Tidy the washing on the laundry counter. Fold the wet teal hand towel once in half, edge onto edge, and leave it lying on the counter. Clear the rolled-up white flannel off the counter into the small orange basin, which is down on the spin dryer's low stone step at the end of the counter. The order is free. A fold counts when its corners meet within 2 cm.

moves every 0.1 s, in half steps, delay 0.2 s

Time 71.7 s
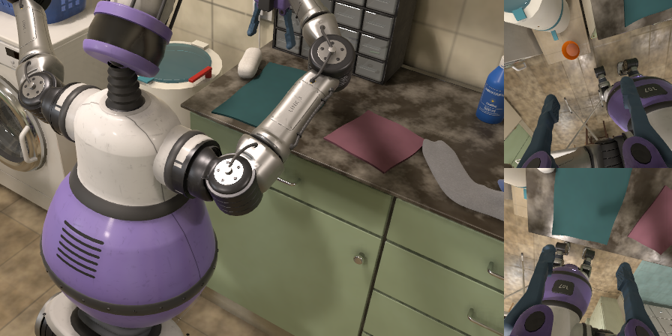C539 R519675595500600500583500444100e547652527 L436674607500600500583500445100e365656614

hold
L511506508502498499500
L529514521504496498500e513486498
L550522535505494497500e519472493
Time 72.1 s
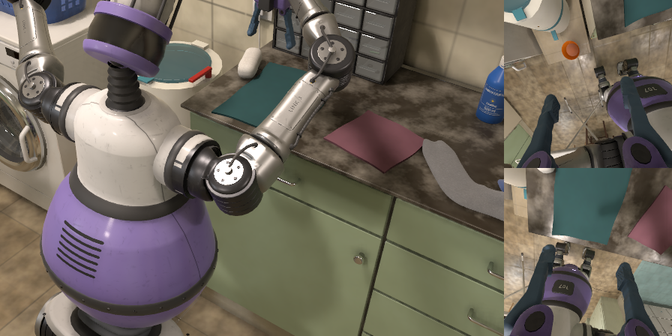C539 R519675595500600500583500444100e547652527 L437675608500600501584500445100e366656614

L565528548509490495497e534474496
L575532554511490495500e548488507
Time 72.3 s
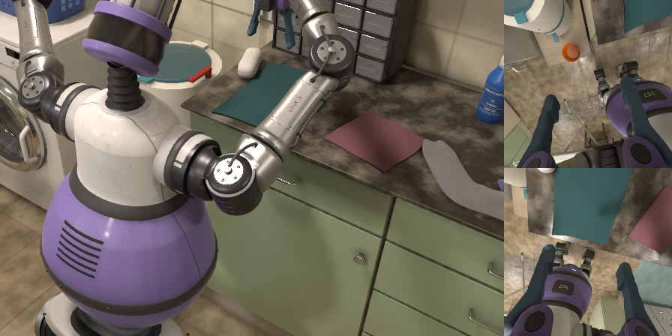C539 R519675595500600500583500444100e547652527 L442677611501600502585500447100e368653614

L576534556511490495500e556498512
L576536556511488495500e557502511
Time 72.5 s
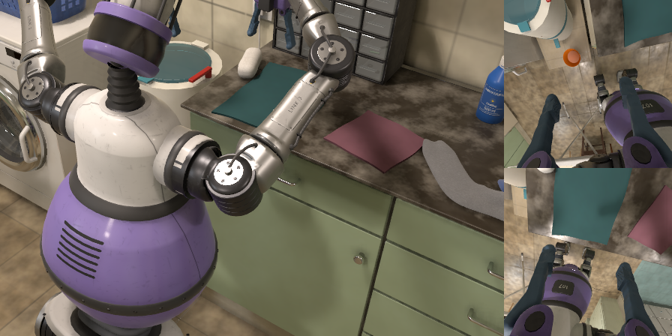C539 R519675595500600500583500444100e547652527 L450680617502600506587501451097e373651614

L576534556511488495497e561504509
L578534556511490495500e563506508
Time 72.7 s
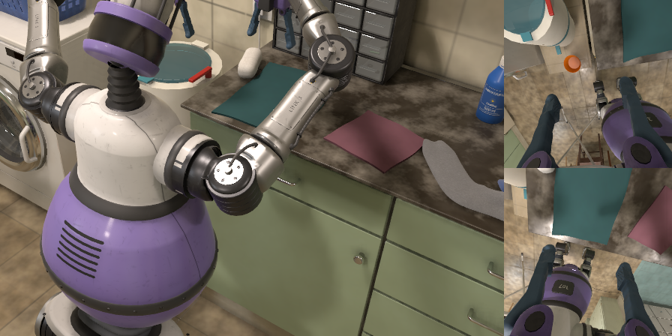C539 R519675595500600500583500444100e547652527 L459684623503599510589501454097e380651615

L578536556511490495500
L576534556512488494500
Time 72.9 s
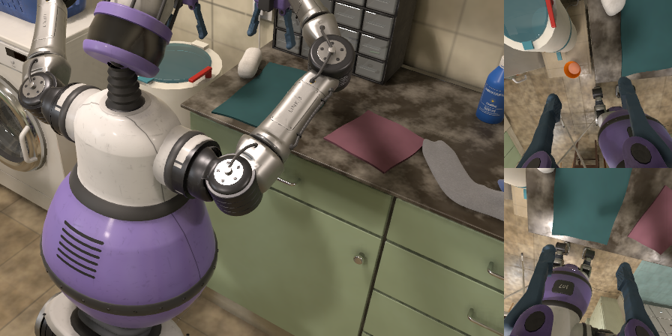C539 R519675595500600500583500444100e547652527 L467688630504599513591502458094e387652616

L576534556512488494497
L578536555511490495500
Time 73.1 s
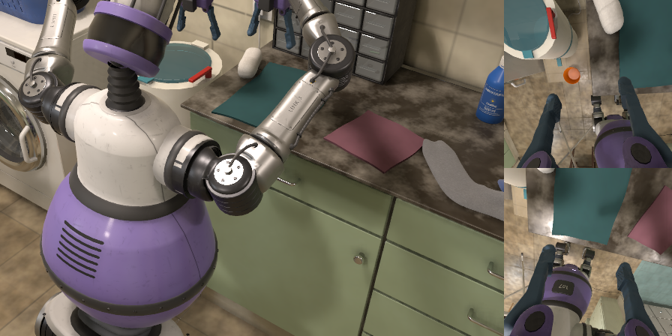C539 R519675595500600500583500444100e547652527 L475692636505598518593502462094e394653617

L578536555511490495500
L576540556511490495500
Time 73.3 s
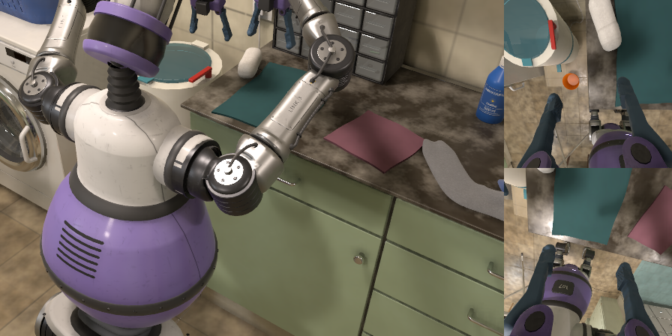C539 R519675595500600500583500444100e547652527 L484696642506598521594502466091e402655617

L572546553511490495500
L568552548511490495500
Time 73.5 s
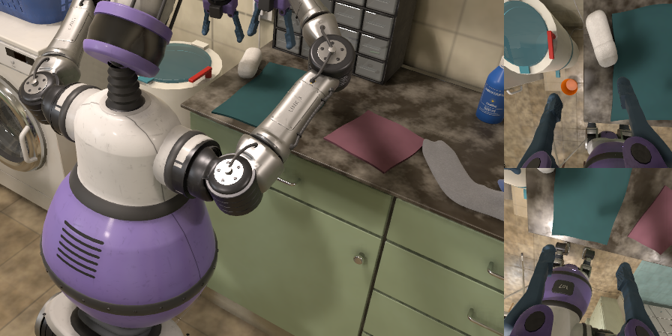C539 R519675595500600500583500444100e547652527 L492700648506597525595502470091e411657616

L561556545511490495500
L550552535509494495500
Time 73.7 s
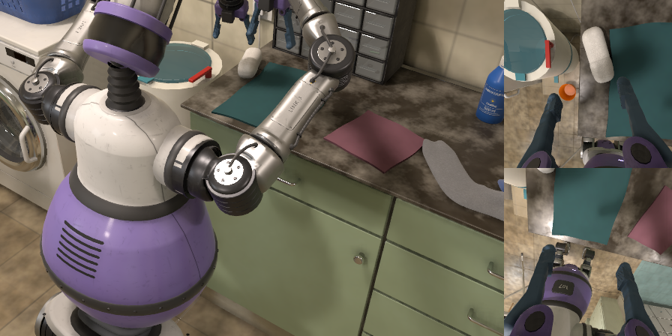C539 R519675595500600500583500444100e547652527 L499705654507596529596501473091e419661615

L536544526507496496500
L522528516
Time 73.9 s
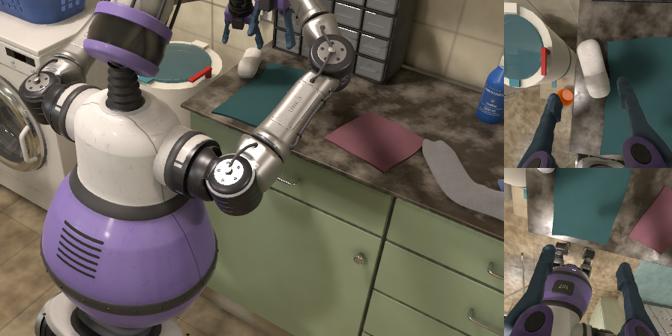C539 R519675595500600500583500444100e547652527 L505711658507595532597501476091e425665613

L508512507
hold
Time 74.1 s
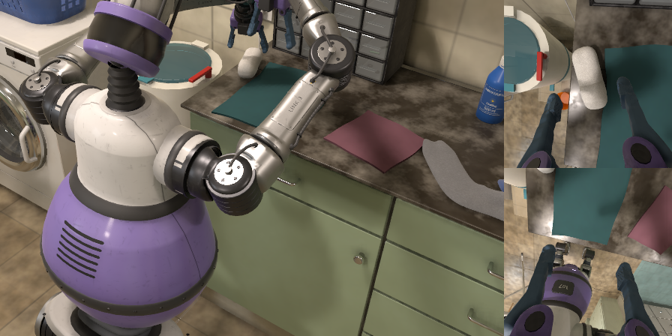C539 R519675595500600500583500444100e547652527 L507715660507594533597501477091e429667613

hold
L500506500500498500494
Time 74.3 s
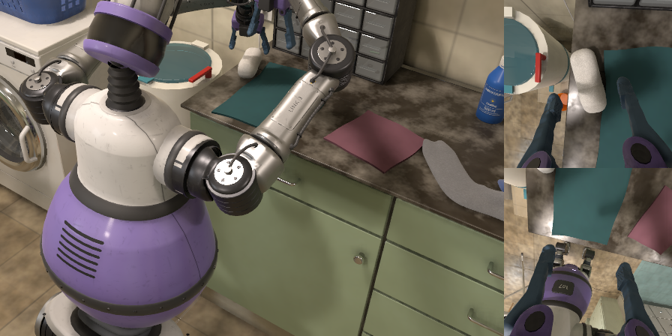C539 R519675595500600500583500444100e547652527 L507715660508594533597500477091e429667613

L502524499
L502546499500500500488
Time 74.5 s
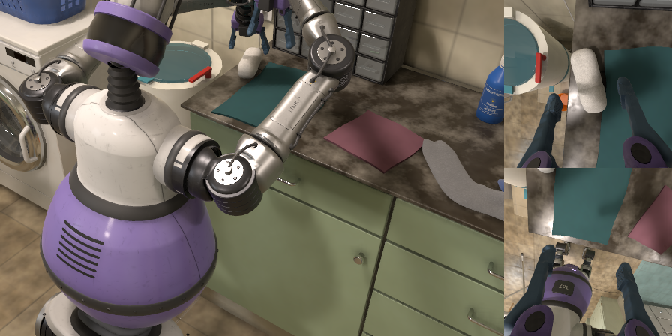C539 R519675595500600500583500444100e547652527 L507715660507594533597500478091e429668613

L503560501499498498500
L503564501499498498497
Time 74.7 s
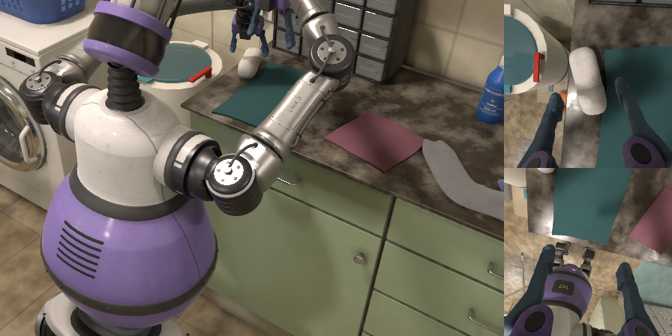C539 R519675595500600500583500444100e547652527 L508720660507594533597501478079e429670613

L503550501
L500532500
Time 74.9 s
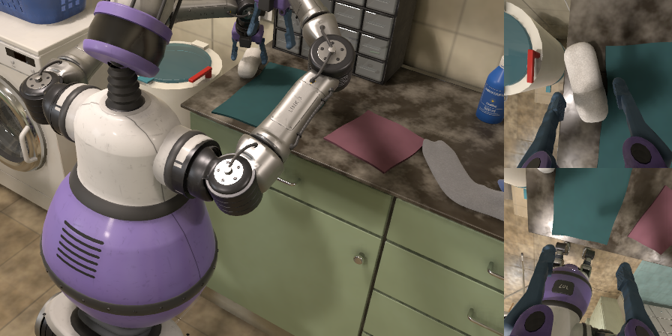C539 R519675595500600500583500444100e547652527 L508727660507594533598500479076e429673614

L500514500
hold
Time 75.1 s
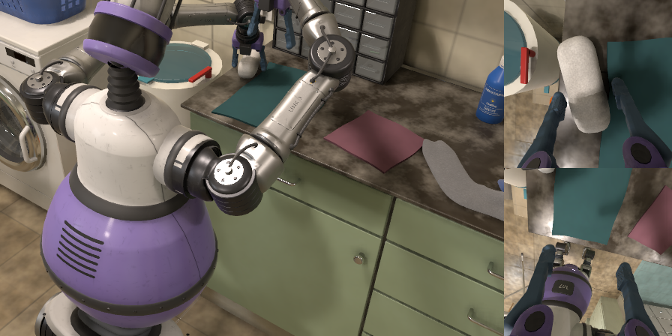C539 R519675595500600500583500444100e547652527 L508731660508594533598500479076e429675614

hold
L500500500500500500460
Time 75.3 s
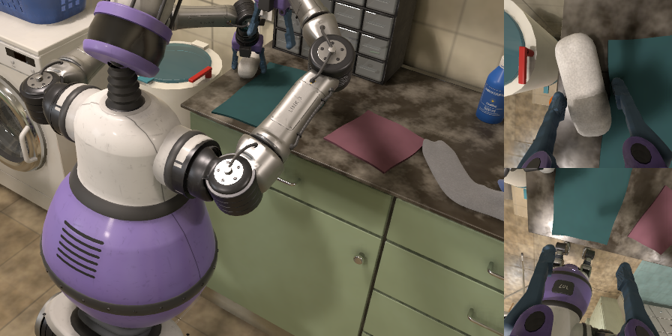C539 R519675595500600500583500444100e547652527 L508732660508594533598500479076e429675614

L500500500500500500460
L500500500500500500460
L500500500500500500468
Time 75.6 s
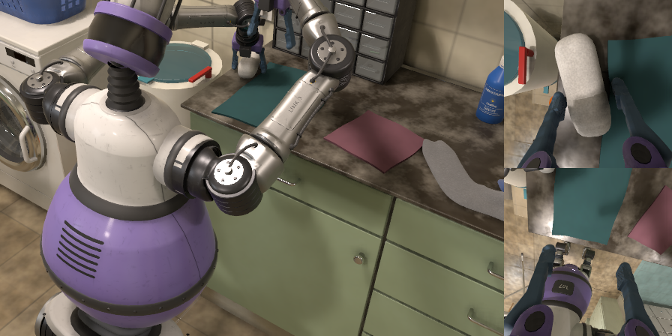C539 R519675595500600500583500444100e547652527 L508732660508594533598500479073e429675614

hold
hold
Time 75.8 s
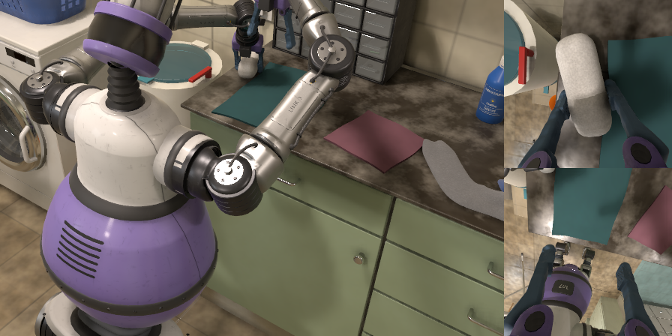C539 R519675595500600500583500444100e547652527 L508732660508594533598500479047e429675614

hold
hold
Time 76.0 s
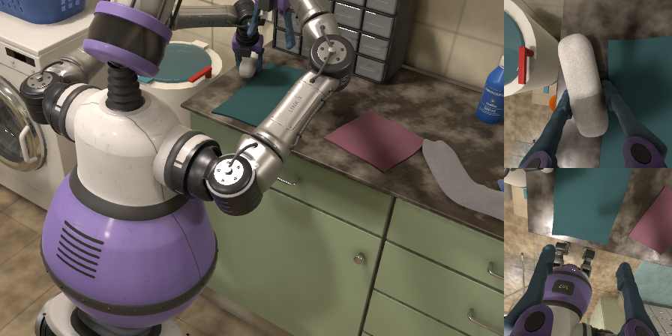C539 R519675595500600500583500444100e547652527 L508732660508594533598500479039e429675614

hold
hold
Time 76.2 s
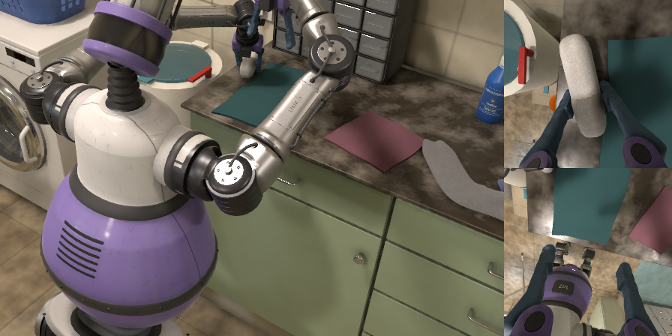C539 R519675595500600500583500444100e547652527 L508732660508594533598500479037e429675614

L500474500500500500495
L496446497
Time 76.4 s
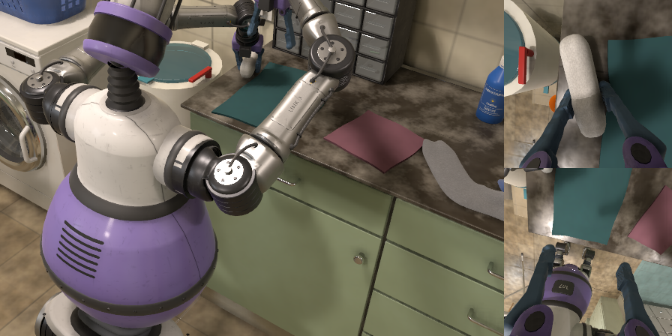C539 R519675595500600500583500444100e547652527 L508732660508594533598500479036e429675614

L484424490501502502500e481452498
L465420484501506502500
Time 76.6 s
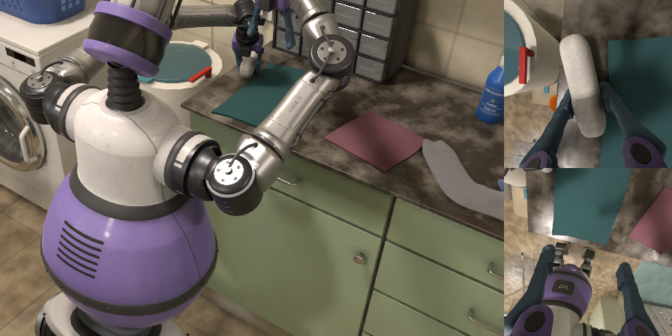C539 R519675595500600500583500444100e547652527 L508728660508594533598500479036e428673614

L435446475500510504500
L412478464500514504500
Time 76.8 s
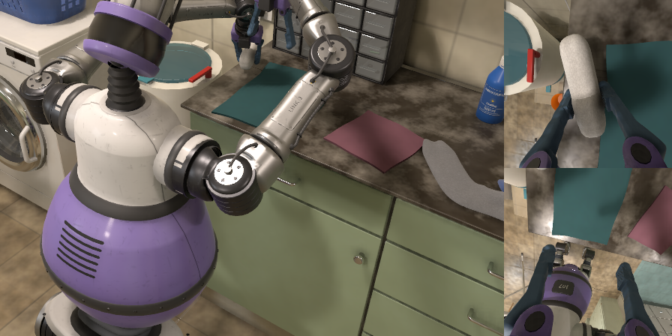C539 R519675595500600500583500444100e547652527 L506719659508594534597500477035e424666615

L401496461500516504500
L400502459498516505500
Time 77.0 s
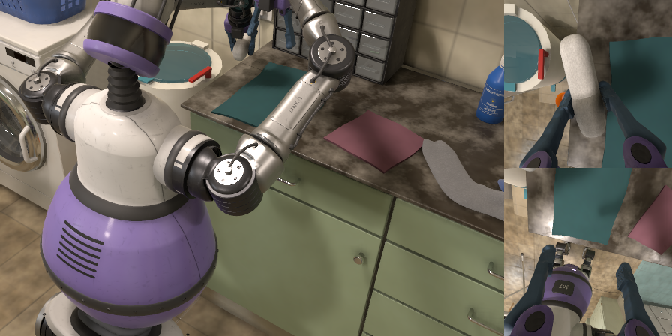C539 R519675595500600500583500444100e547652527 L498714656508594534596502473035e412663618

L399504457499514507500
L399502457499514507500
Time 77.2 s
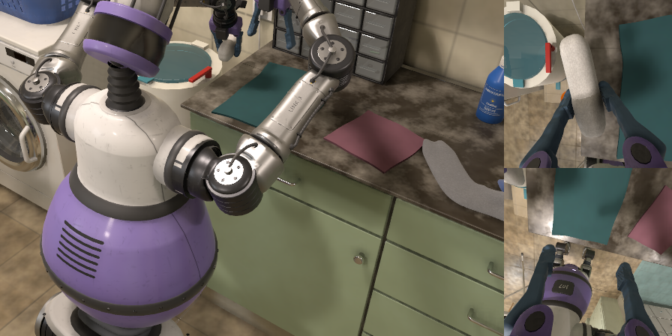C539 R519675595500600500583500444100e547652527 L487714651509594534594503467035e400661620

L402502458499516507500
L402502458498516505500e401500490
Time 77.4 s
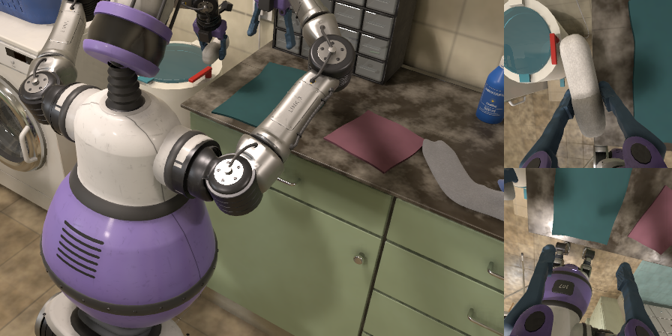C539 R519675595500600500583500444100e547652527 L476714646509594534592505462035e388661620

L402504458498516505500
L400506459499516507500
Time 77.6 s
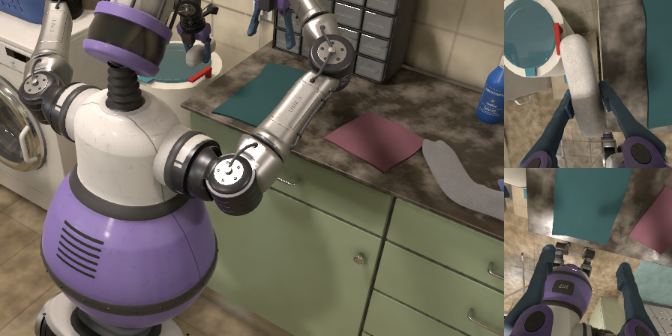C539 R519675595500600500583500444100e547652527 L465715642509594534589507456035e377661619

L400516459499518507500
L405526459499520507500
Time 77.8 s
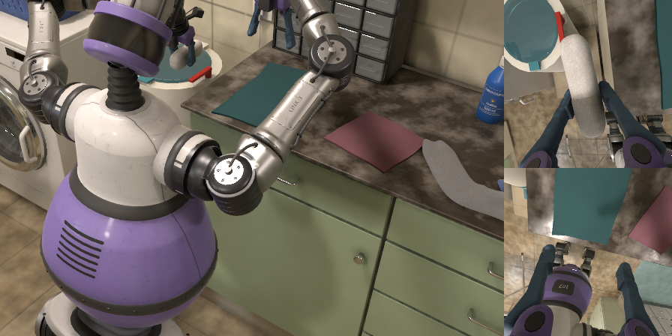C539 R519675595500600500583500444100e547652527 L454715637510594533586508450035e366663617

L412544464500520509500
L419560470500522509500
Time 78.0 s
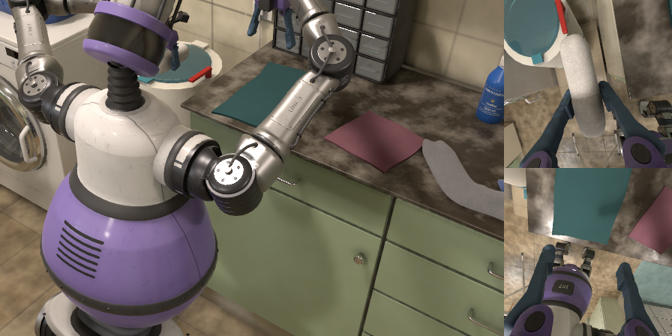C539 R519675595500600500583500444100e547652527 L444717632510594533582510444035e355667614

L433576474500524509500
L443588477500524509500
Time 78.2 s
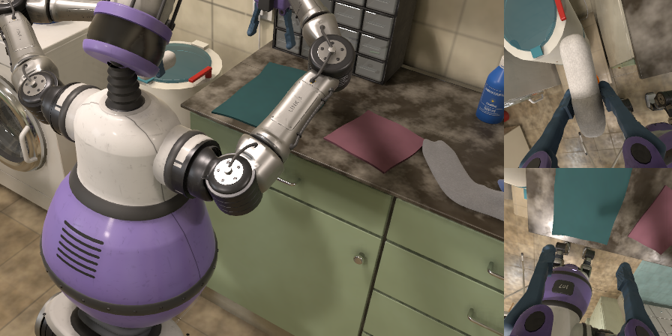C539 R519675595500600500583500444100e547652527 L434722628510594532577513438035e347672610

L451592483502524508500
L454594485501524506500
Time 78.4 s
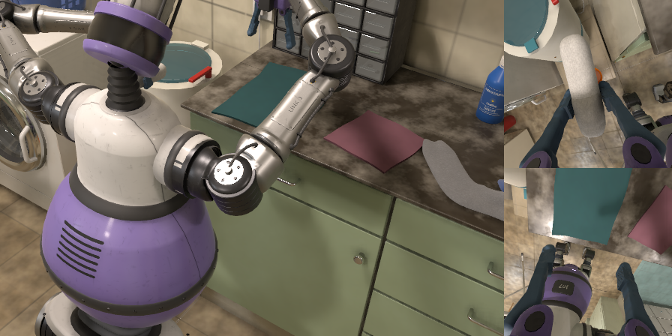C539 R519675595500600500583500444100e547652527 L427731626510594531571515431035e341678607

L455596483501524506500
L455594483501524506500
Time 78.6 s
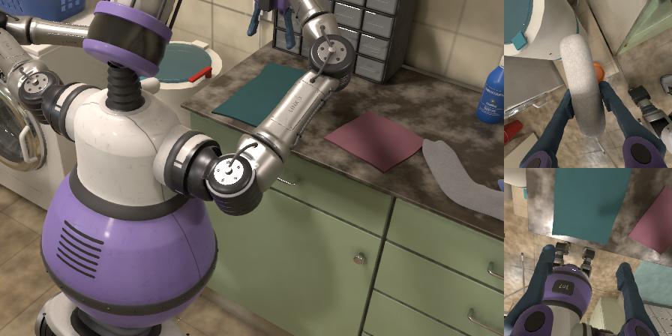C539 R519675595500600500583500444100e547652527 L422742624510595531564518425035e336682604

L456594484501524506500
L456594484502524508500
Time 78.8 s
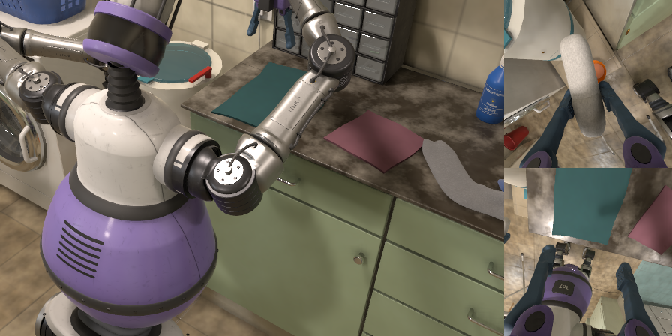C539 R519675595500600500583500444100e547652527 L417752622511595530556519419035e332686600

L458592483502524508500
L459588485501522506500
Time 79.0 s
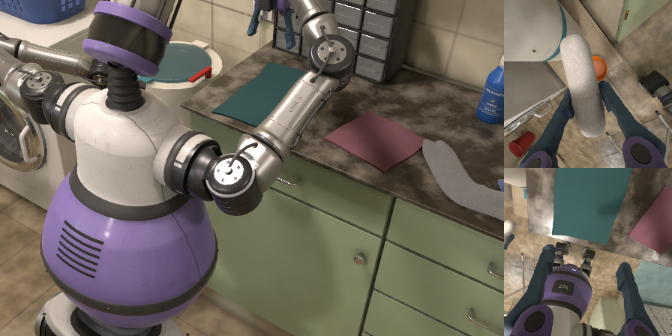C539 R519675595500600500583500444100e547652527 L412763620511595530548521415035e329688598

L465572489500518504500
L473554491500514504500
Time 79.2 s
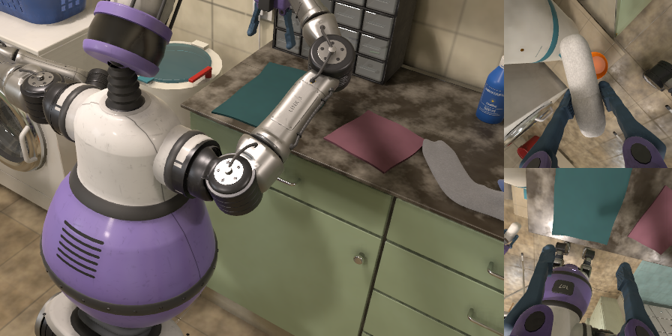C539 R519675595500600500583500444100e547652527 L408773618511595529539523411035e328690596

L486530494
L496508497500502500500
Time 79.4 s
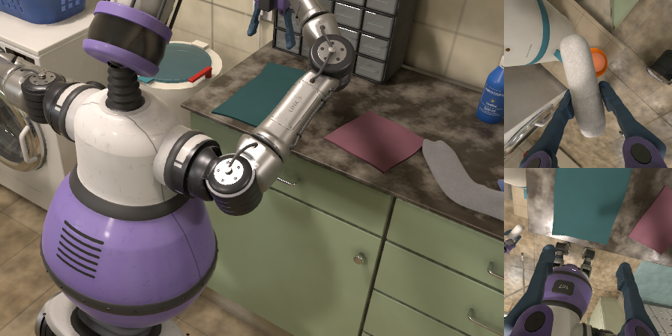C539 R519675595500600500583500444100e547652527 L404781617511595528533524408035e328691596

hold
hold
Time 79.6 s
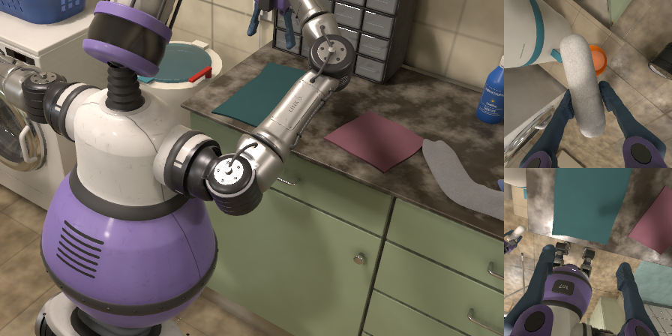C539 R519675595500600500583500444100e547652527 L403783617511595528531524408035e327691595

hold
L500500500
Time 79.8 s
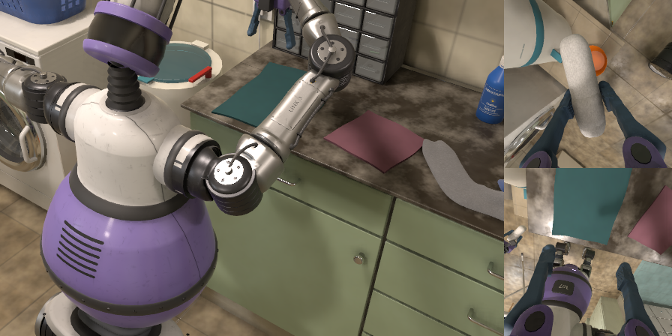C539 R519675595500600500583500444100e547652527 L403783617511595528531524408035e327691595

R500502500 L500504500e499504498
R500512500e500512500 L500512500e499516498
R500526500e500524500 L500524500e499528498
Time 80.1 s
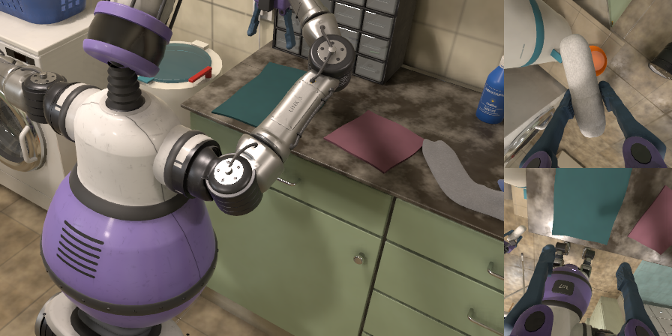C539 R519675595500600500583500444100e547653527 L403783617511595528531524408035e327691595

R500538500e500536500 L500536500e500536500
R500546500e502544499 L500546500e502542504
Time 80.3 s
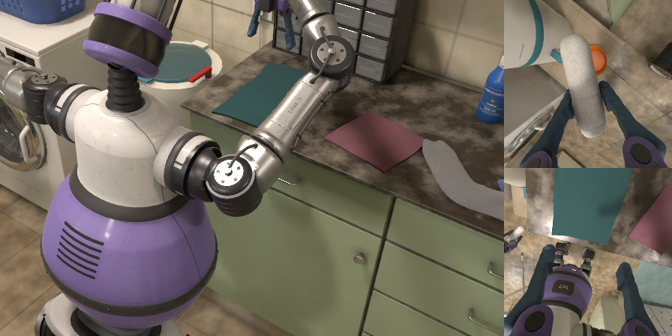C539 R519677595500600500583500444100e547655527 L403785617511595528531524408035e327694595

R500552500e504548500 L500552500e505546504
R500546500e503544501 L500546500e501544502
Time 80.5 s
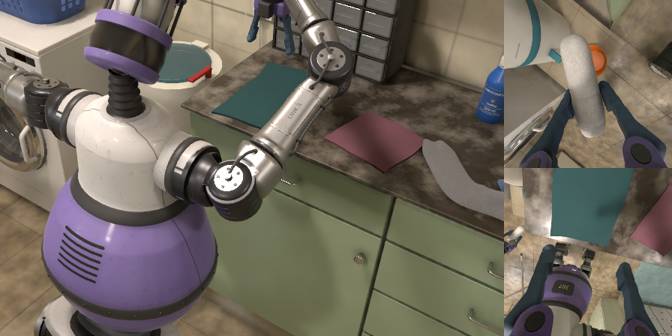C539 R519681595500600500583500444100e547660527 L403790617511595528531524408035e328699596

R500540500e500540500 L500540500e500540500
R500538500e500540500 L500538500e500540500
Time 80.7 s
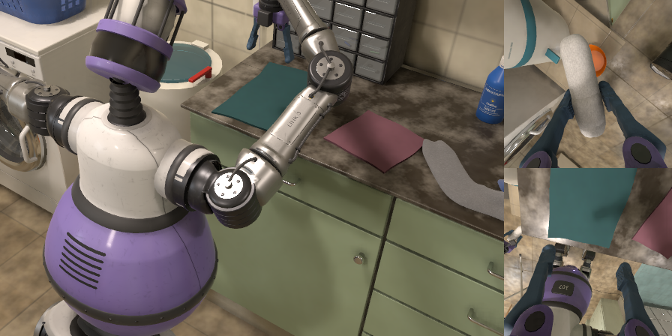C539 R519687595500600500583500445100e548665527 L403796617511595528530524408035e328704596

R500540500e500540500 L500540500e500540500
R500540500e500540500 L500540500e500540500
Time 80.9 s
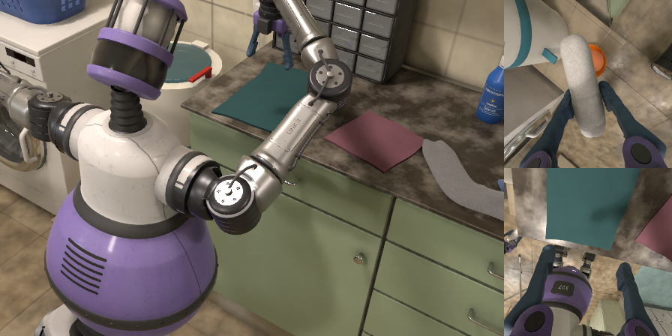C539 R519692595500600500583500444100e548670527 L403800617511595528531524408035e328708596

R500540500e500540500 L500538500e499540498
R500538500e500540500 L500538500e499540498
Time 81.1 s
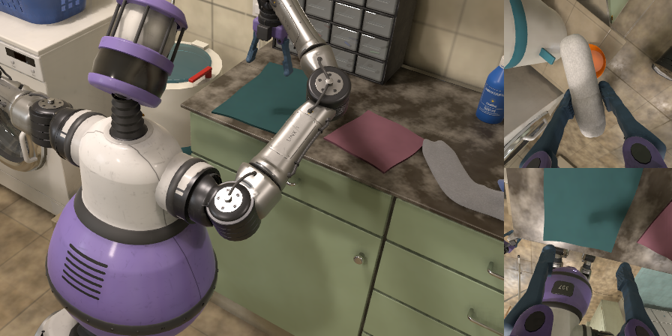C539 R519696595500600500583500444100e548674527 L403804617511595528531524408035e328713596

R500540500e500540500 L499540498e500540500
R500540500e500540500 L500540500e500540500
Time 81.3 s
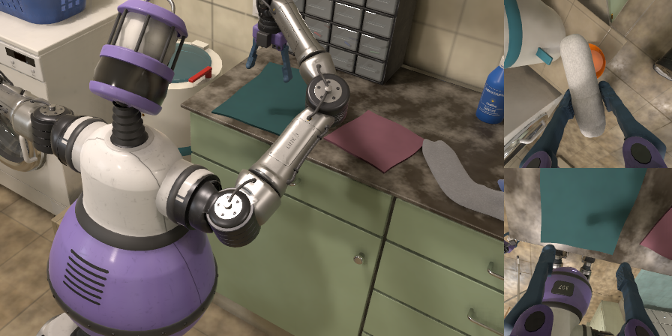C539 R519701595500600500583500444100e548678527 L403809617511595528531524408035e328717596

R500540500e500540500 L500538500e500540500
R500536500e498538501 L500536500e499538498
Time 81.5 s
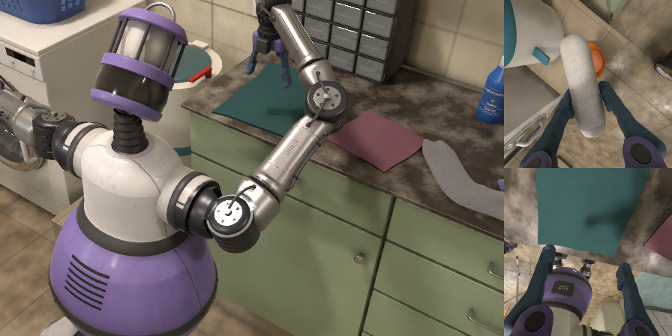C539 R519705595500600500583500444100e548683527 L403813617511595528531524408035e328721596

R500528500e496534500 L500528500e495538496
R500514500e494520501 L500516500e495526494
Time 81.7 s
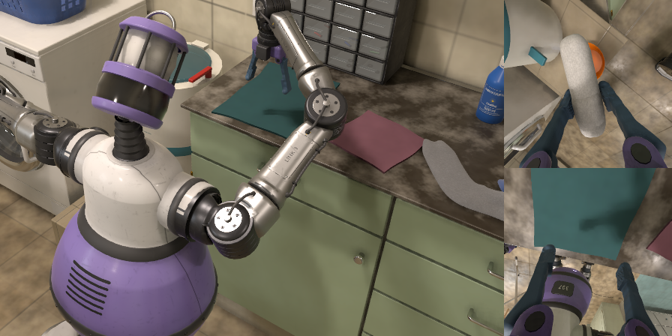C539 R519709595500600500583500444100e548687527 L403818617511595528531524408035e328726596

hold
hold
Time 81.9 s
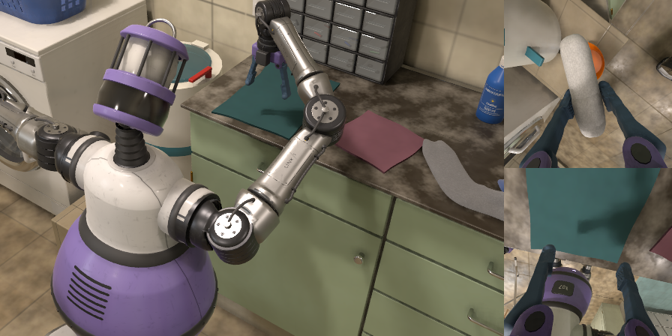C539 R519712595500600500583500444100e547690527 L403820617511595528531524408035e327729595

hold
hold
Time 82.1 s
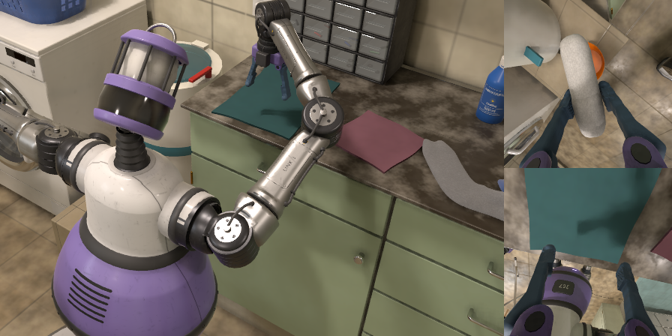C539 R519712595500600500583500444100e547690527 L403820617511595528531524408035e327729595

hold
L496522497500502500500
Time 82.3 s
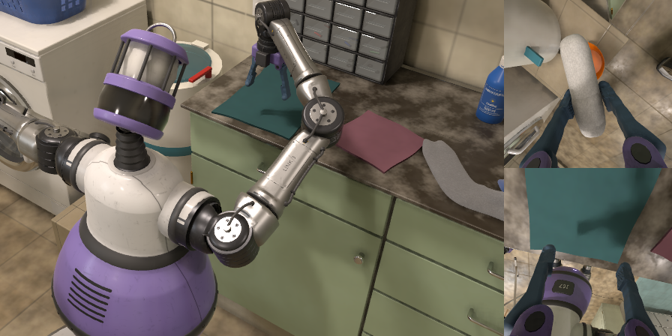C539 R519712595500600500583500444100e547690527 L403820617511595528531524408035e327729595

L490546494499504503500
L486568491499504503500
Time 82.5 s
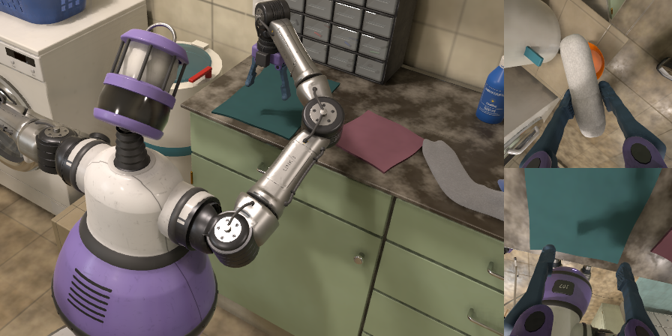C539 R519712595500600500583500444100e547690527 L403821617511595528530524408035e328729596

L484582490499506503500
L484590495499506503500
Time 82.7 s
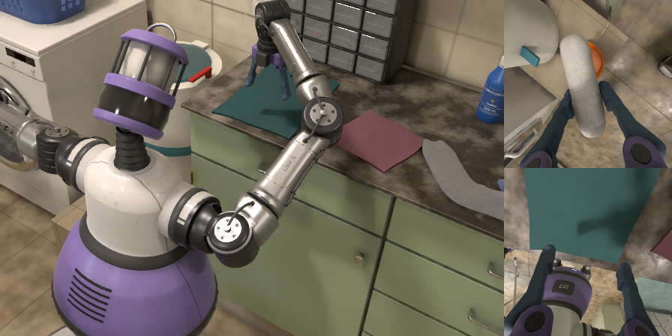C539 R519712595500600500583500444100e547690527 L402827616510595528529524407035e330731598

L487590500497506504500
L492588515
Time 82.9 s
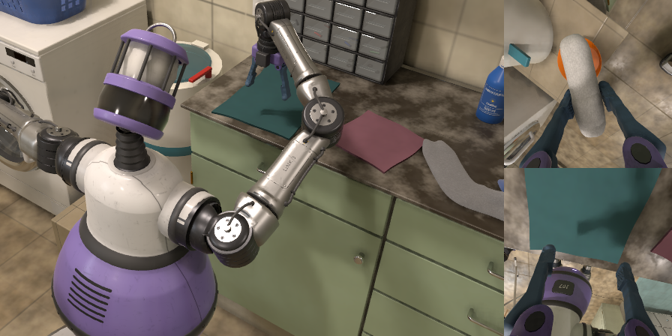C539 R519712595500600500583500444100e547690527 L400837615510596527526524406035e334734602

L497584529498504501500
L503580541
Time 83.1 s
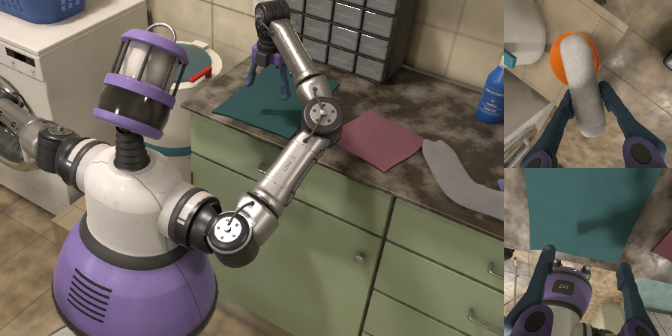C539 R519712595500600500583500444100e547690527 L399847616509596526524523406035e339738605

L508574550
L509570556
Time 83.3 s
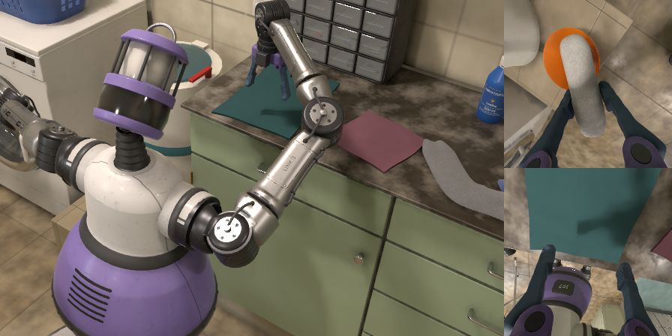C539 R519712595500600500583500444100e547690527 L399857619509596525523523405035e344743608

L509570556
L508576546
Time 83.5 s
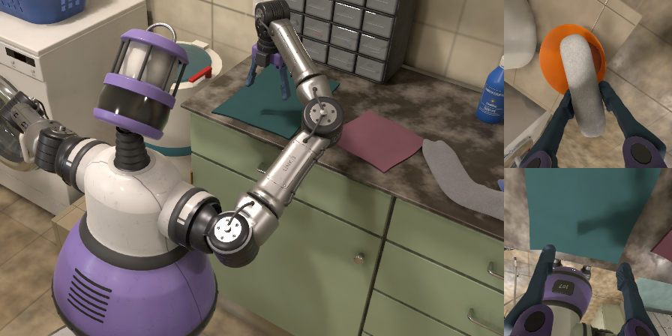C539 R519712595500600500583500444100e547690527 L400865625509596525523522405035e350747611

L508582537
L504586529
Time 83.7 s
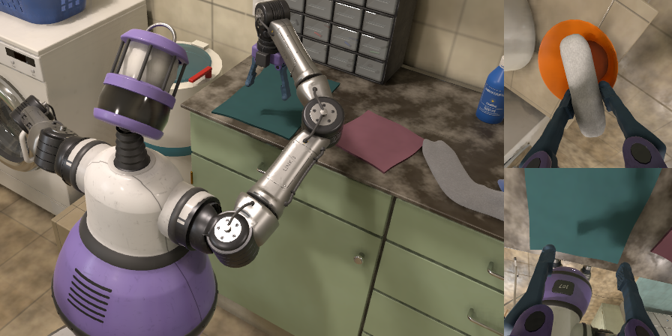C539 R519712595500600500583500444100e547690527 L400873631510596525523523405035e356752612

L503586523
L502576517
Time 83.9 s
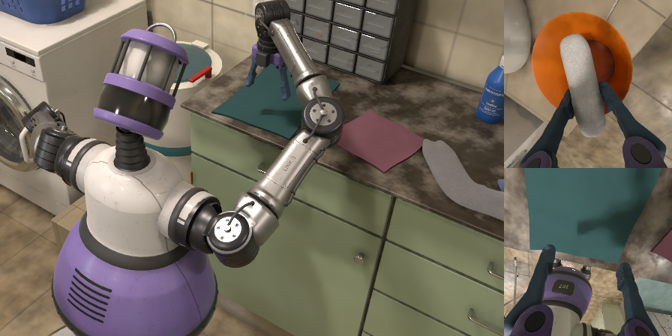C539 R519712595500600500583500444100e547690527 L401883635510596525523522405035e363759612

L501564515
L499546512
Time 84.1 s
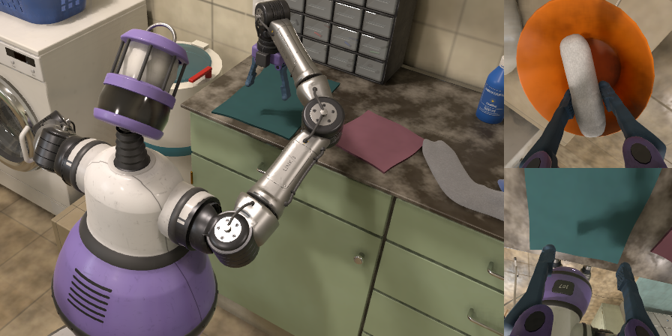C539 R519712595500600500583500444100e547690527 L402892637510596525523522405035e370766610

L502530508501500502531
L500514504
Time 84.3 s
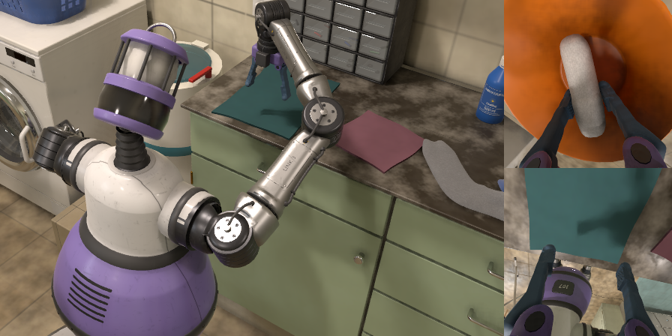C539 R519712595500600500583500444100e547690527 L402899639510596525523522405035e374771609

hold
hold
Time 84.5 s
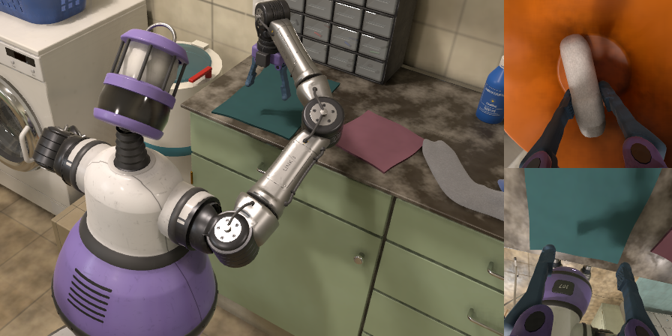C539 R519712595500600500583500444100e547690527 L402901640509596525522523405035e377773608

L500500500
hold
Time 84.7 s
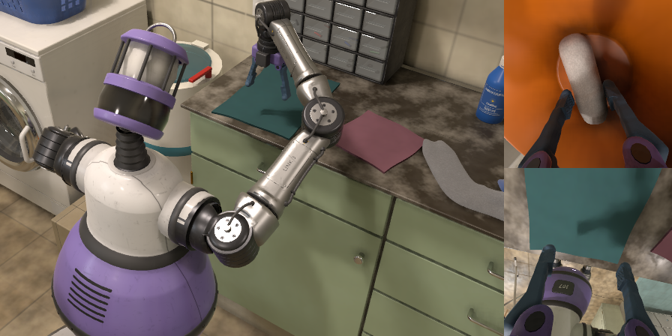C539 R519712595500600500583500444100e547690527 L402901640509596526522523405066e376773608

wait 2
R500500500500506500500 L500480496
R500500500500510500500e499490494 L499458489
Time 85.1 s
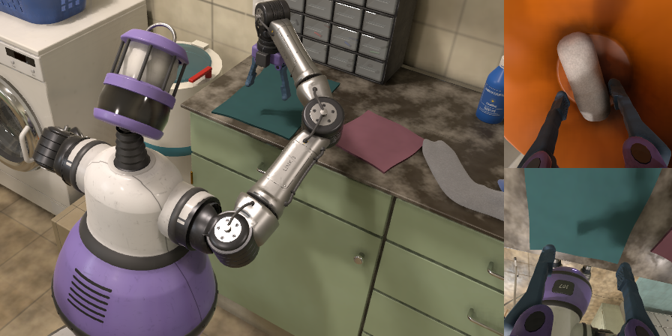C539 R519712595500600500583500444100e547690527 L402901640509596526523523405066e376773608

R500500500500514500500e498484492 L496430484
R500500500500516500496 L498412479
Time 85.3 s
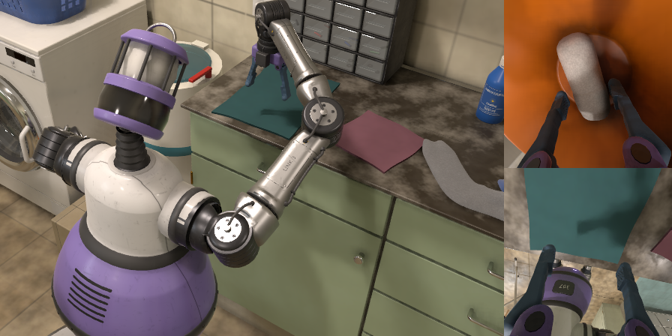C539 R519712595500600500582500442100e547689526 L402898639509596526523523405066e372769610

R502500499500518500500e497484490 L496402475
R502500499500518500494e495476487 L495404469499500498500
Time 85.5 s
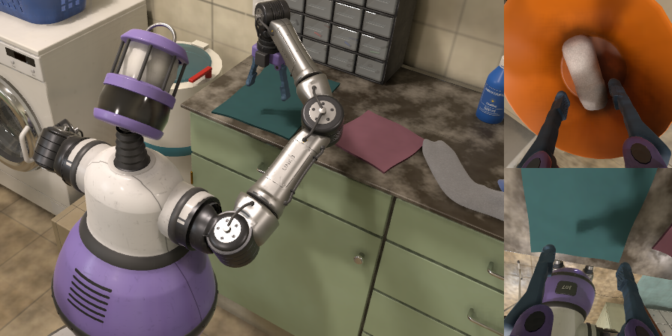C539 R519712595500600500578500438100e546688526 L401890637509596526523523405066e364761612

R500498500500520500500e492474488 L493410456
R500500500500520500500e494478488 L492416446
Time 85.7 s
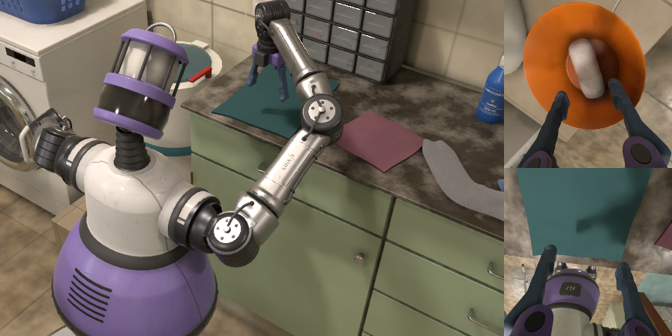C539 R519712595500600500574500432094e546685524 L401879634509596526523523405066e357753612

R500500500500522500500 L490418442500498500500
R500500500500524500495 L490418442500496500500
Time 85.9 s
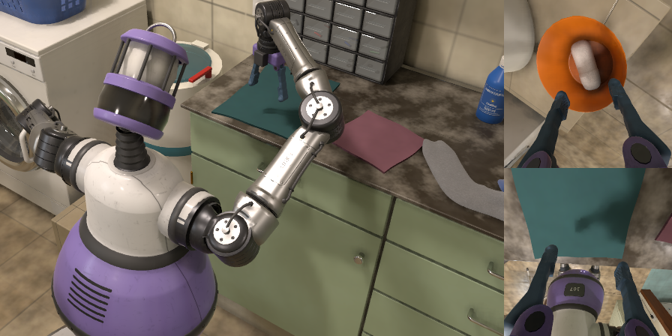C539 R519712595500600500568500427094e545682523 L400869629510596526523523405066e350747610

R500500500500524500500 L499414449497488499500
R500500500502524499500 L508410462496480497500
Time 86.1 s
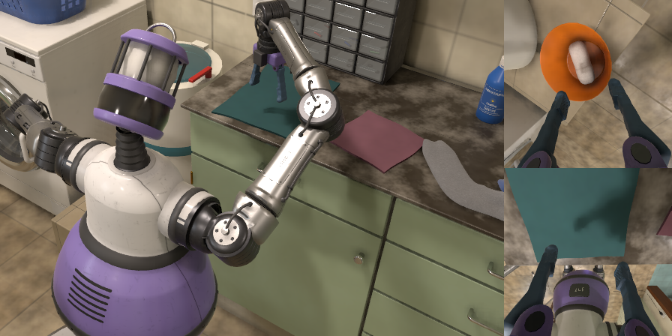C539 R519712595500600499562500421090e545682523 L399860622509596526524524406066e343742607

R500500500502524499500 L514412479496472497500
R500500500500524500496 L520418492496468497500
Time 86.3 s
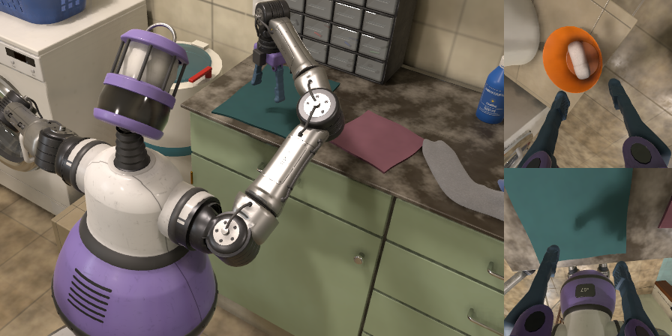C539 R519712595500600500554500416089e545682523 L400850617509596526529523407066e338738604

R500500500500526500500 L523426502494466496500
R500500500500526500497 L525432510494464496500
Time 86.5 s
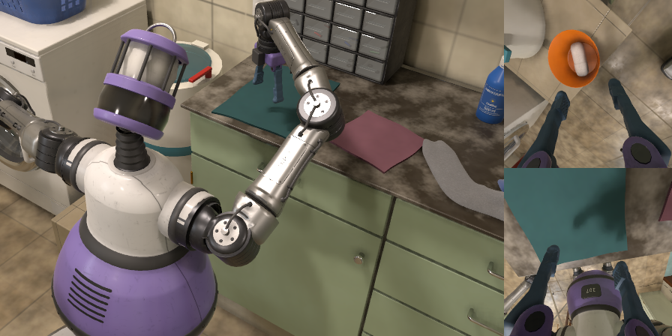C539 R519712595500600500546500411086e545681523 L401840616507596526540521411066e335735603

R500500500500526500500 L526434511495464496500
R500500500500528500500 L525436510495464496500
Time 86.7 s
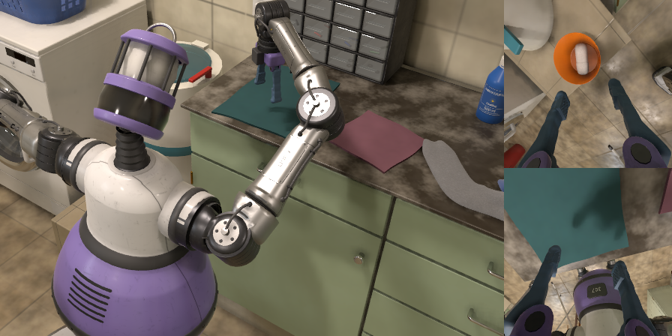C539 R519712595500600500537500407083e545681522 L404832616505597525551519416066e335734602

R500500500500528500500 L525436510496464497500e510486511
R500500500501526502495 L528434510496466497500e512482514
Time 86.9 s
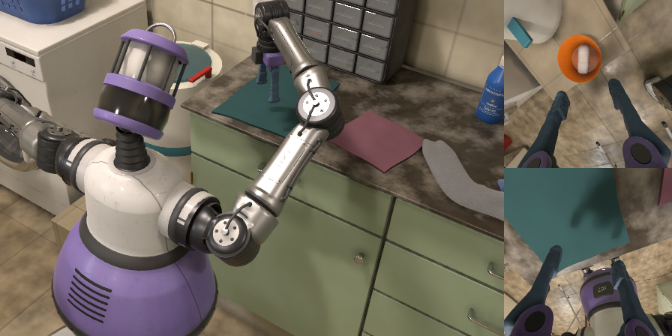C539 R519712595500600500527500404082e544681522 L407824617503597524563517424066e334732602

R500500500501526502500 L526434511496466497500
R500500500500526500500e494492496 L526434511496464497503
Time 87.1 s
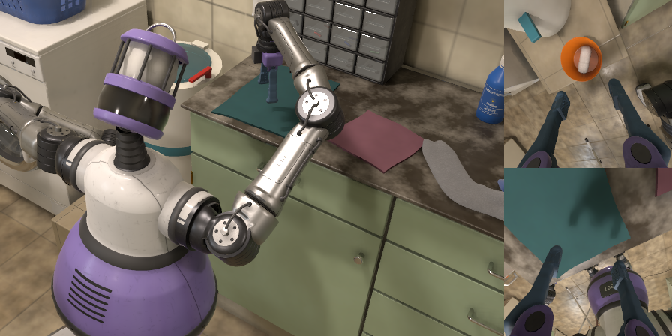C539 R519712595500600500516500401078e545680522 L410817618501597523573515433066e336730604

R500500500500526500500 L528434510495464496503
R500500500500526500495 L525434510495466496496
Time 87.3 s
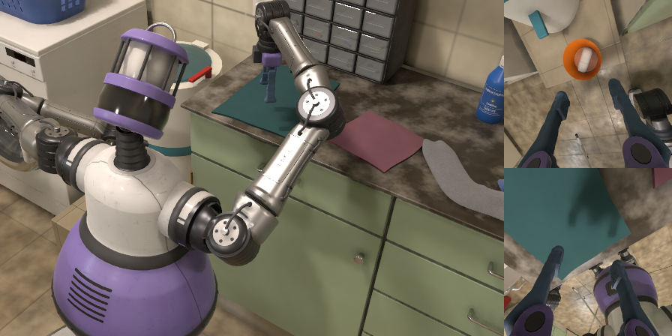C539 R519712594500600500506500400077e544679522 L412810620500598522581513443066e337729605

R500500500500526500500 L525434510496466497500
R500500500500524500500 L526434511496466497500
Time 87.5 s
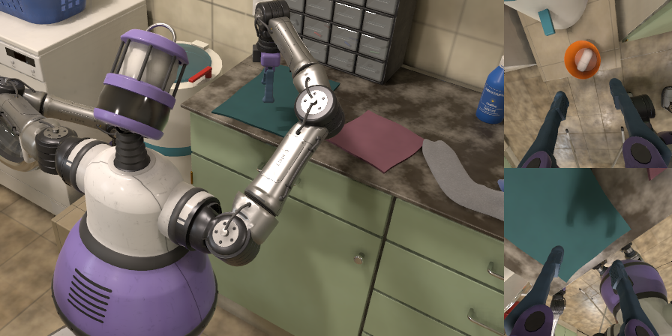C539 R519712595500600500496500400073e544679521 L415802621499598520588510455069e339728607

R500500500500524500500 L526434511497464495500
R500500500500524500496 L527434509497464495500
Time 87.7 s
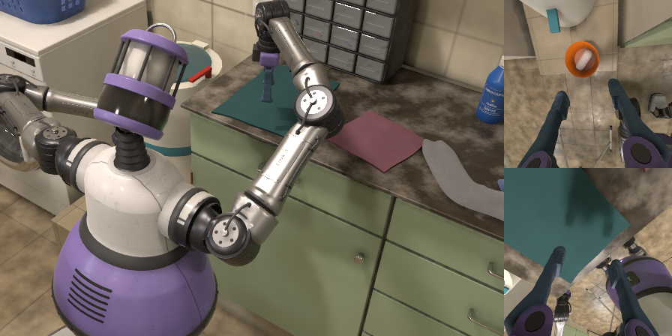C539 R519712595500600500486500401072e543678521 L418795622497598518594509466064e341726609

R500500500500522500500 L525434510496466497500e527476518
R500500500500520500500 L526434511496466497500e532470518
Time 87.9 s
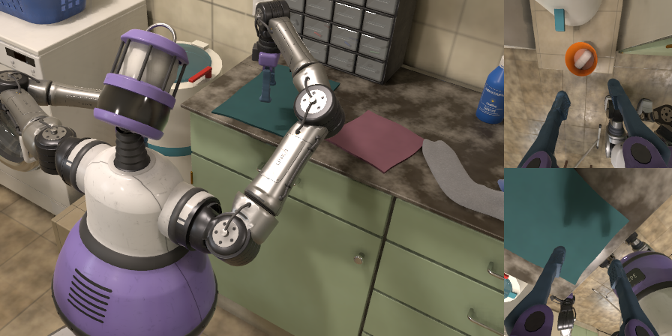C539 R519712595500600500477500403069e543678521 L421787623497598517598506480064e344725610

R500500500500518500500 L528434510495464496500e526476516
R500500500500518500497 L528434510495464496500e528478515
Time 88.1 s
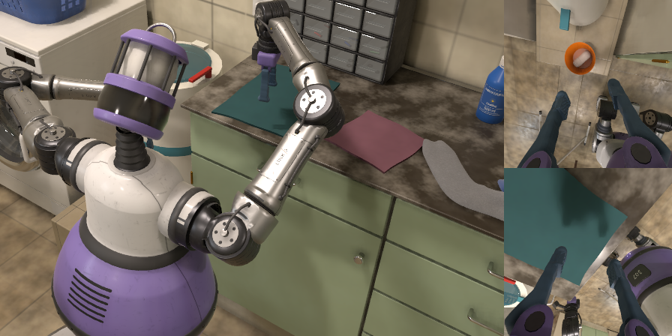C539 R519712595500600500469500405068e543678521 L424780624496599515600505493064e347721612

R500500500500518500500 L526434511496466497500
R500500500500516500500 L525436510496468497500
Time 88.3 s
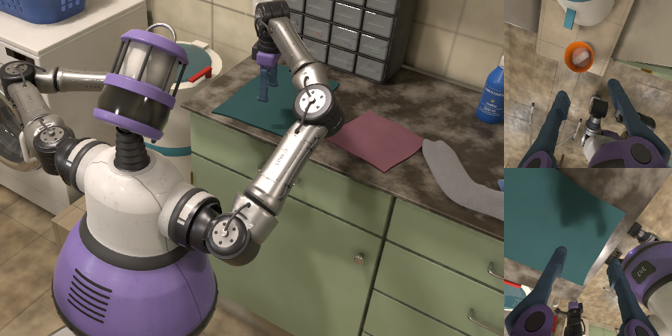C539 R519712595500600500463500407066e543677521 L427772625496599513600503507064e350719614

R500500500500514500500 L522446507498472496500
R500500500500512500500 L516460505498478496500
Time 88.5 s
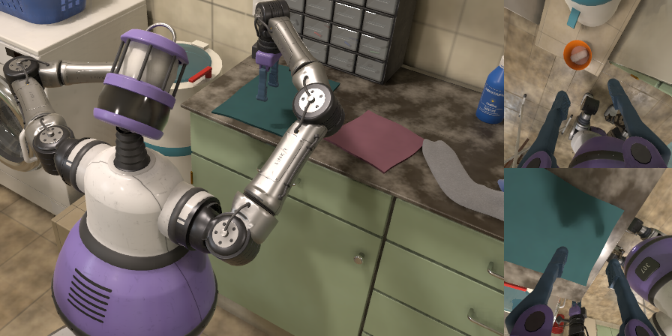C539 R519712594500600500456500410065e543677521 L430765626495599511598503519064e354716616

L509478504499488498500
R500500500500502500503 L504494503500496500500
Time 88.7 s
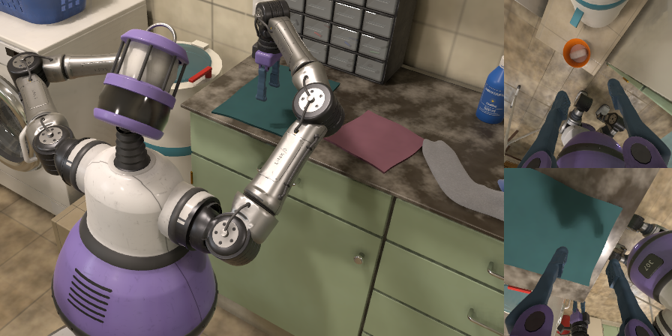C539 R519712595500600500452500413065e543677521 L432759627496599510596501529064e356715616

R500500500500500500503
R500500500500500500503
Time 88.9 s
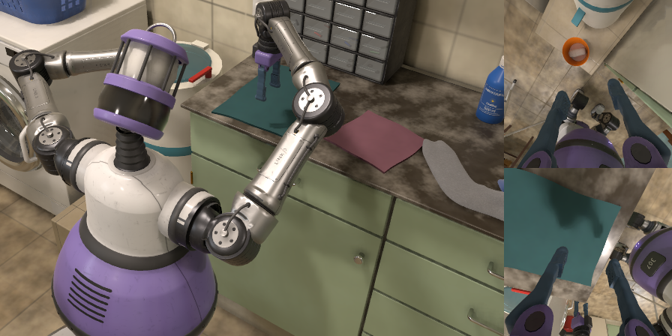C539 R519712595500600500450500413065e543677520 L433758627496599509595501533064e356714616

R500500500500500500496
hold
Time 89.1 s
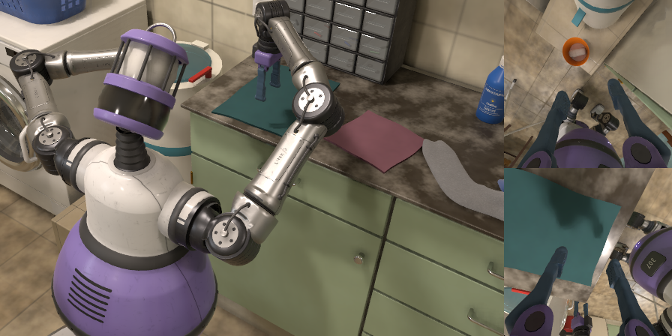C539 R519712595500600500450500413068e543677520 L433758627496599509594501533064e356714617

hold
hold
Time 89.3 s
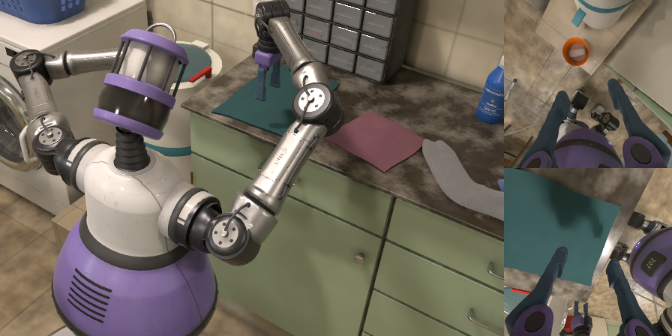C539 R519712595500600500450500414064e543677520 L433758627496599509594501533064e356714617

R500494500e497490499 L500494500e500492500
R500482500e497480499 L500482500e500482500
R500470500e500470500 L500470500e500470500
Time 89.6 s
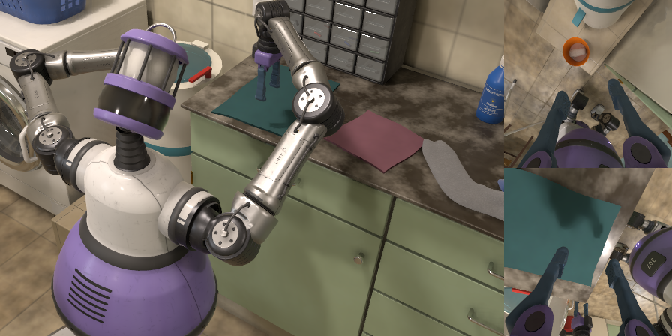C539 R519712595500600500450500413064e542676520 L433758627495599509594501533064e356714616

R500462500e500462500 L500462500e500462500
R500454500e498456501 L500452500e500458500
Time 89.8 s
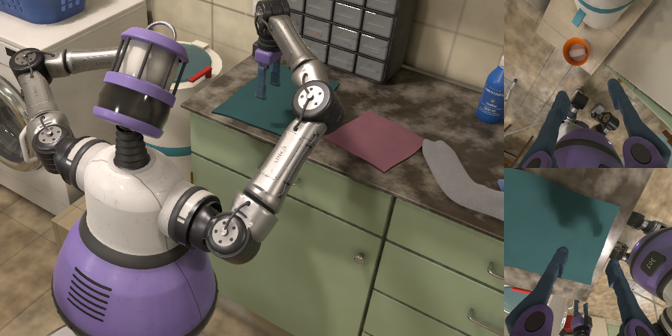C539 R519709595500600500450500413064e542673520 L433755627496599509594501533064e356711616

R500446500e496454500 L500446500e502456499
R500452500e498456501 L500454500e500456500
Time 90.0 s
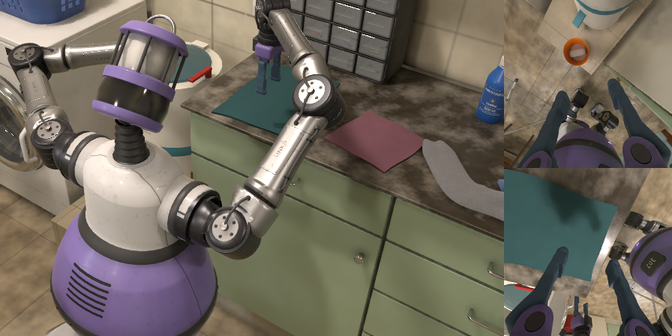C539 R519705595500600500450500413064e542668520 L433750627496599509594501533064e356706616

R500460500e500458500 L500460500e500458500
R500462500e500460500 L500460500e500460500
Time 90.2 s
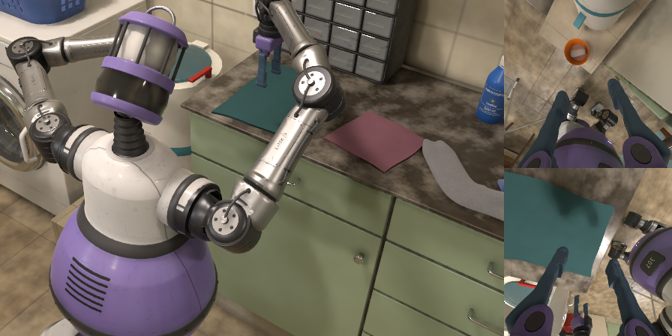C539 R519699595500600500450500413064e542663520 L433744627496599509594501533064e356701616

R500462500e500462500 L500462500e500462500
R500460500e500462500 L500462500e500462500
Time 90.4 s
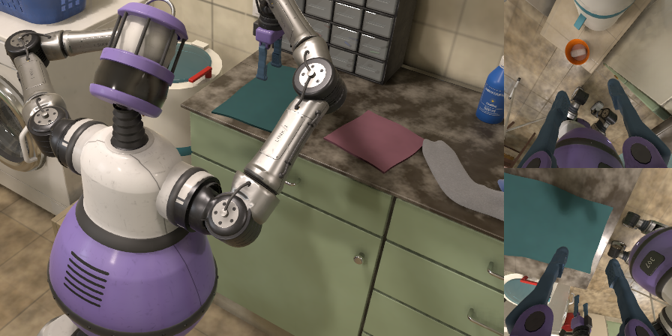C539 R519694595500600500450500413064e542659520 L433740627496599509595501533064e356696616

R500462500e500462500 L500464500e500462500
R500462500e500462500 L500462500e500462500
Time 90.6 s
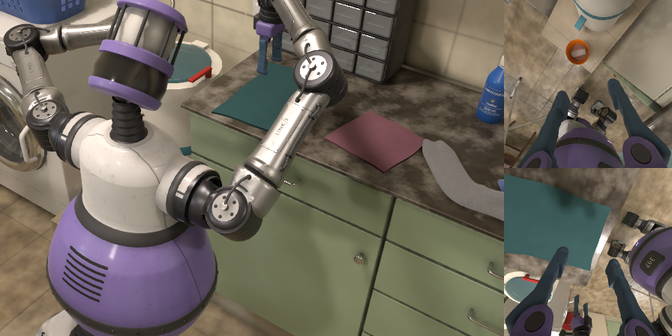C539 R519690594500600500450500413064e542655520 L433735627496599509594501533064e356692617

R500462500e500462500 L500460500e500462500
R500462500e500462500 L500462500e500462500
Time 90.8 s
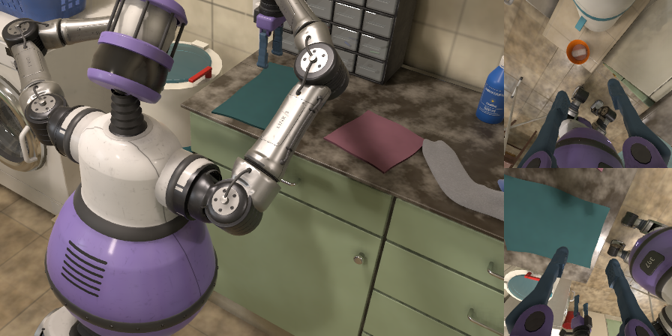C539 R519686594500600500450500413064e542650520 L433731627496599509594501533064e356688617

R500464500e500462500 L500464500e500462500
R500464500e500462500 L500464500e500462500
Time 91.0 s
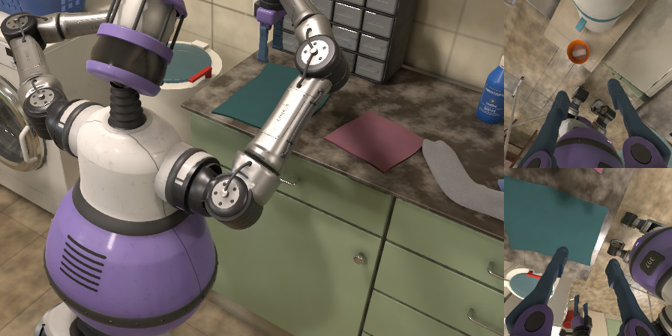C539 R519681594500600500450500413064e542646520 L433727627496599509594501533064e356684616

R500464500e501462502 L500464500e500462500
R500462500e501462502 L500464500e500462500
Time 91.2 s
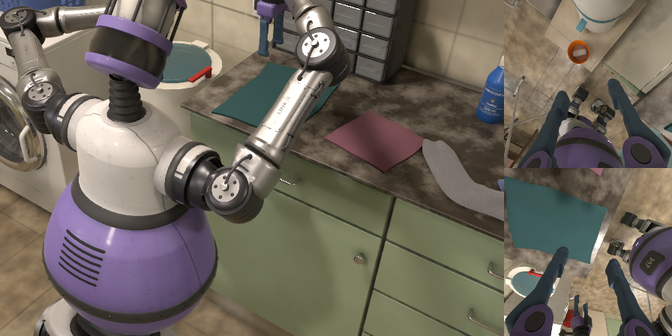C539 R519677594500600500450500413064e542642520 L433723627496599509594501533064e356680616

R500466500e503462501 L500466500e500462500
R500476500e504466500 L500476500e498468501
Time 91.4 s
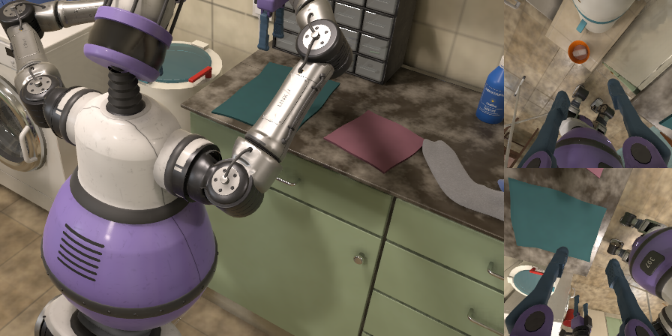C539 R519673594500600500450500413064e542638520 L433719627496599509595501533064e356675617

R500488500e504480500 L500488500e498482501
L500496500
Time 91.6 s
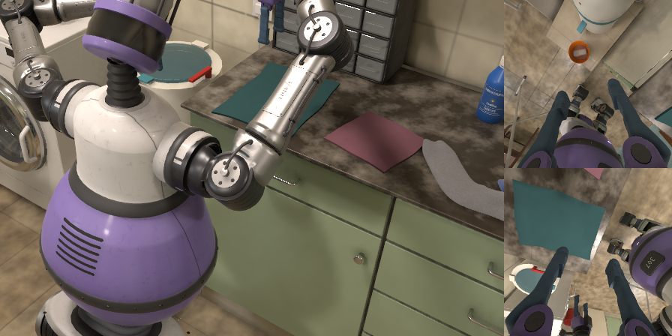C539 R519670594500600500450500413064e542634520 L433715627496599509595501533064e356672617

hold
hold
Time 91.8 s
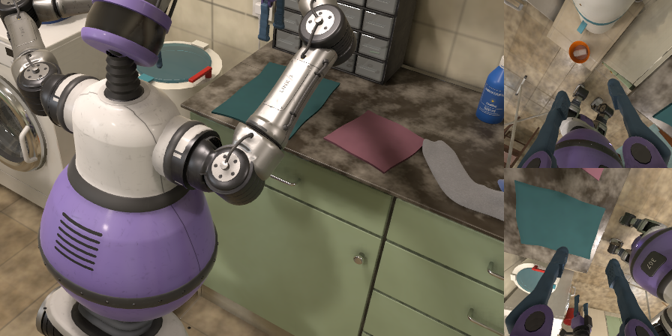C539 R519669594500600500450500413064e543633520 L433714627495599509594501533064e356671617

R500498500
hold
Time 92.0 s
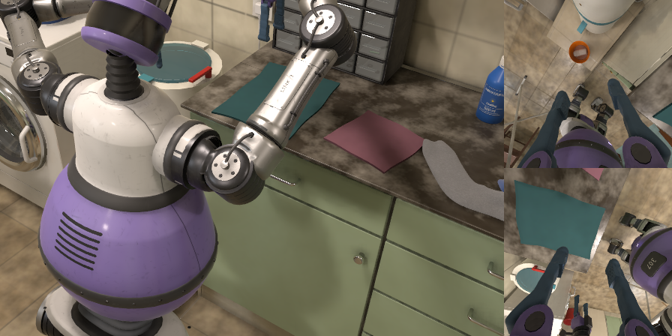C539 R519669595500600500450500414064e543633520 L433714627496599509594501533064e356671617

R506508504501500502500 L514500502497496499500
R514524509502500504500 L539500502494490496500
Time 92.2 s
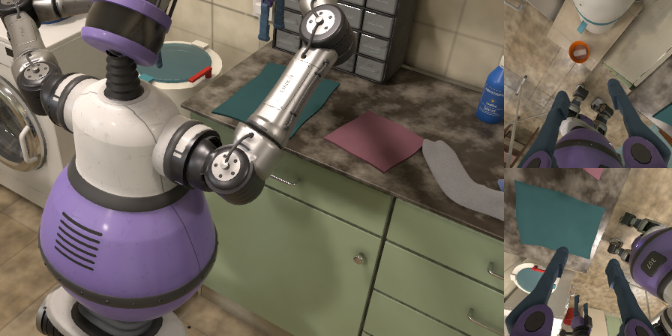C539 R519669595500600500450500413064e543633520 L433714627496599509594501533064e356671617

R526542516504500507500 L568500506492482493500
R535556520505500511500 L591500507488476490500
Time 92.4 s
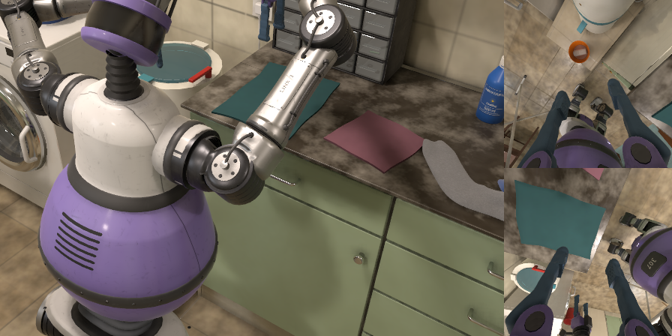C539 R520670595499600501450500413064e544635520 L435714628496600508594501535064e360671618

R539564523506500512500 L603500508486474487500
R538564526508500512500 L607500508486472487500
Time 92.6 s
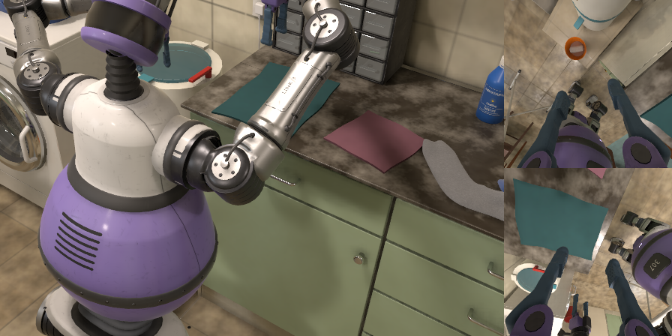C539 R523676597496600502450500413064e548638520 L444714628499600504591500542064e368670621

R535564525507500510500 L606500509486472487500e582496512
R537564524507500510500 L606498509486472487500
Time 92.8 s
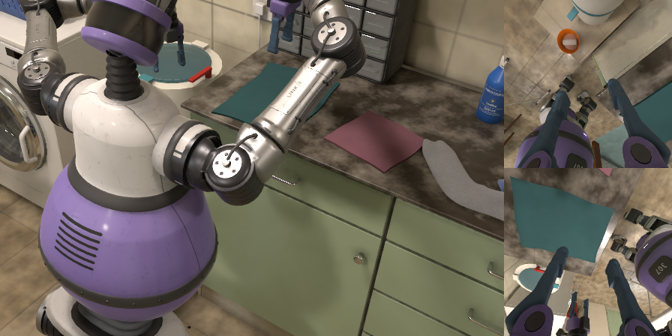C539 R527683600491600504450499413064e551643521 L455714629503600498586498551064e377671623

R539564523508500512500 L606498509488472486500
R539562523506500512500 L608500510488472486500
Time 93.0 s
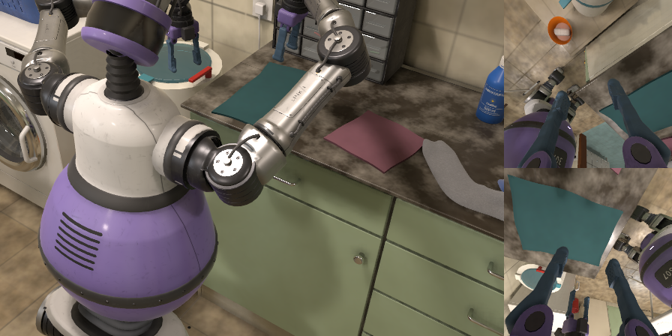C539 R531690602488599507450500413064e554648521 L467714630508599493580498560064e386670624

R541568526506500512500e517544502 L606504509487472489500
R544580529508500512500e516548505 L602510510487474489500
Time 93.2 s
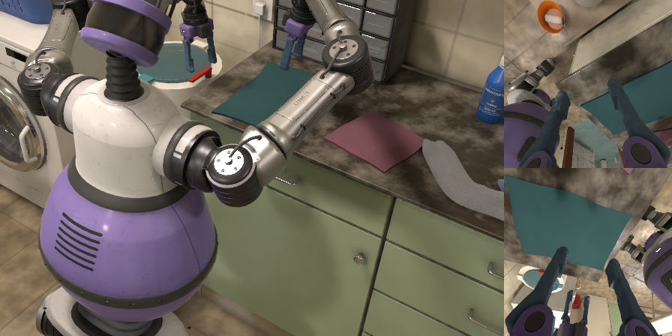C539 R536697605483598510450500413064e557653521 L479714631513599490573497569064e395671624

R542584525508502512500 L597522509489476488500
R536582522508502512500 L585534508491478487500
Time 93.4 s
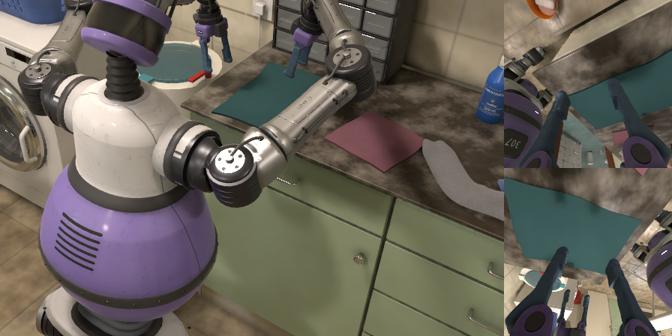C539 R540705608478597512450499413064e558659522 L490715632518597486565499576064e405672623

R527566518506500508500 L566536506493482490500
R520546512505500504500 L548532507495486494500
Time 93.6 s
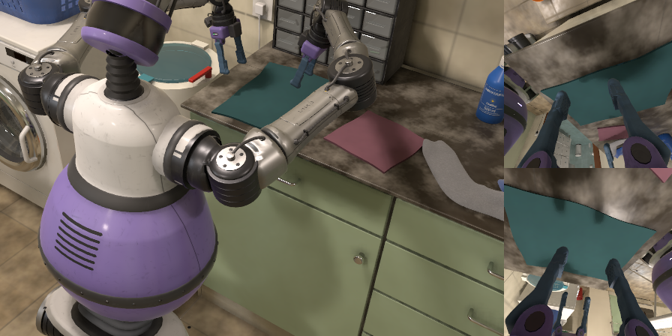C539 R545715611474595515450499414064e560665523 L501718633524596484558500581064e412675622

R510526506 L529522503497490495500
L512508501
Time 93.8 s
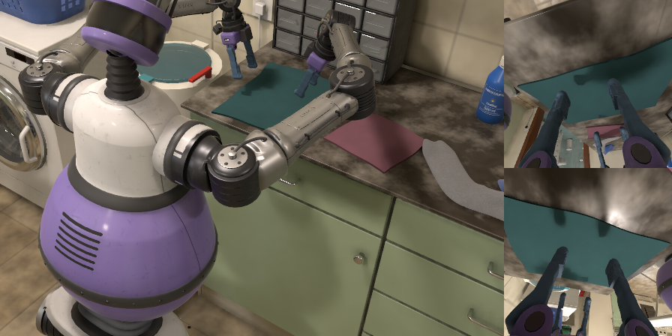C539 R547721613471594516450499414064e560669524 L507722634527595482553501585064e417677620

R500500500500500500500
hold
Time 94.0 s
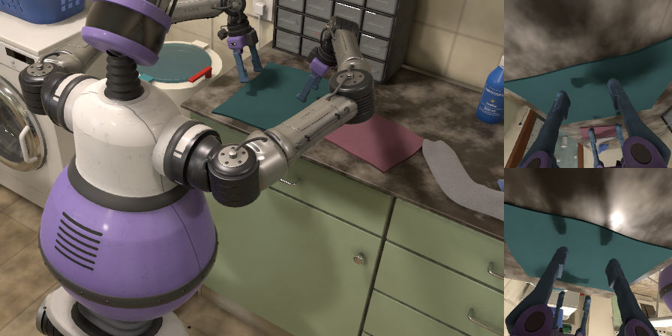C539 R548724613470594517450500414064e560670524 L510724634529594482550501587064e418678620

hold
R503510501 L503508501
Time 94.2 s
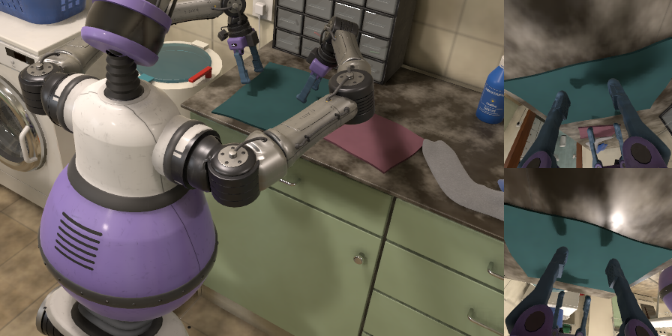C539 R548724613470594517450500414064e560670524 L510724634530594482550500587064e417678620

R508524498 L508522498
R510536497 L510536497
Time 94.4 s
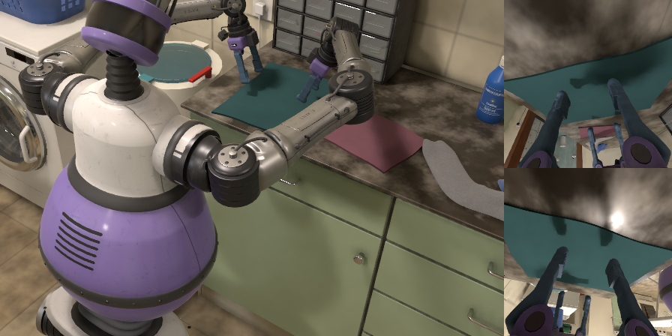C539 R548724613470594517450500414064e560670524 L510724634530594483550500587064e418678620

R508542498 L506544499
R504536498 L503536501502500499500
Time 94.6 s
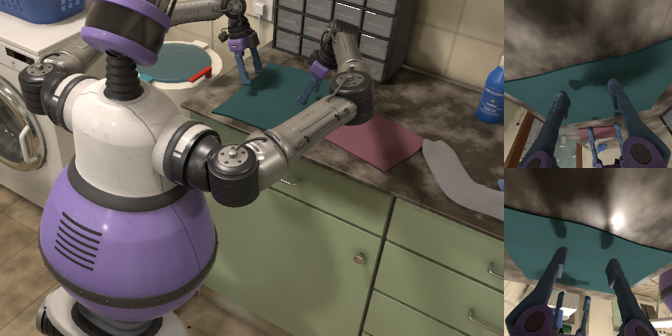C539 R549727613470594517450500414064e561672524 L511727634530594483550500587064e419680620

R502522499 L502522499
R499510498 L500508500
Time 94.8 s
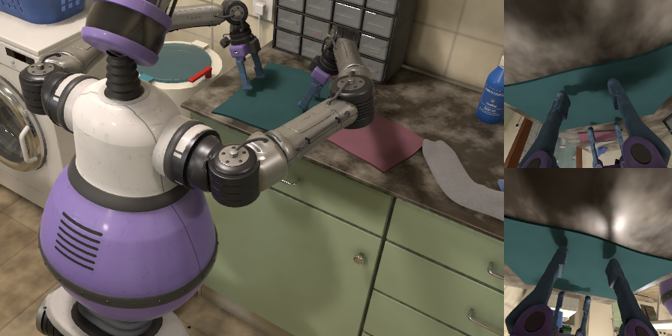C539 R550732613470594517450500413064e561674524 L512732634529594483550500587064e419682620

L500508500
hold
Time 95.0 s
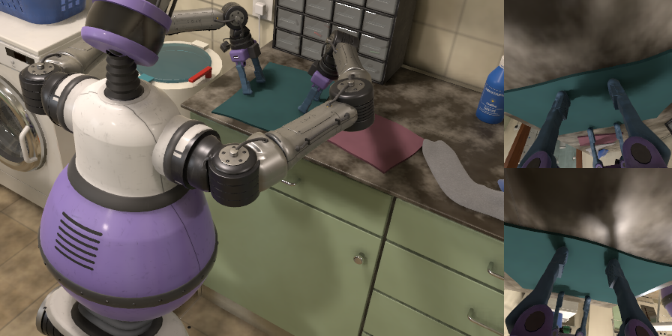C539 R550733613470594517450500413064e561675523 L512733634530594483550499587064e419683620

hold
R500508500500500500490 L500508500501500502490
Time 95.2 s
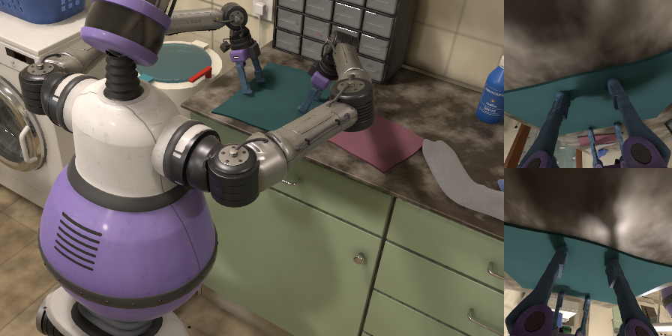C539 R550733613470594517450500414064e561675523 L512733634530594483550499587064e419683620

R500506500500500500490 L498506501501500502490
R500506500498500501490 L498506501500500500490
R498506501498500501490 L497508504
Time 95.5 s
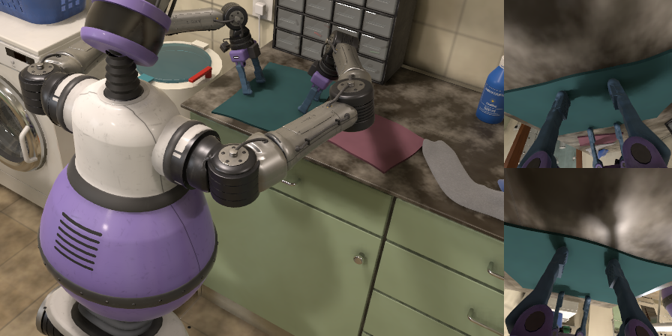C539 R550733613470594518450501413056e561675523 L512733634530594484550499586064e419682620

R496506502500500500490 L497508504500500500490
R498506501500500500490 L497508504500500500490
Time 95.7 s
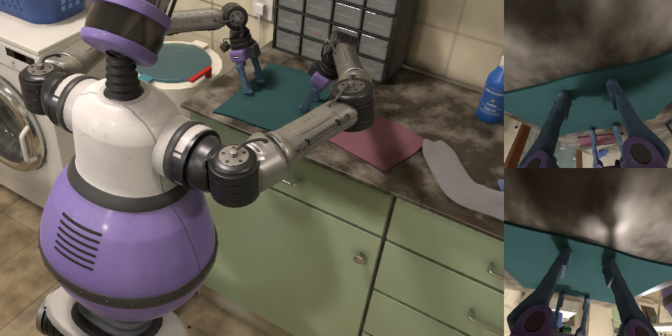C539 R550733613470594517450500413048e561675524 L512733634530594483550499586055e419683620

R499506503498500501490 L497508504500500500490
R497506504498500501490 L497508504501500502490
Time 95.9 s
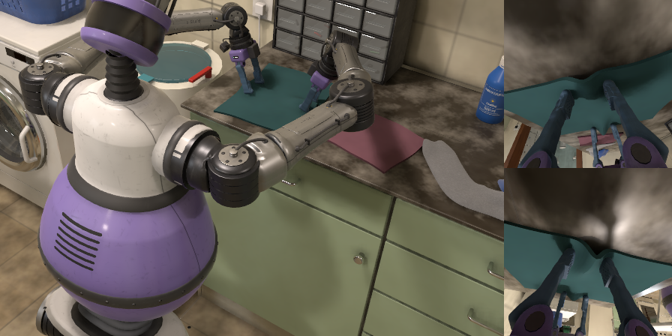C539 R550733613470594518450500413038e561675523 L511733634530594483550499586045e418683620

R496506502500500500490 L497508504501500502490
R496506502500500500490 L497510504500500500490
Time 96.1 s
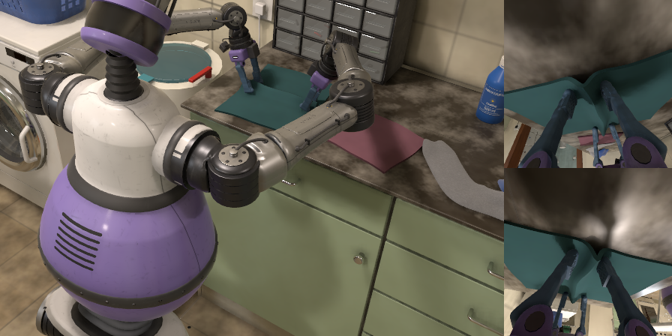C539 R550733613470594517450500413028e561675524 L511733634530594483550499586036e418683620

R496506502500500500490 L497510504500500500490
R498506501500500500492 L497508504499500503490
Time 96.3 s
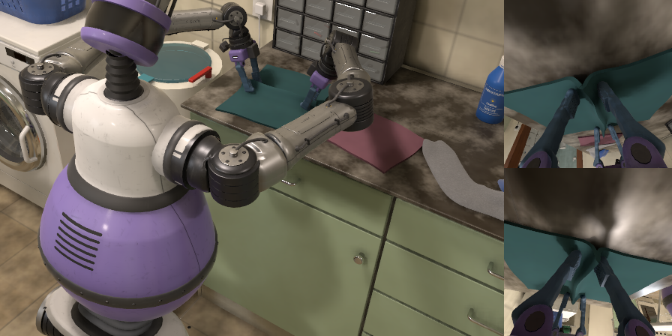C539 R549733613470594518450500413019e561675524 L511733634530594483550499586026e418683620

R500506500498500501493 L498508501499500503491
L498508501500500500492
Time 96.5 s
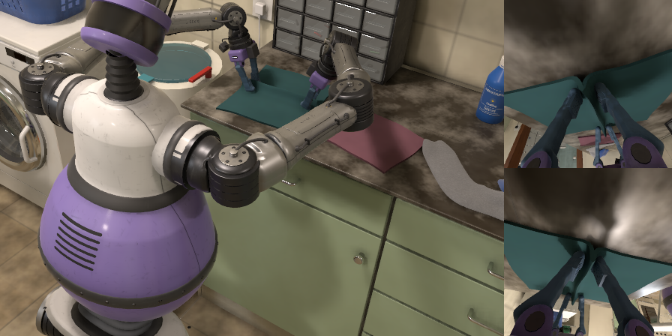C539 R549733613470594518450500413009e561675524 L511733634530594483550499586017e418683620

L499506503500500500495
hold
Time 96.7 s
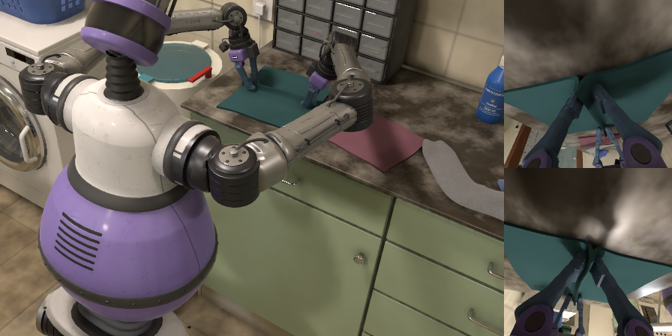C539 R549733613470594517450500413006e560675524 L511733634530594483551500586008e418683620

hold
R502490504504500498490 L499492503504500498500
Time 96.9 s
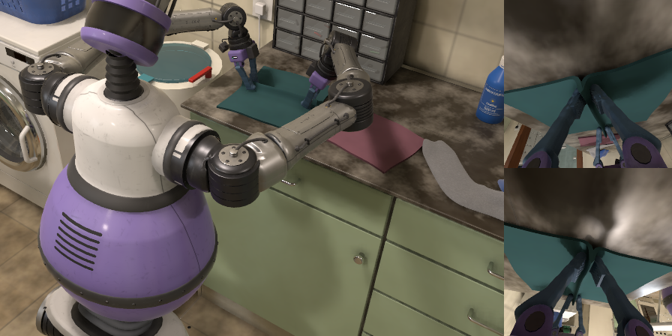C539 R549733613470594517450500413006e560675524 L511733635530594483551500586005e418683620

R505474504506500495500 L502474504507500496500
R506448508512500492500 L505450509512500494500
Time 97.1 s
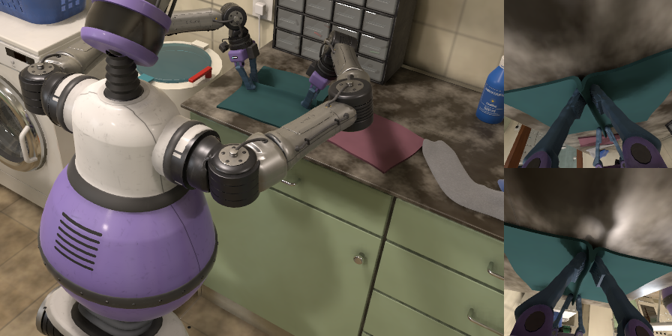C539 R549733613470594517450500413005e561675524 L511733635530594483551499586005e418682620

R508428512517500489500 L506428515517500489500
R511422517518500491500 L508422520519500488500
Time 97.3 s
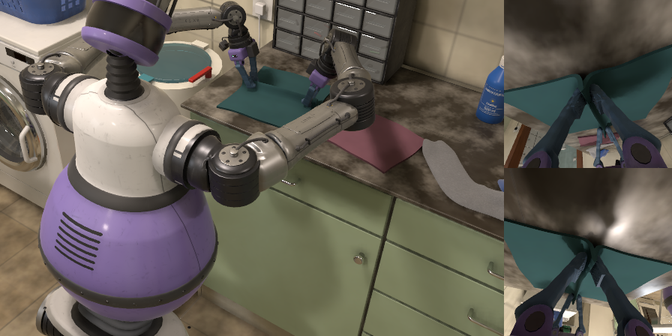C539 R549730614472594520450504414004e562672522 L511730635531594486551496586005e417680620

R516424523518500491500 L513424525518500491500
R521426527517500489500 L516426528518500491500
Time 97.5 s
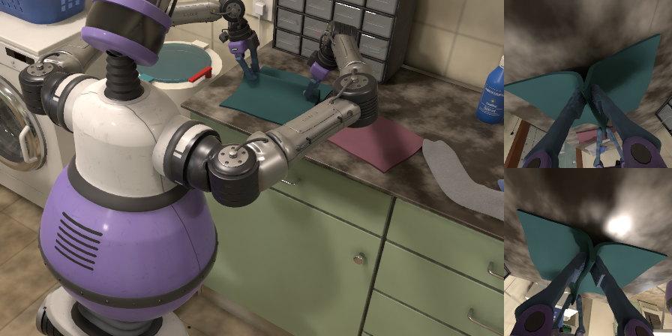C539 R550721616476593527450512414004e562668520 L512721637536593493550487586005e415676621

R520426530517500489500 L516428532517500489500
R518426531519500488500 L515428533517500489500
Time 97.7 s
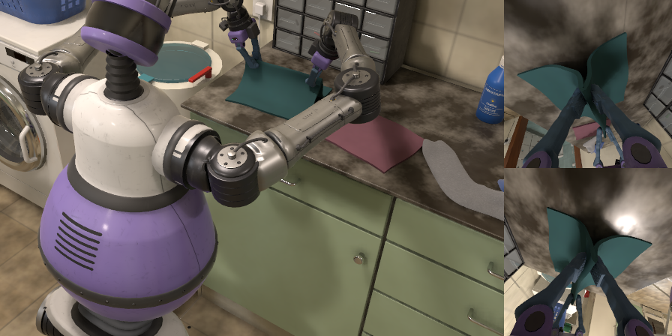C539 R552713618479592533451519415004e562664520 L514713640539592499550480584005e416672620

R520426530519500488500 L516426532519500488500
R520428530519500488500 L518426531521498489500
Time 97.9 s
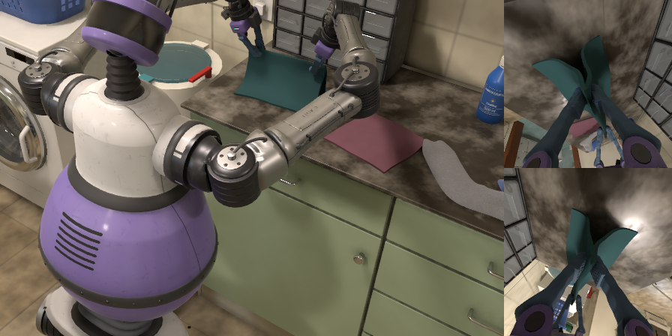C539 R554704622483590539452527417004e561661521 L516705643542590505549473583005e416668619

R517436525520502487500 L514436527521498489500
R504478503520502487500 L500478504520500487500
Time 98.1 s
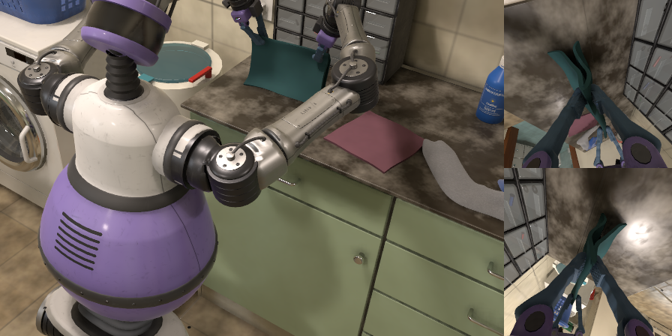C539 R556696625486588545453534419004e559658521 L518697646546588511547465581005e417665618

R491524478520500487500e542494438 L485524480520500487500
R481554463520500490500 L478554466519500488500
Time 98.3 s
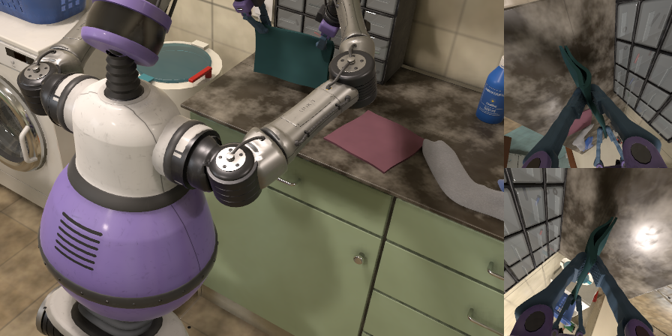C539 R557690627491585552455543422004e561657518 L519691649550585518545457578005e415663619

R478562457518500491500 L474562462516500492500
R474562455514500493500 L472562458514500493500
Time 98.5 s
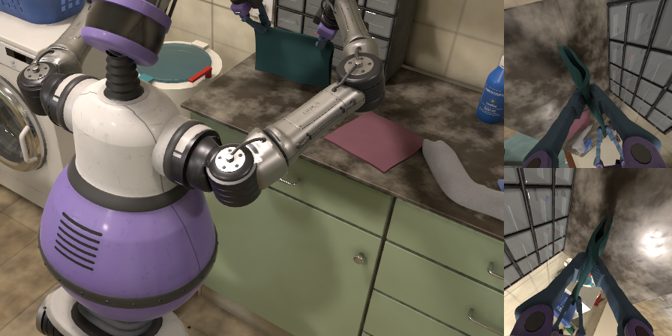C539 R556694624495581558457551425004e566657511 L517695646554581525543449574005e408666621

R473562451512500494500 L470562455512500494500
R472560449512500494500 L468560451512500492500
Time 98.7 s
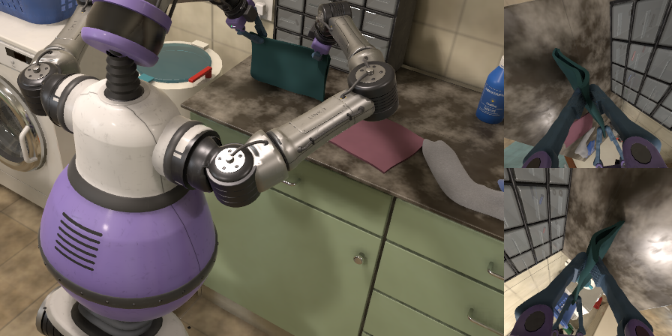C539 R553701620498577564459557429004e570658505 L514701641556577530541443571005e403668623

R471558448511500495500 L467558449510500493500e467518506
R471558448508500494500 L467558449511500495500
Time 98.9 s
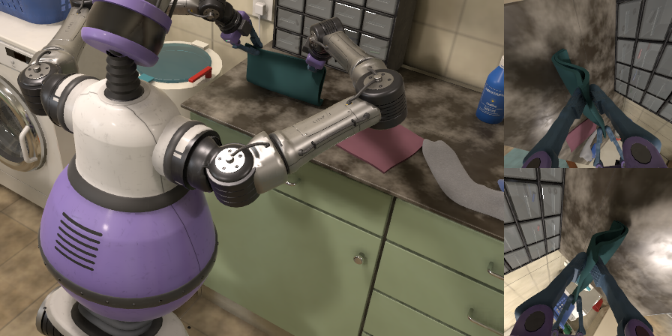C539 R550707615500574567460562432004e572659499 L511707636559574533540438568004e398671624

R471558448510500493500 L468556451511500495500
R470556446511500495500 L468558451511500495500
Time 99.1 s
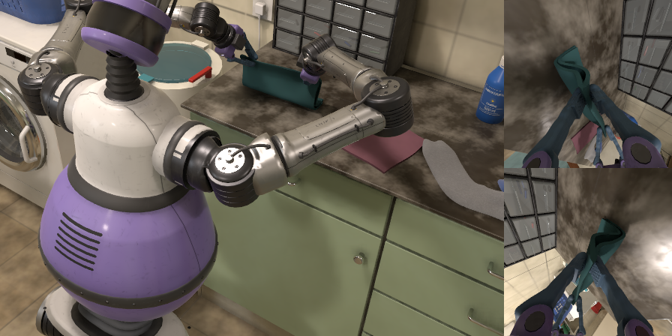C539 R547713609501571570462565435004e574660496 L508713630561571536538434565004e395673624

R470554446511500495500 L467554449511500495500
R471546448511500495500 L467546449511500495500
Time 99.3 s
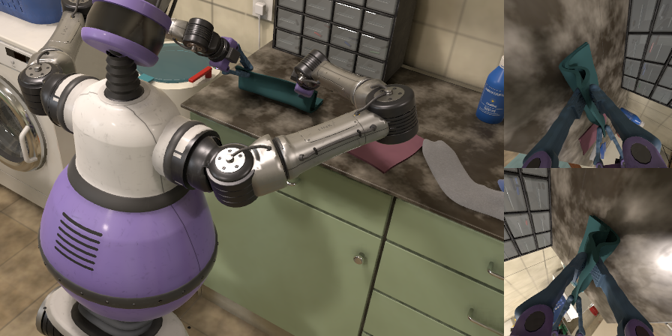C539 R543719604503568573464569437004e576664492 L505719625562568539536431562004e393676624

R473536451509500495500 L469536453509500495500
R479524459507500496500e507524478 L475524461507500496500
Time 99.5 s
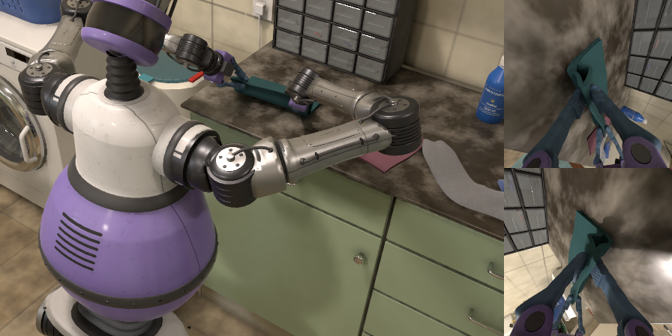C539 R540724598504565576466572440004e578669489 L502725619564565542535427559004e392680625

R484514470505502497500 L481516472505500497500
R491508482 L488508486
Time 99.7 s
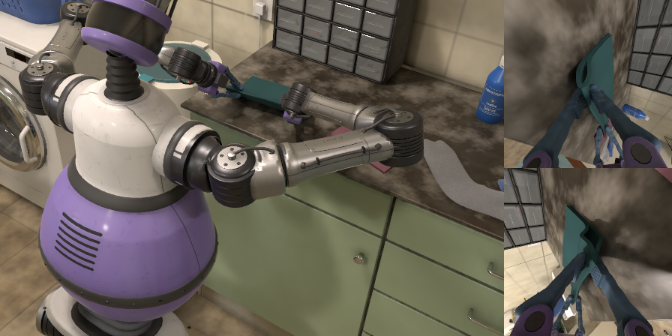C539 R537728593505562578467575443004e579672486 L499728614565562544533425557004e391683625

hold
R501502497500500500500
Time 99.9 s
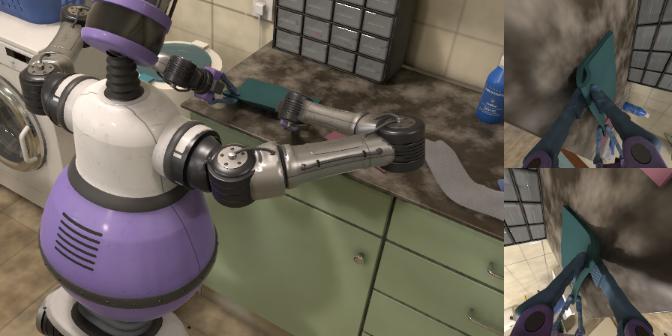C539 R536728591506560579467576444004e579673485 L497729612566560545532423555004e391684625

R501502497
L497502499
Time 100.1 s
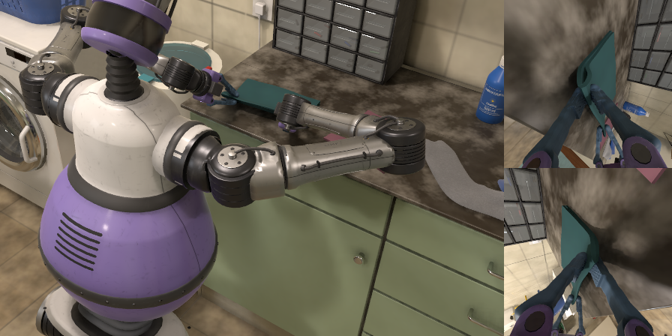C539 R536728590506560580468577445004e579673485 L497729612566560545532423555004e391684625

R501502497500500500522 L497502499501498502521
R500504496
R500502491497502499500 L495500496501498502522
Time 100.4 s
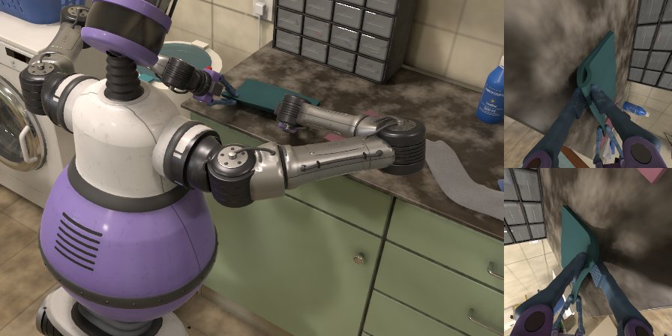C539 R536728590506560580468577445004e579673485 L497729612566560545532423555004e391684625

R488498477492502502500 L485496480496500505500e503486501
R479490464488500506513 L477488464488500506515
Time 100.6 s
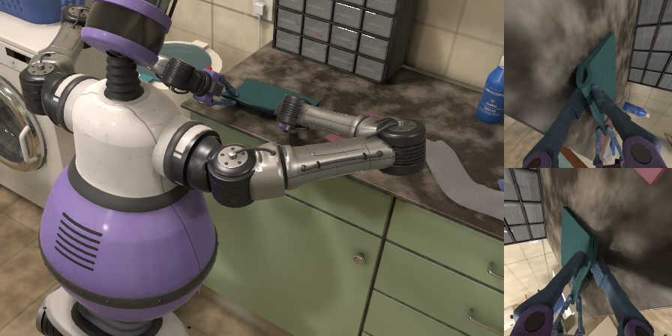C539 R536729590507561579468577444026e579673485 L497729611565561546532423555024e392684625

R485472454480500513500 L468470465480500513500
R496452453471500517517 L461452473472500516517
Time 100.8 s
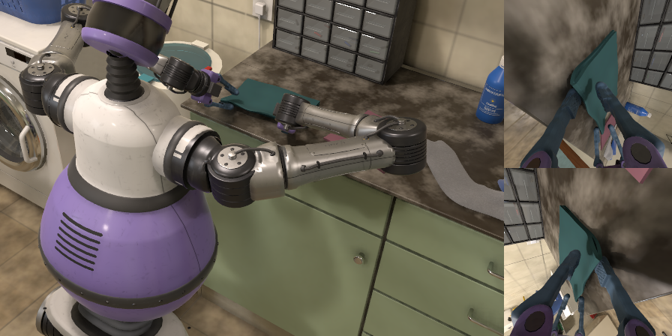C539 R534728586505564577466573441038e579671483 L494728608564564543534427559038e391681625

R508438462467500519500 L461438491467500519500
R520428474467500519518 L465430507467500519518
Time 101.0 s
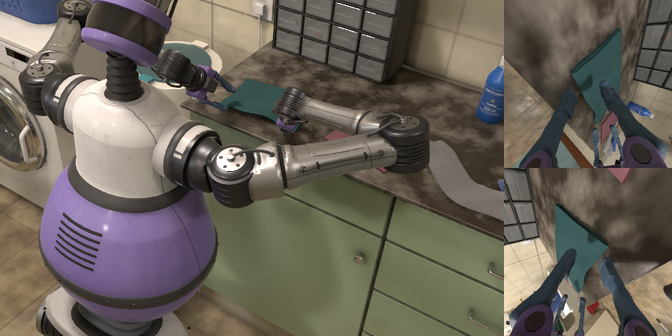C539 R533723580501572569462564434053e579665479 L490722604560572536538435566052e388677624

R527426479467500519500 L469426514467500519500
R526428480467500519511e491466491 L471428513469500518512
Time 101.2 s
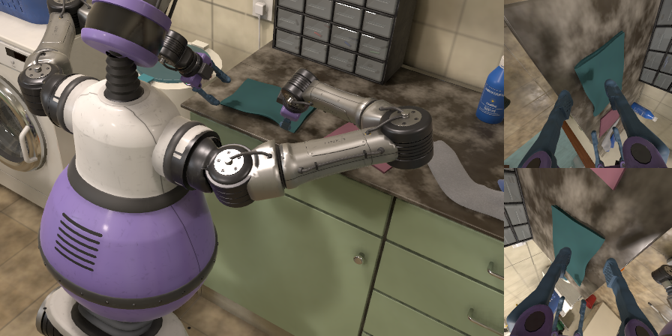C539 R536715577496580560458553427069e578660475 L486715605554580527542446573068e383671624

R520438483472500516500e493472499 L476438510474500515500
R514452488481500512500e495482503 L481452507480500513500
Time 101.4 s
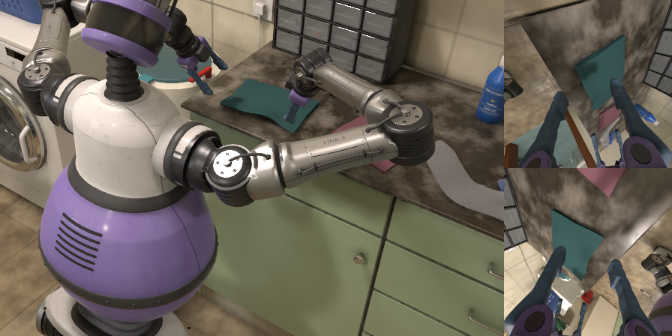C539 R539707575490586550454541421080e577656474 L483707606549586517546458579080e380668623

R508476494490500507500 L489474505
R504492498 L497492504496500502500
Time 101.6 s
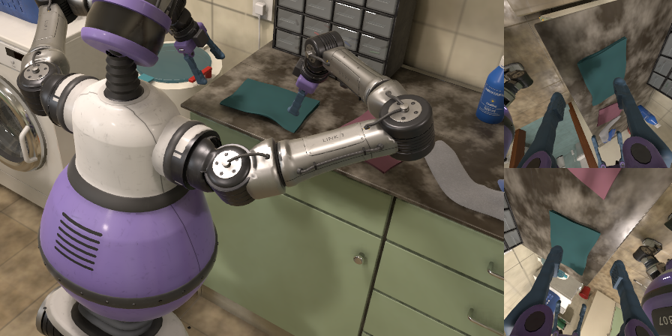C539 R540701573486589544452533418080e576654474 L481701607545589510547467582080e380665622

hold
L500502500
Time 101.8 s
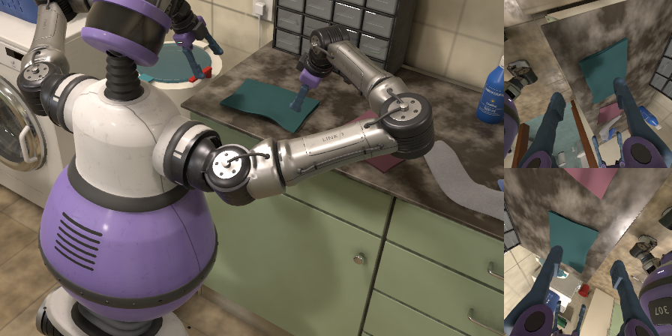C539 R541700573485589542452531418080e576654474 L480700607544589509548469582080e380665622

hold
hold
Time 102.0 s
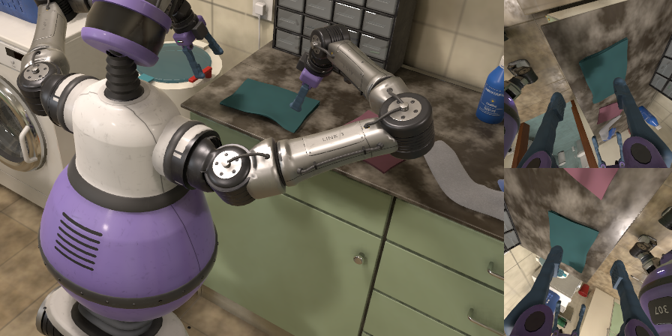C539 R541700573485589542452531418080e576654474 L480700607544589508548469582080e380665622

hold
hold
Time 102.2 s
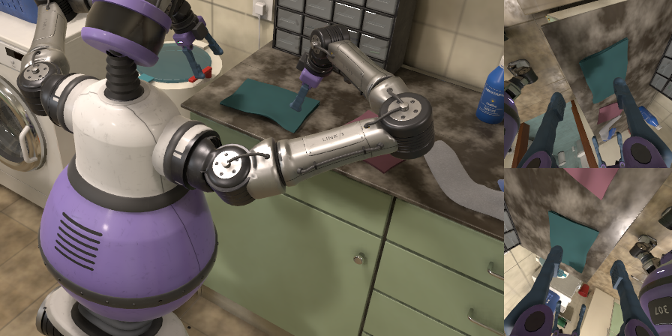C539 R541700573485589542452531418080e576654474 L480700607544589509548469582080e380665622

hold
hold
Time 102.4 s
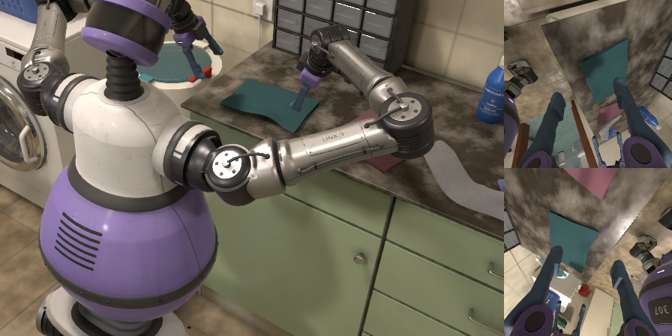C539 R541700573485589542452531418080e576654474 L480700607544589509548469582080e380665622

hold
hold
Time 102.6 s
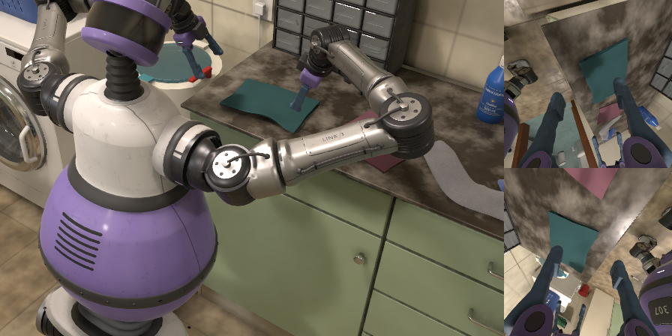C539 R541700573485589542452531418080e576654474 L480700607544589509548469582080e380665622

done
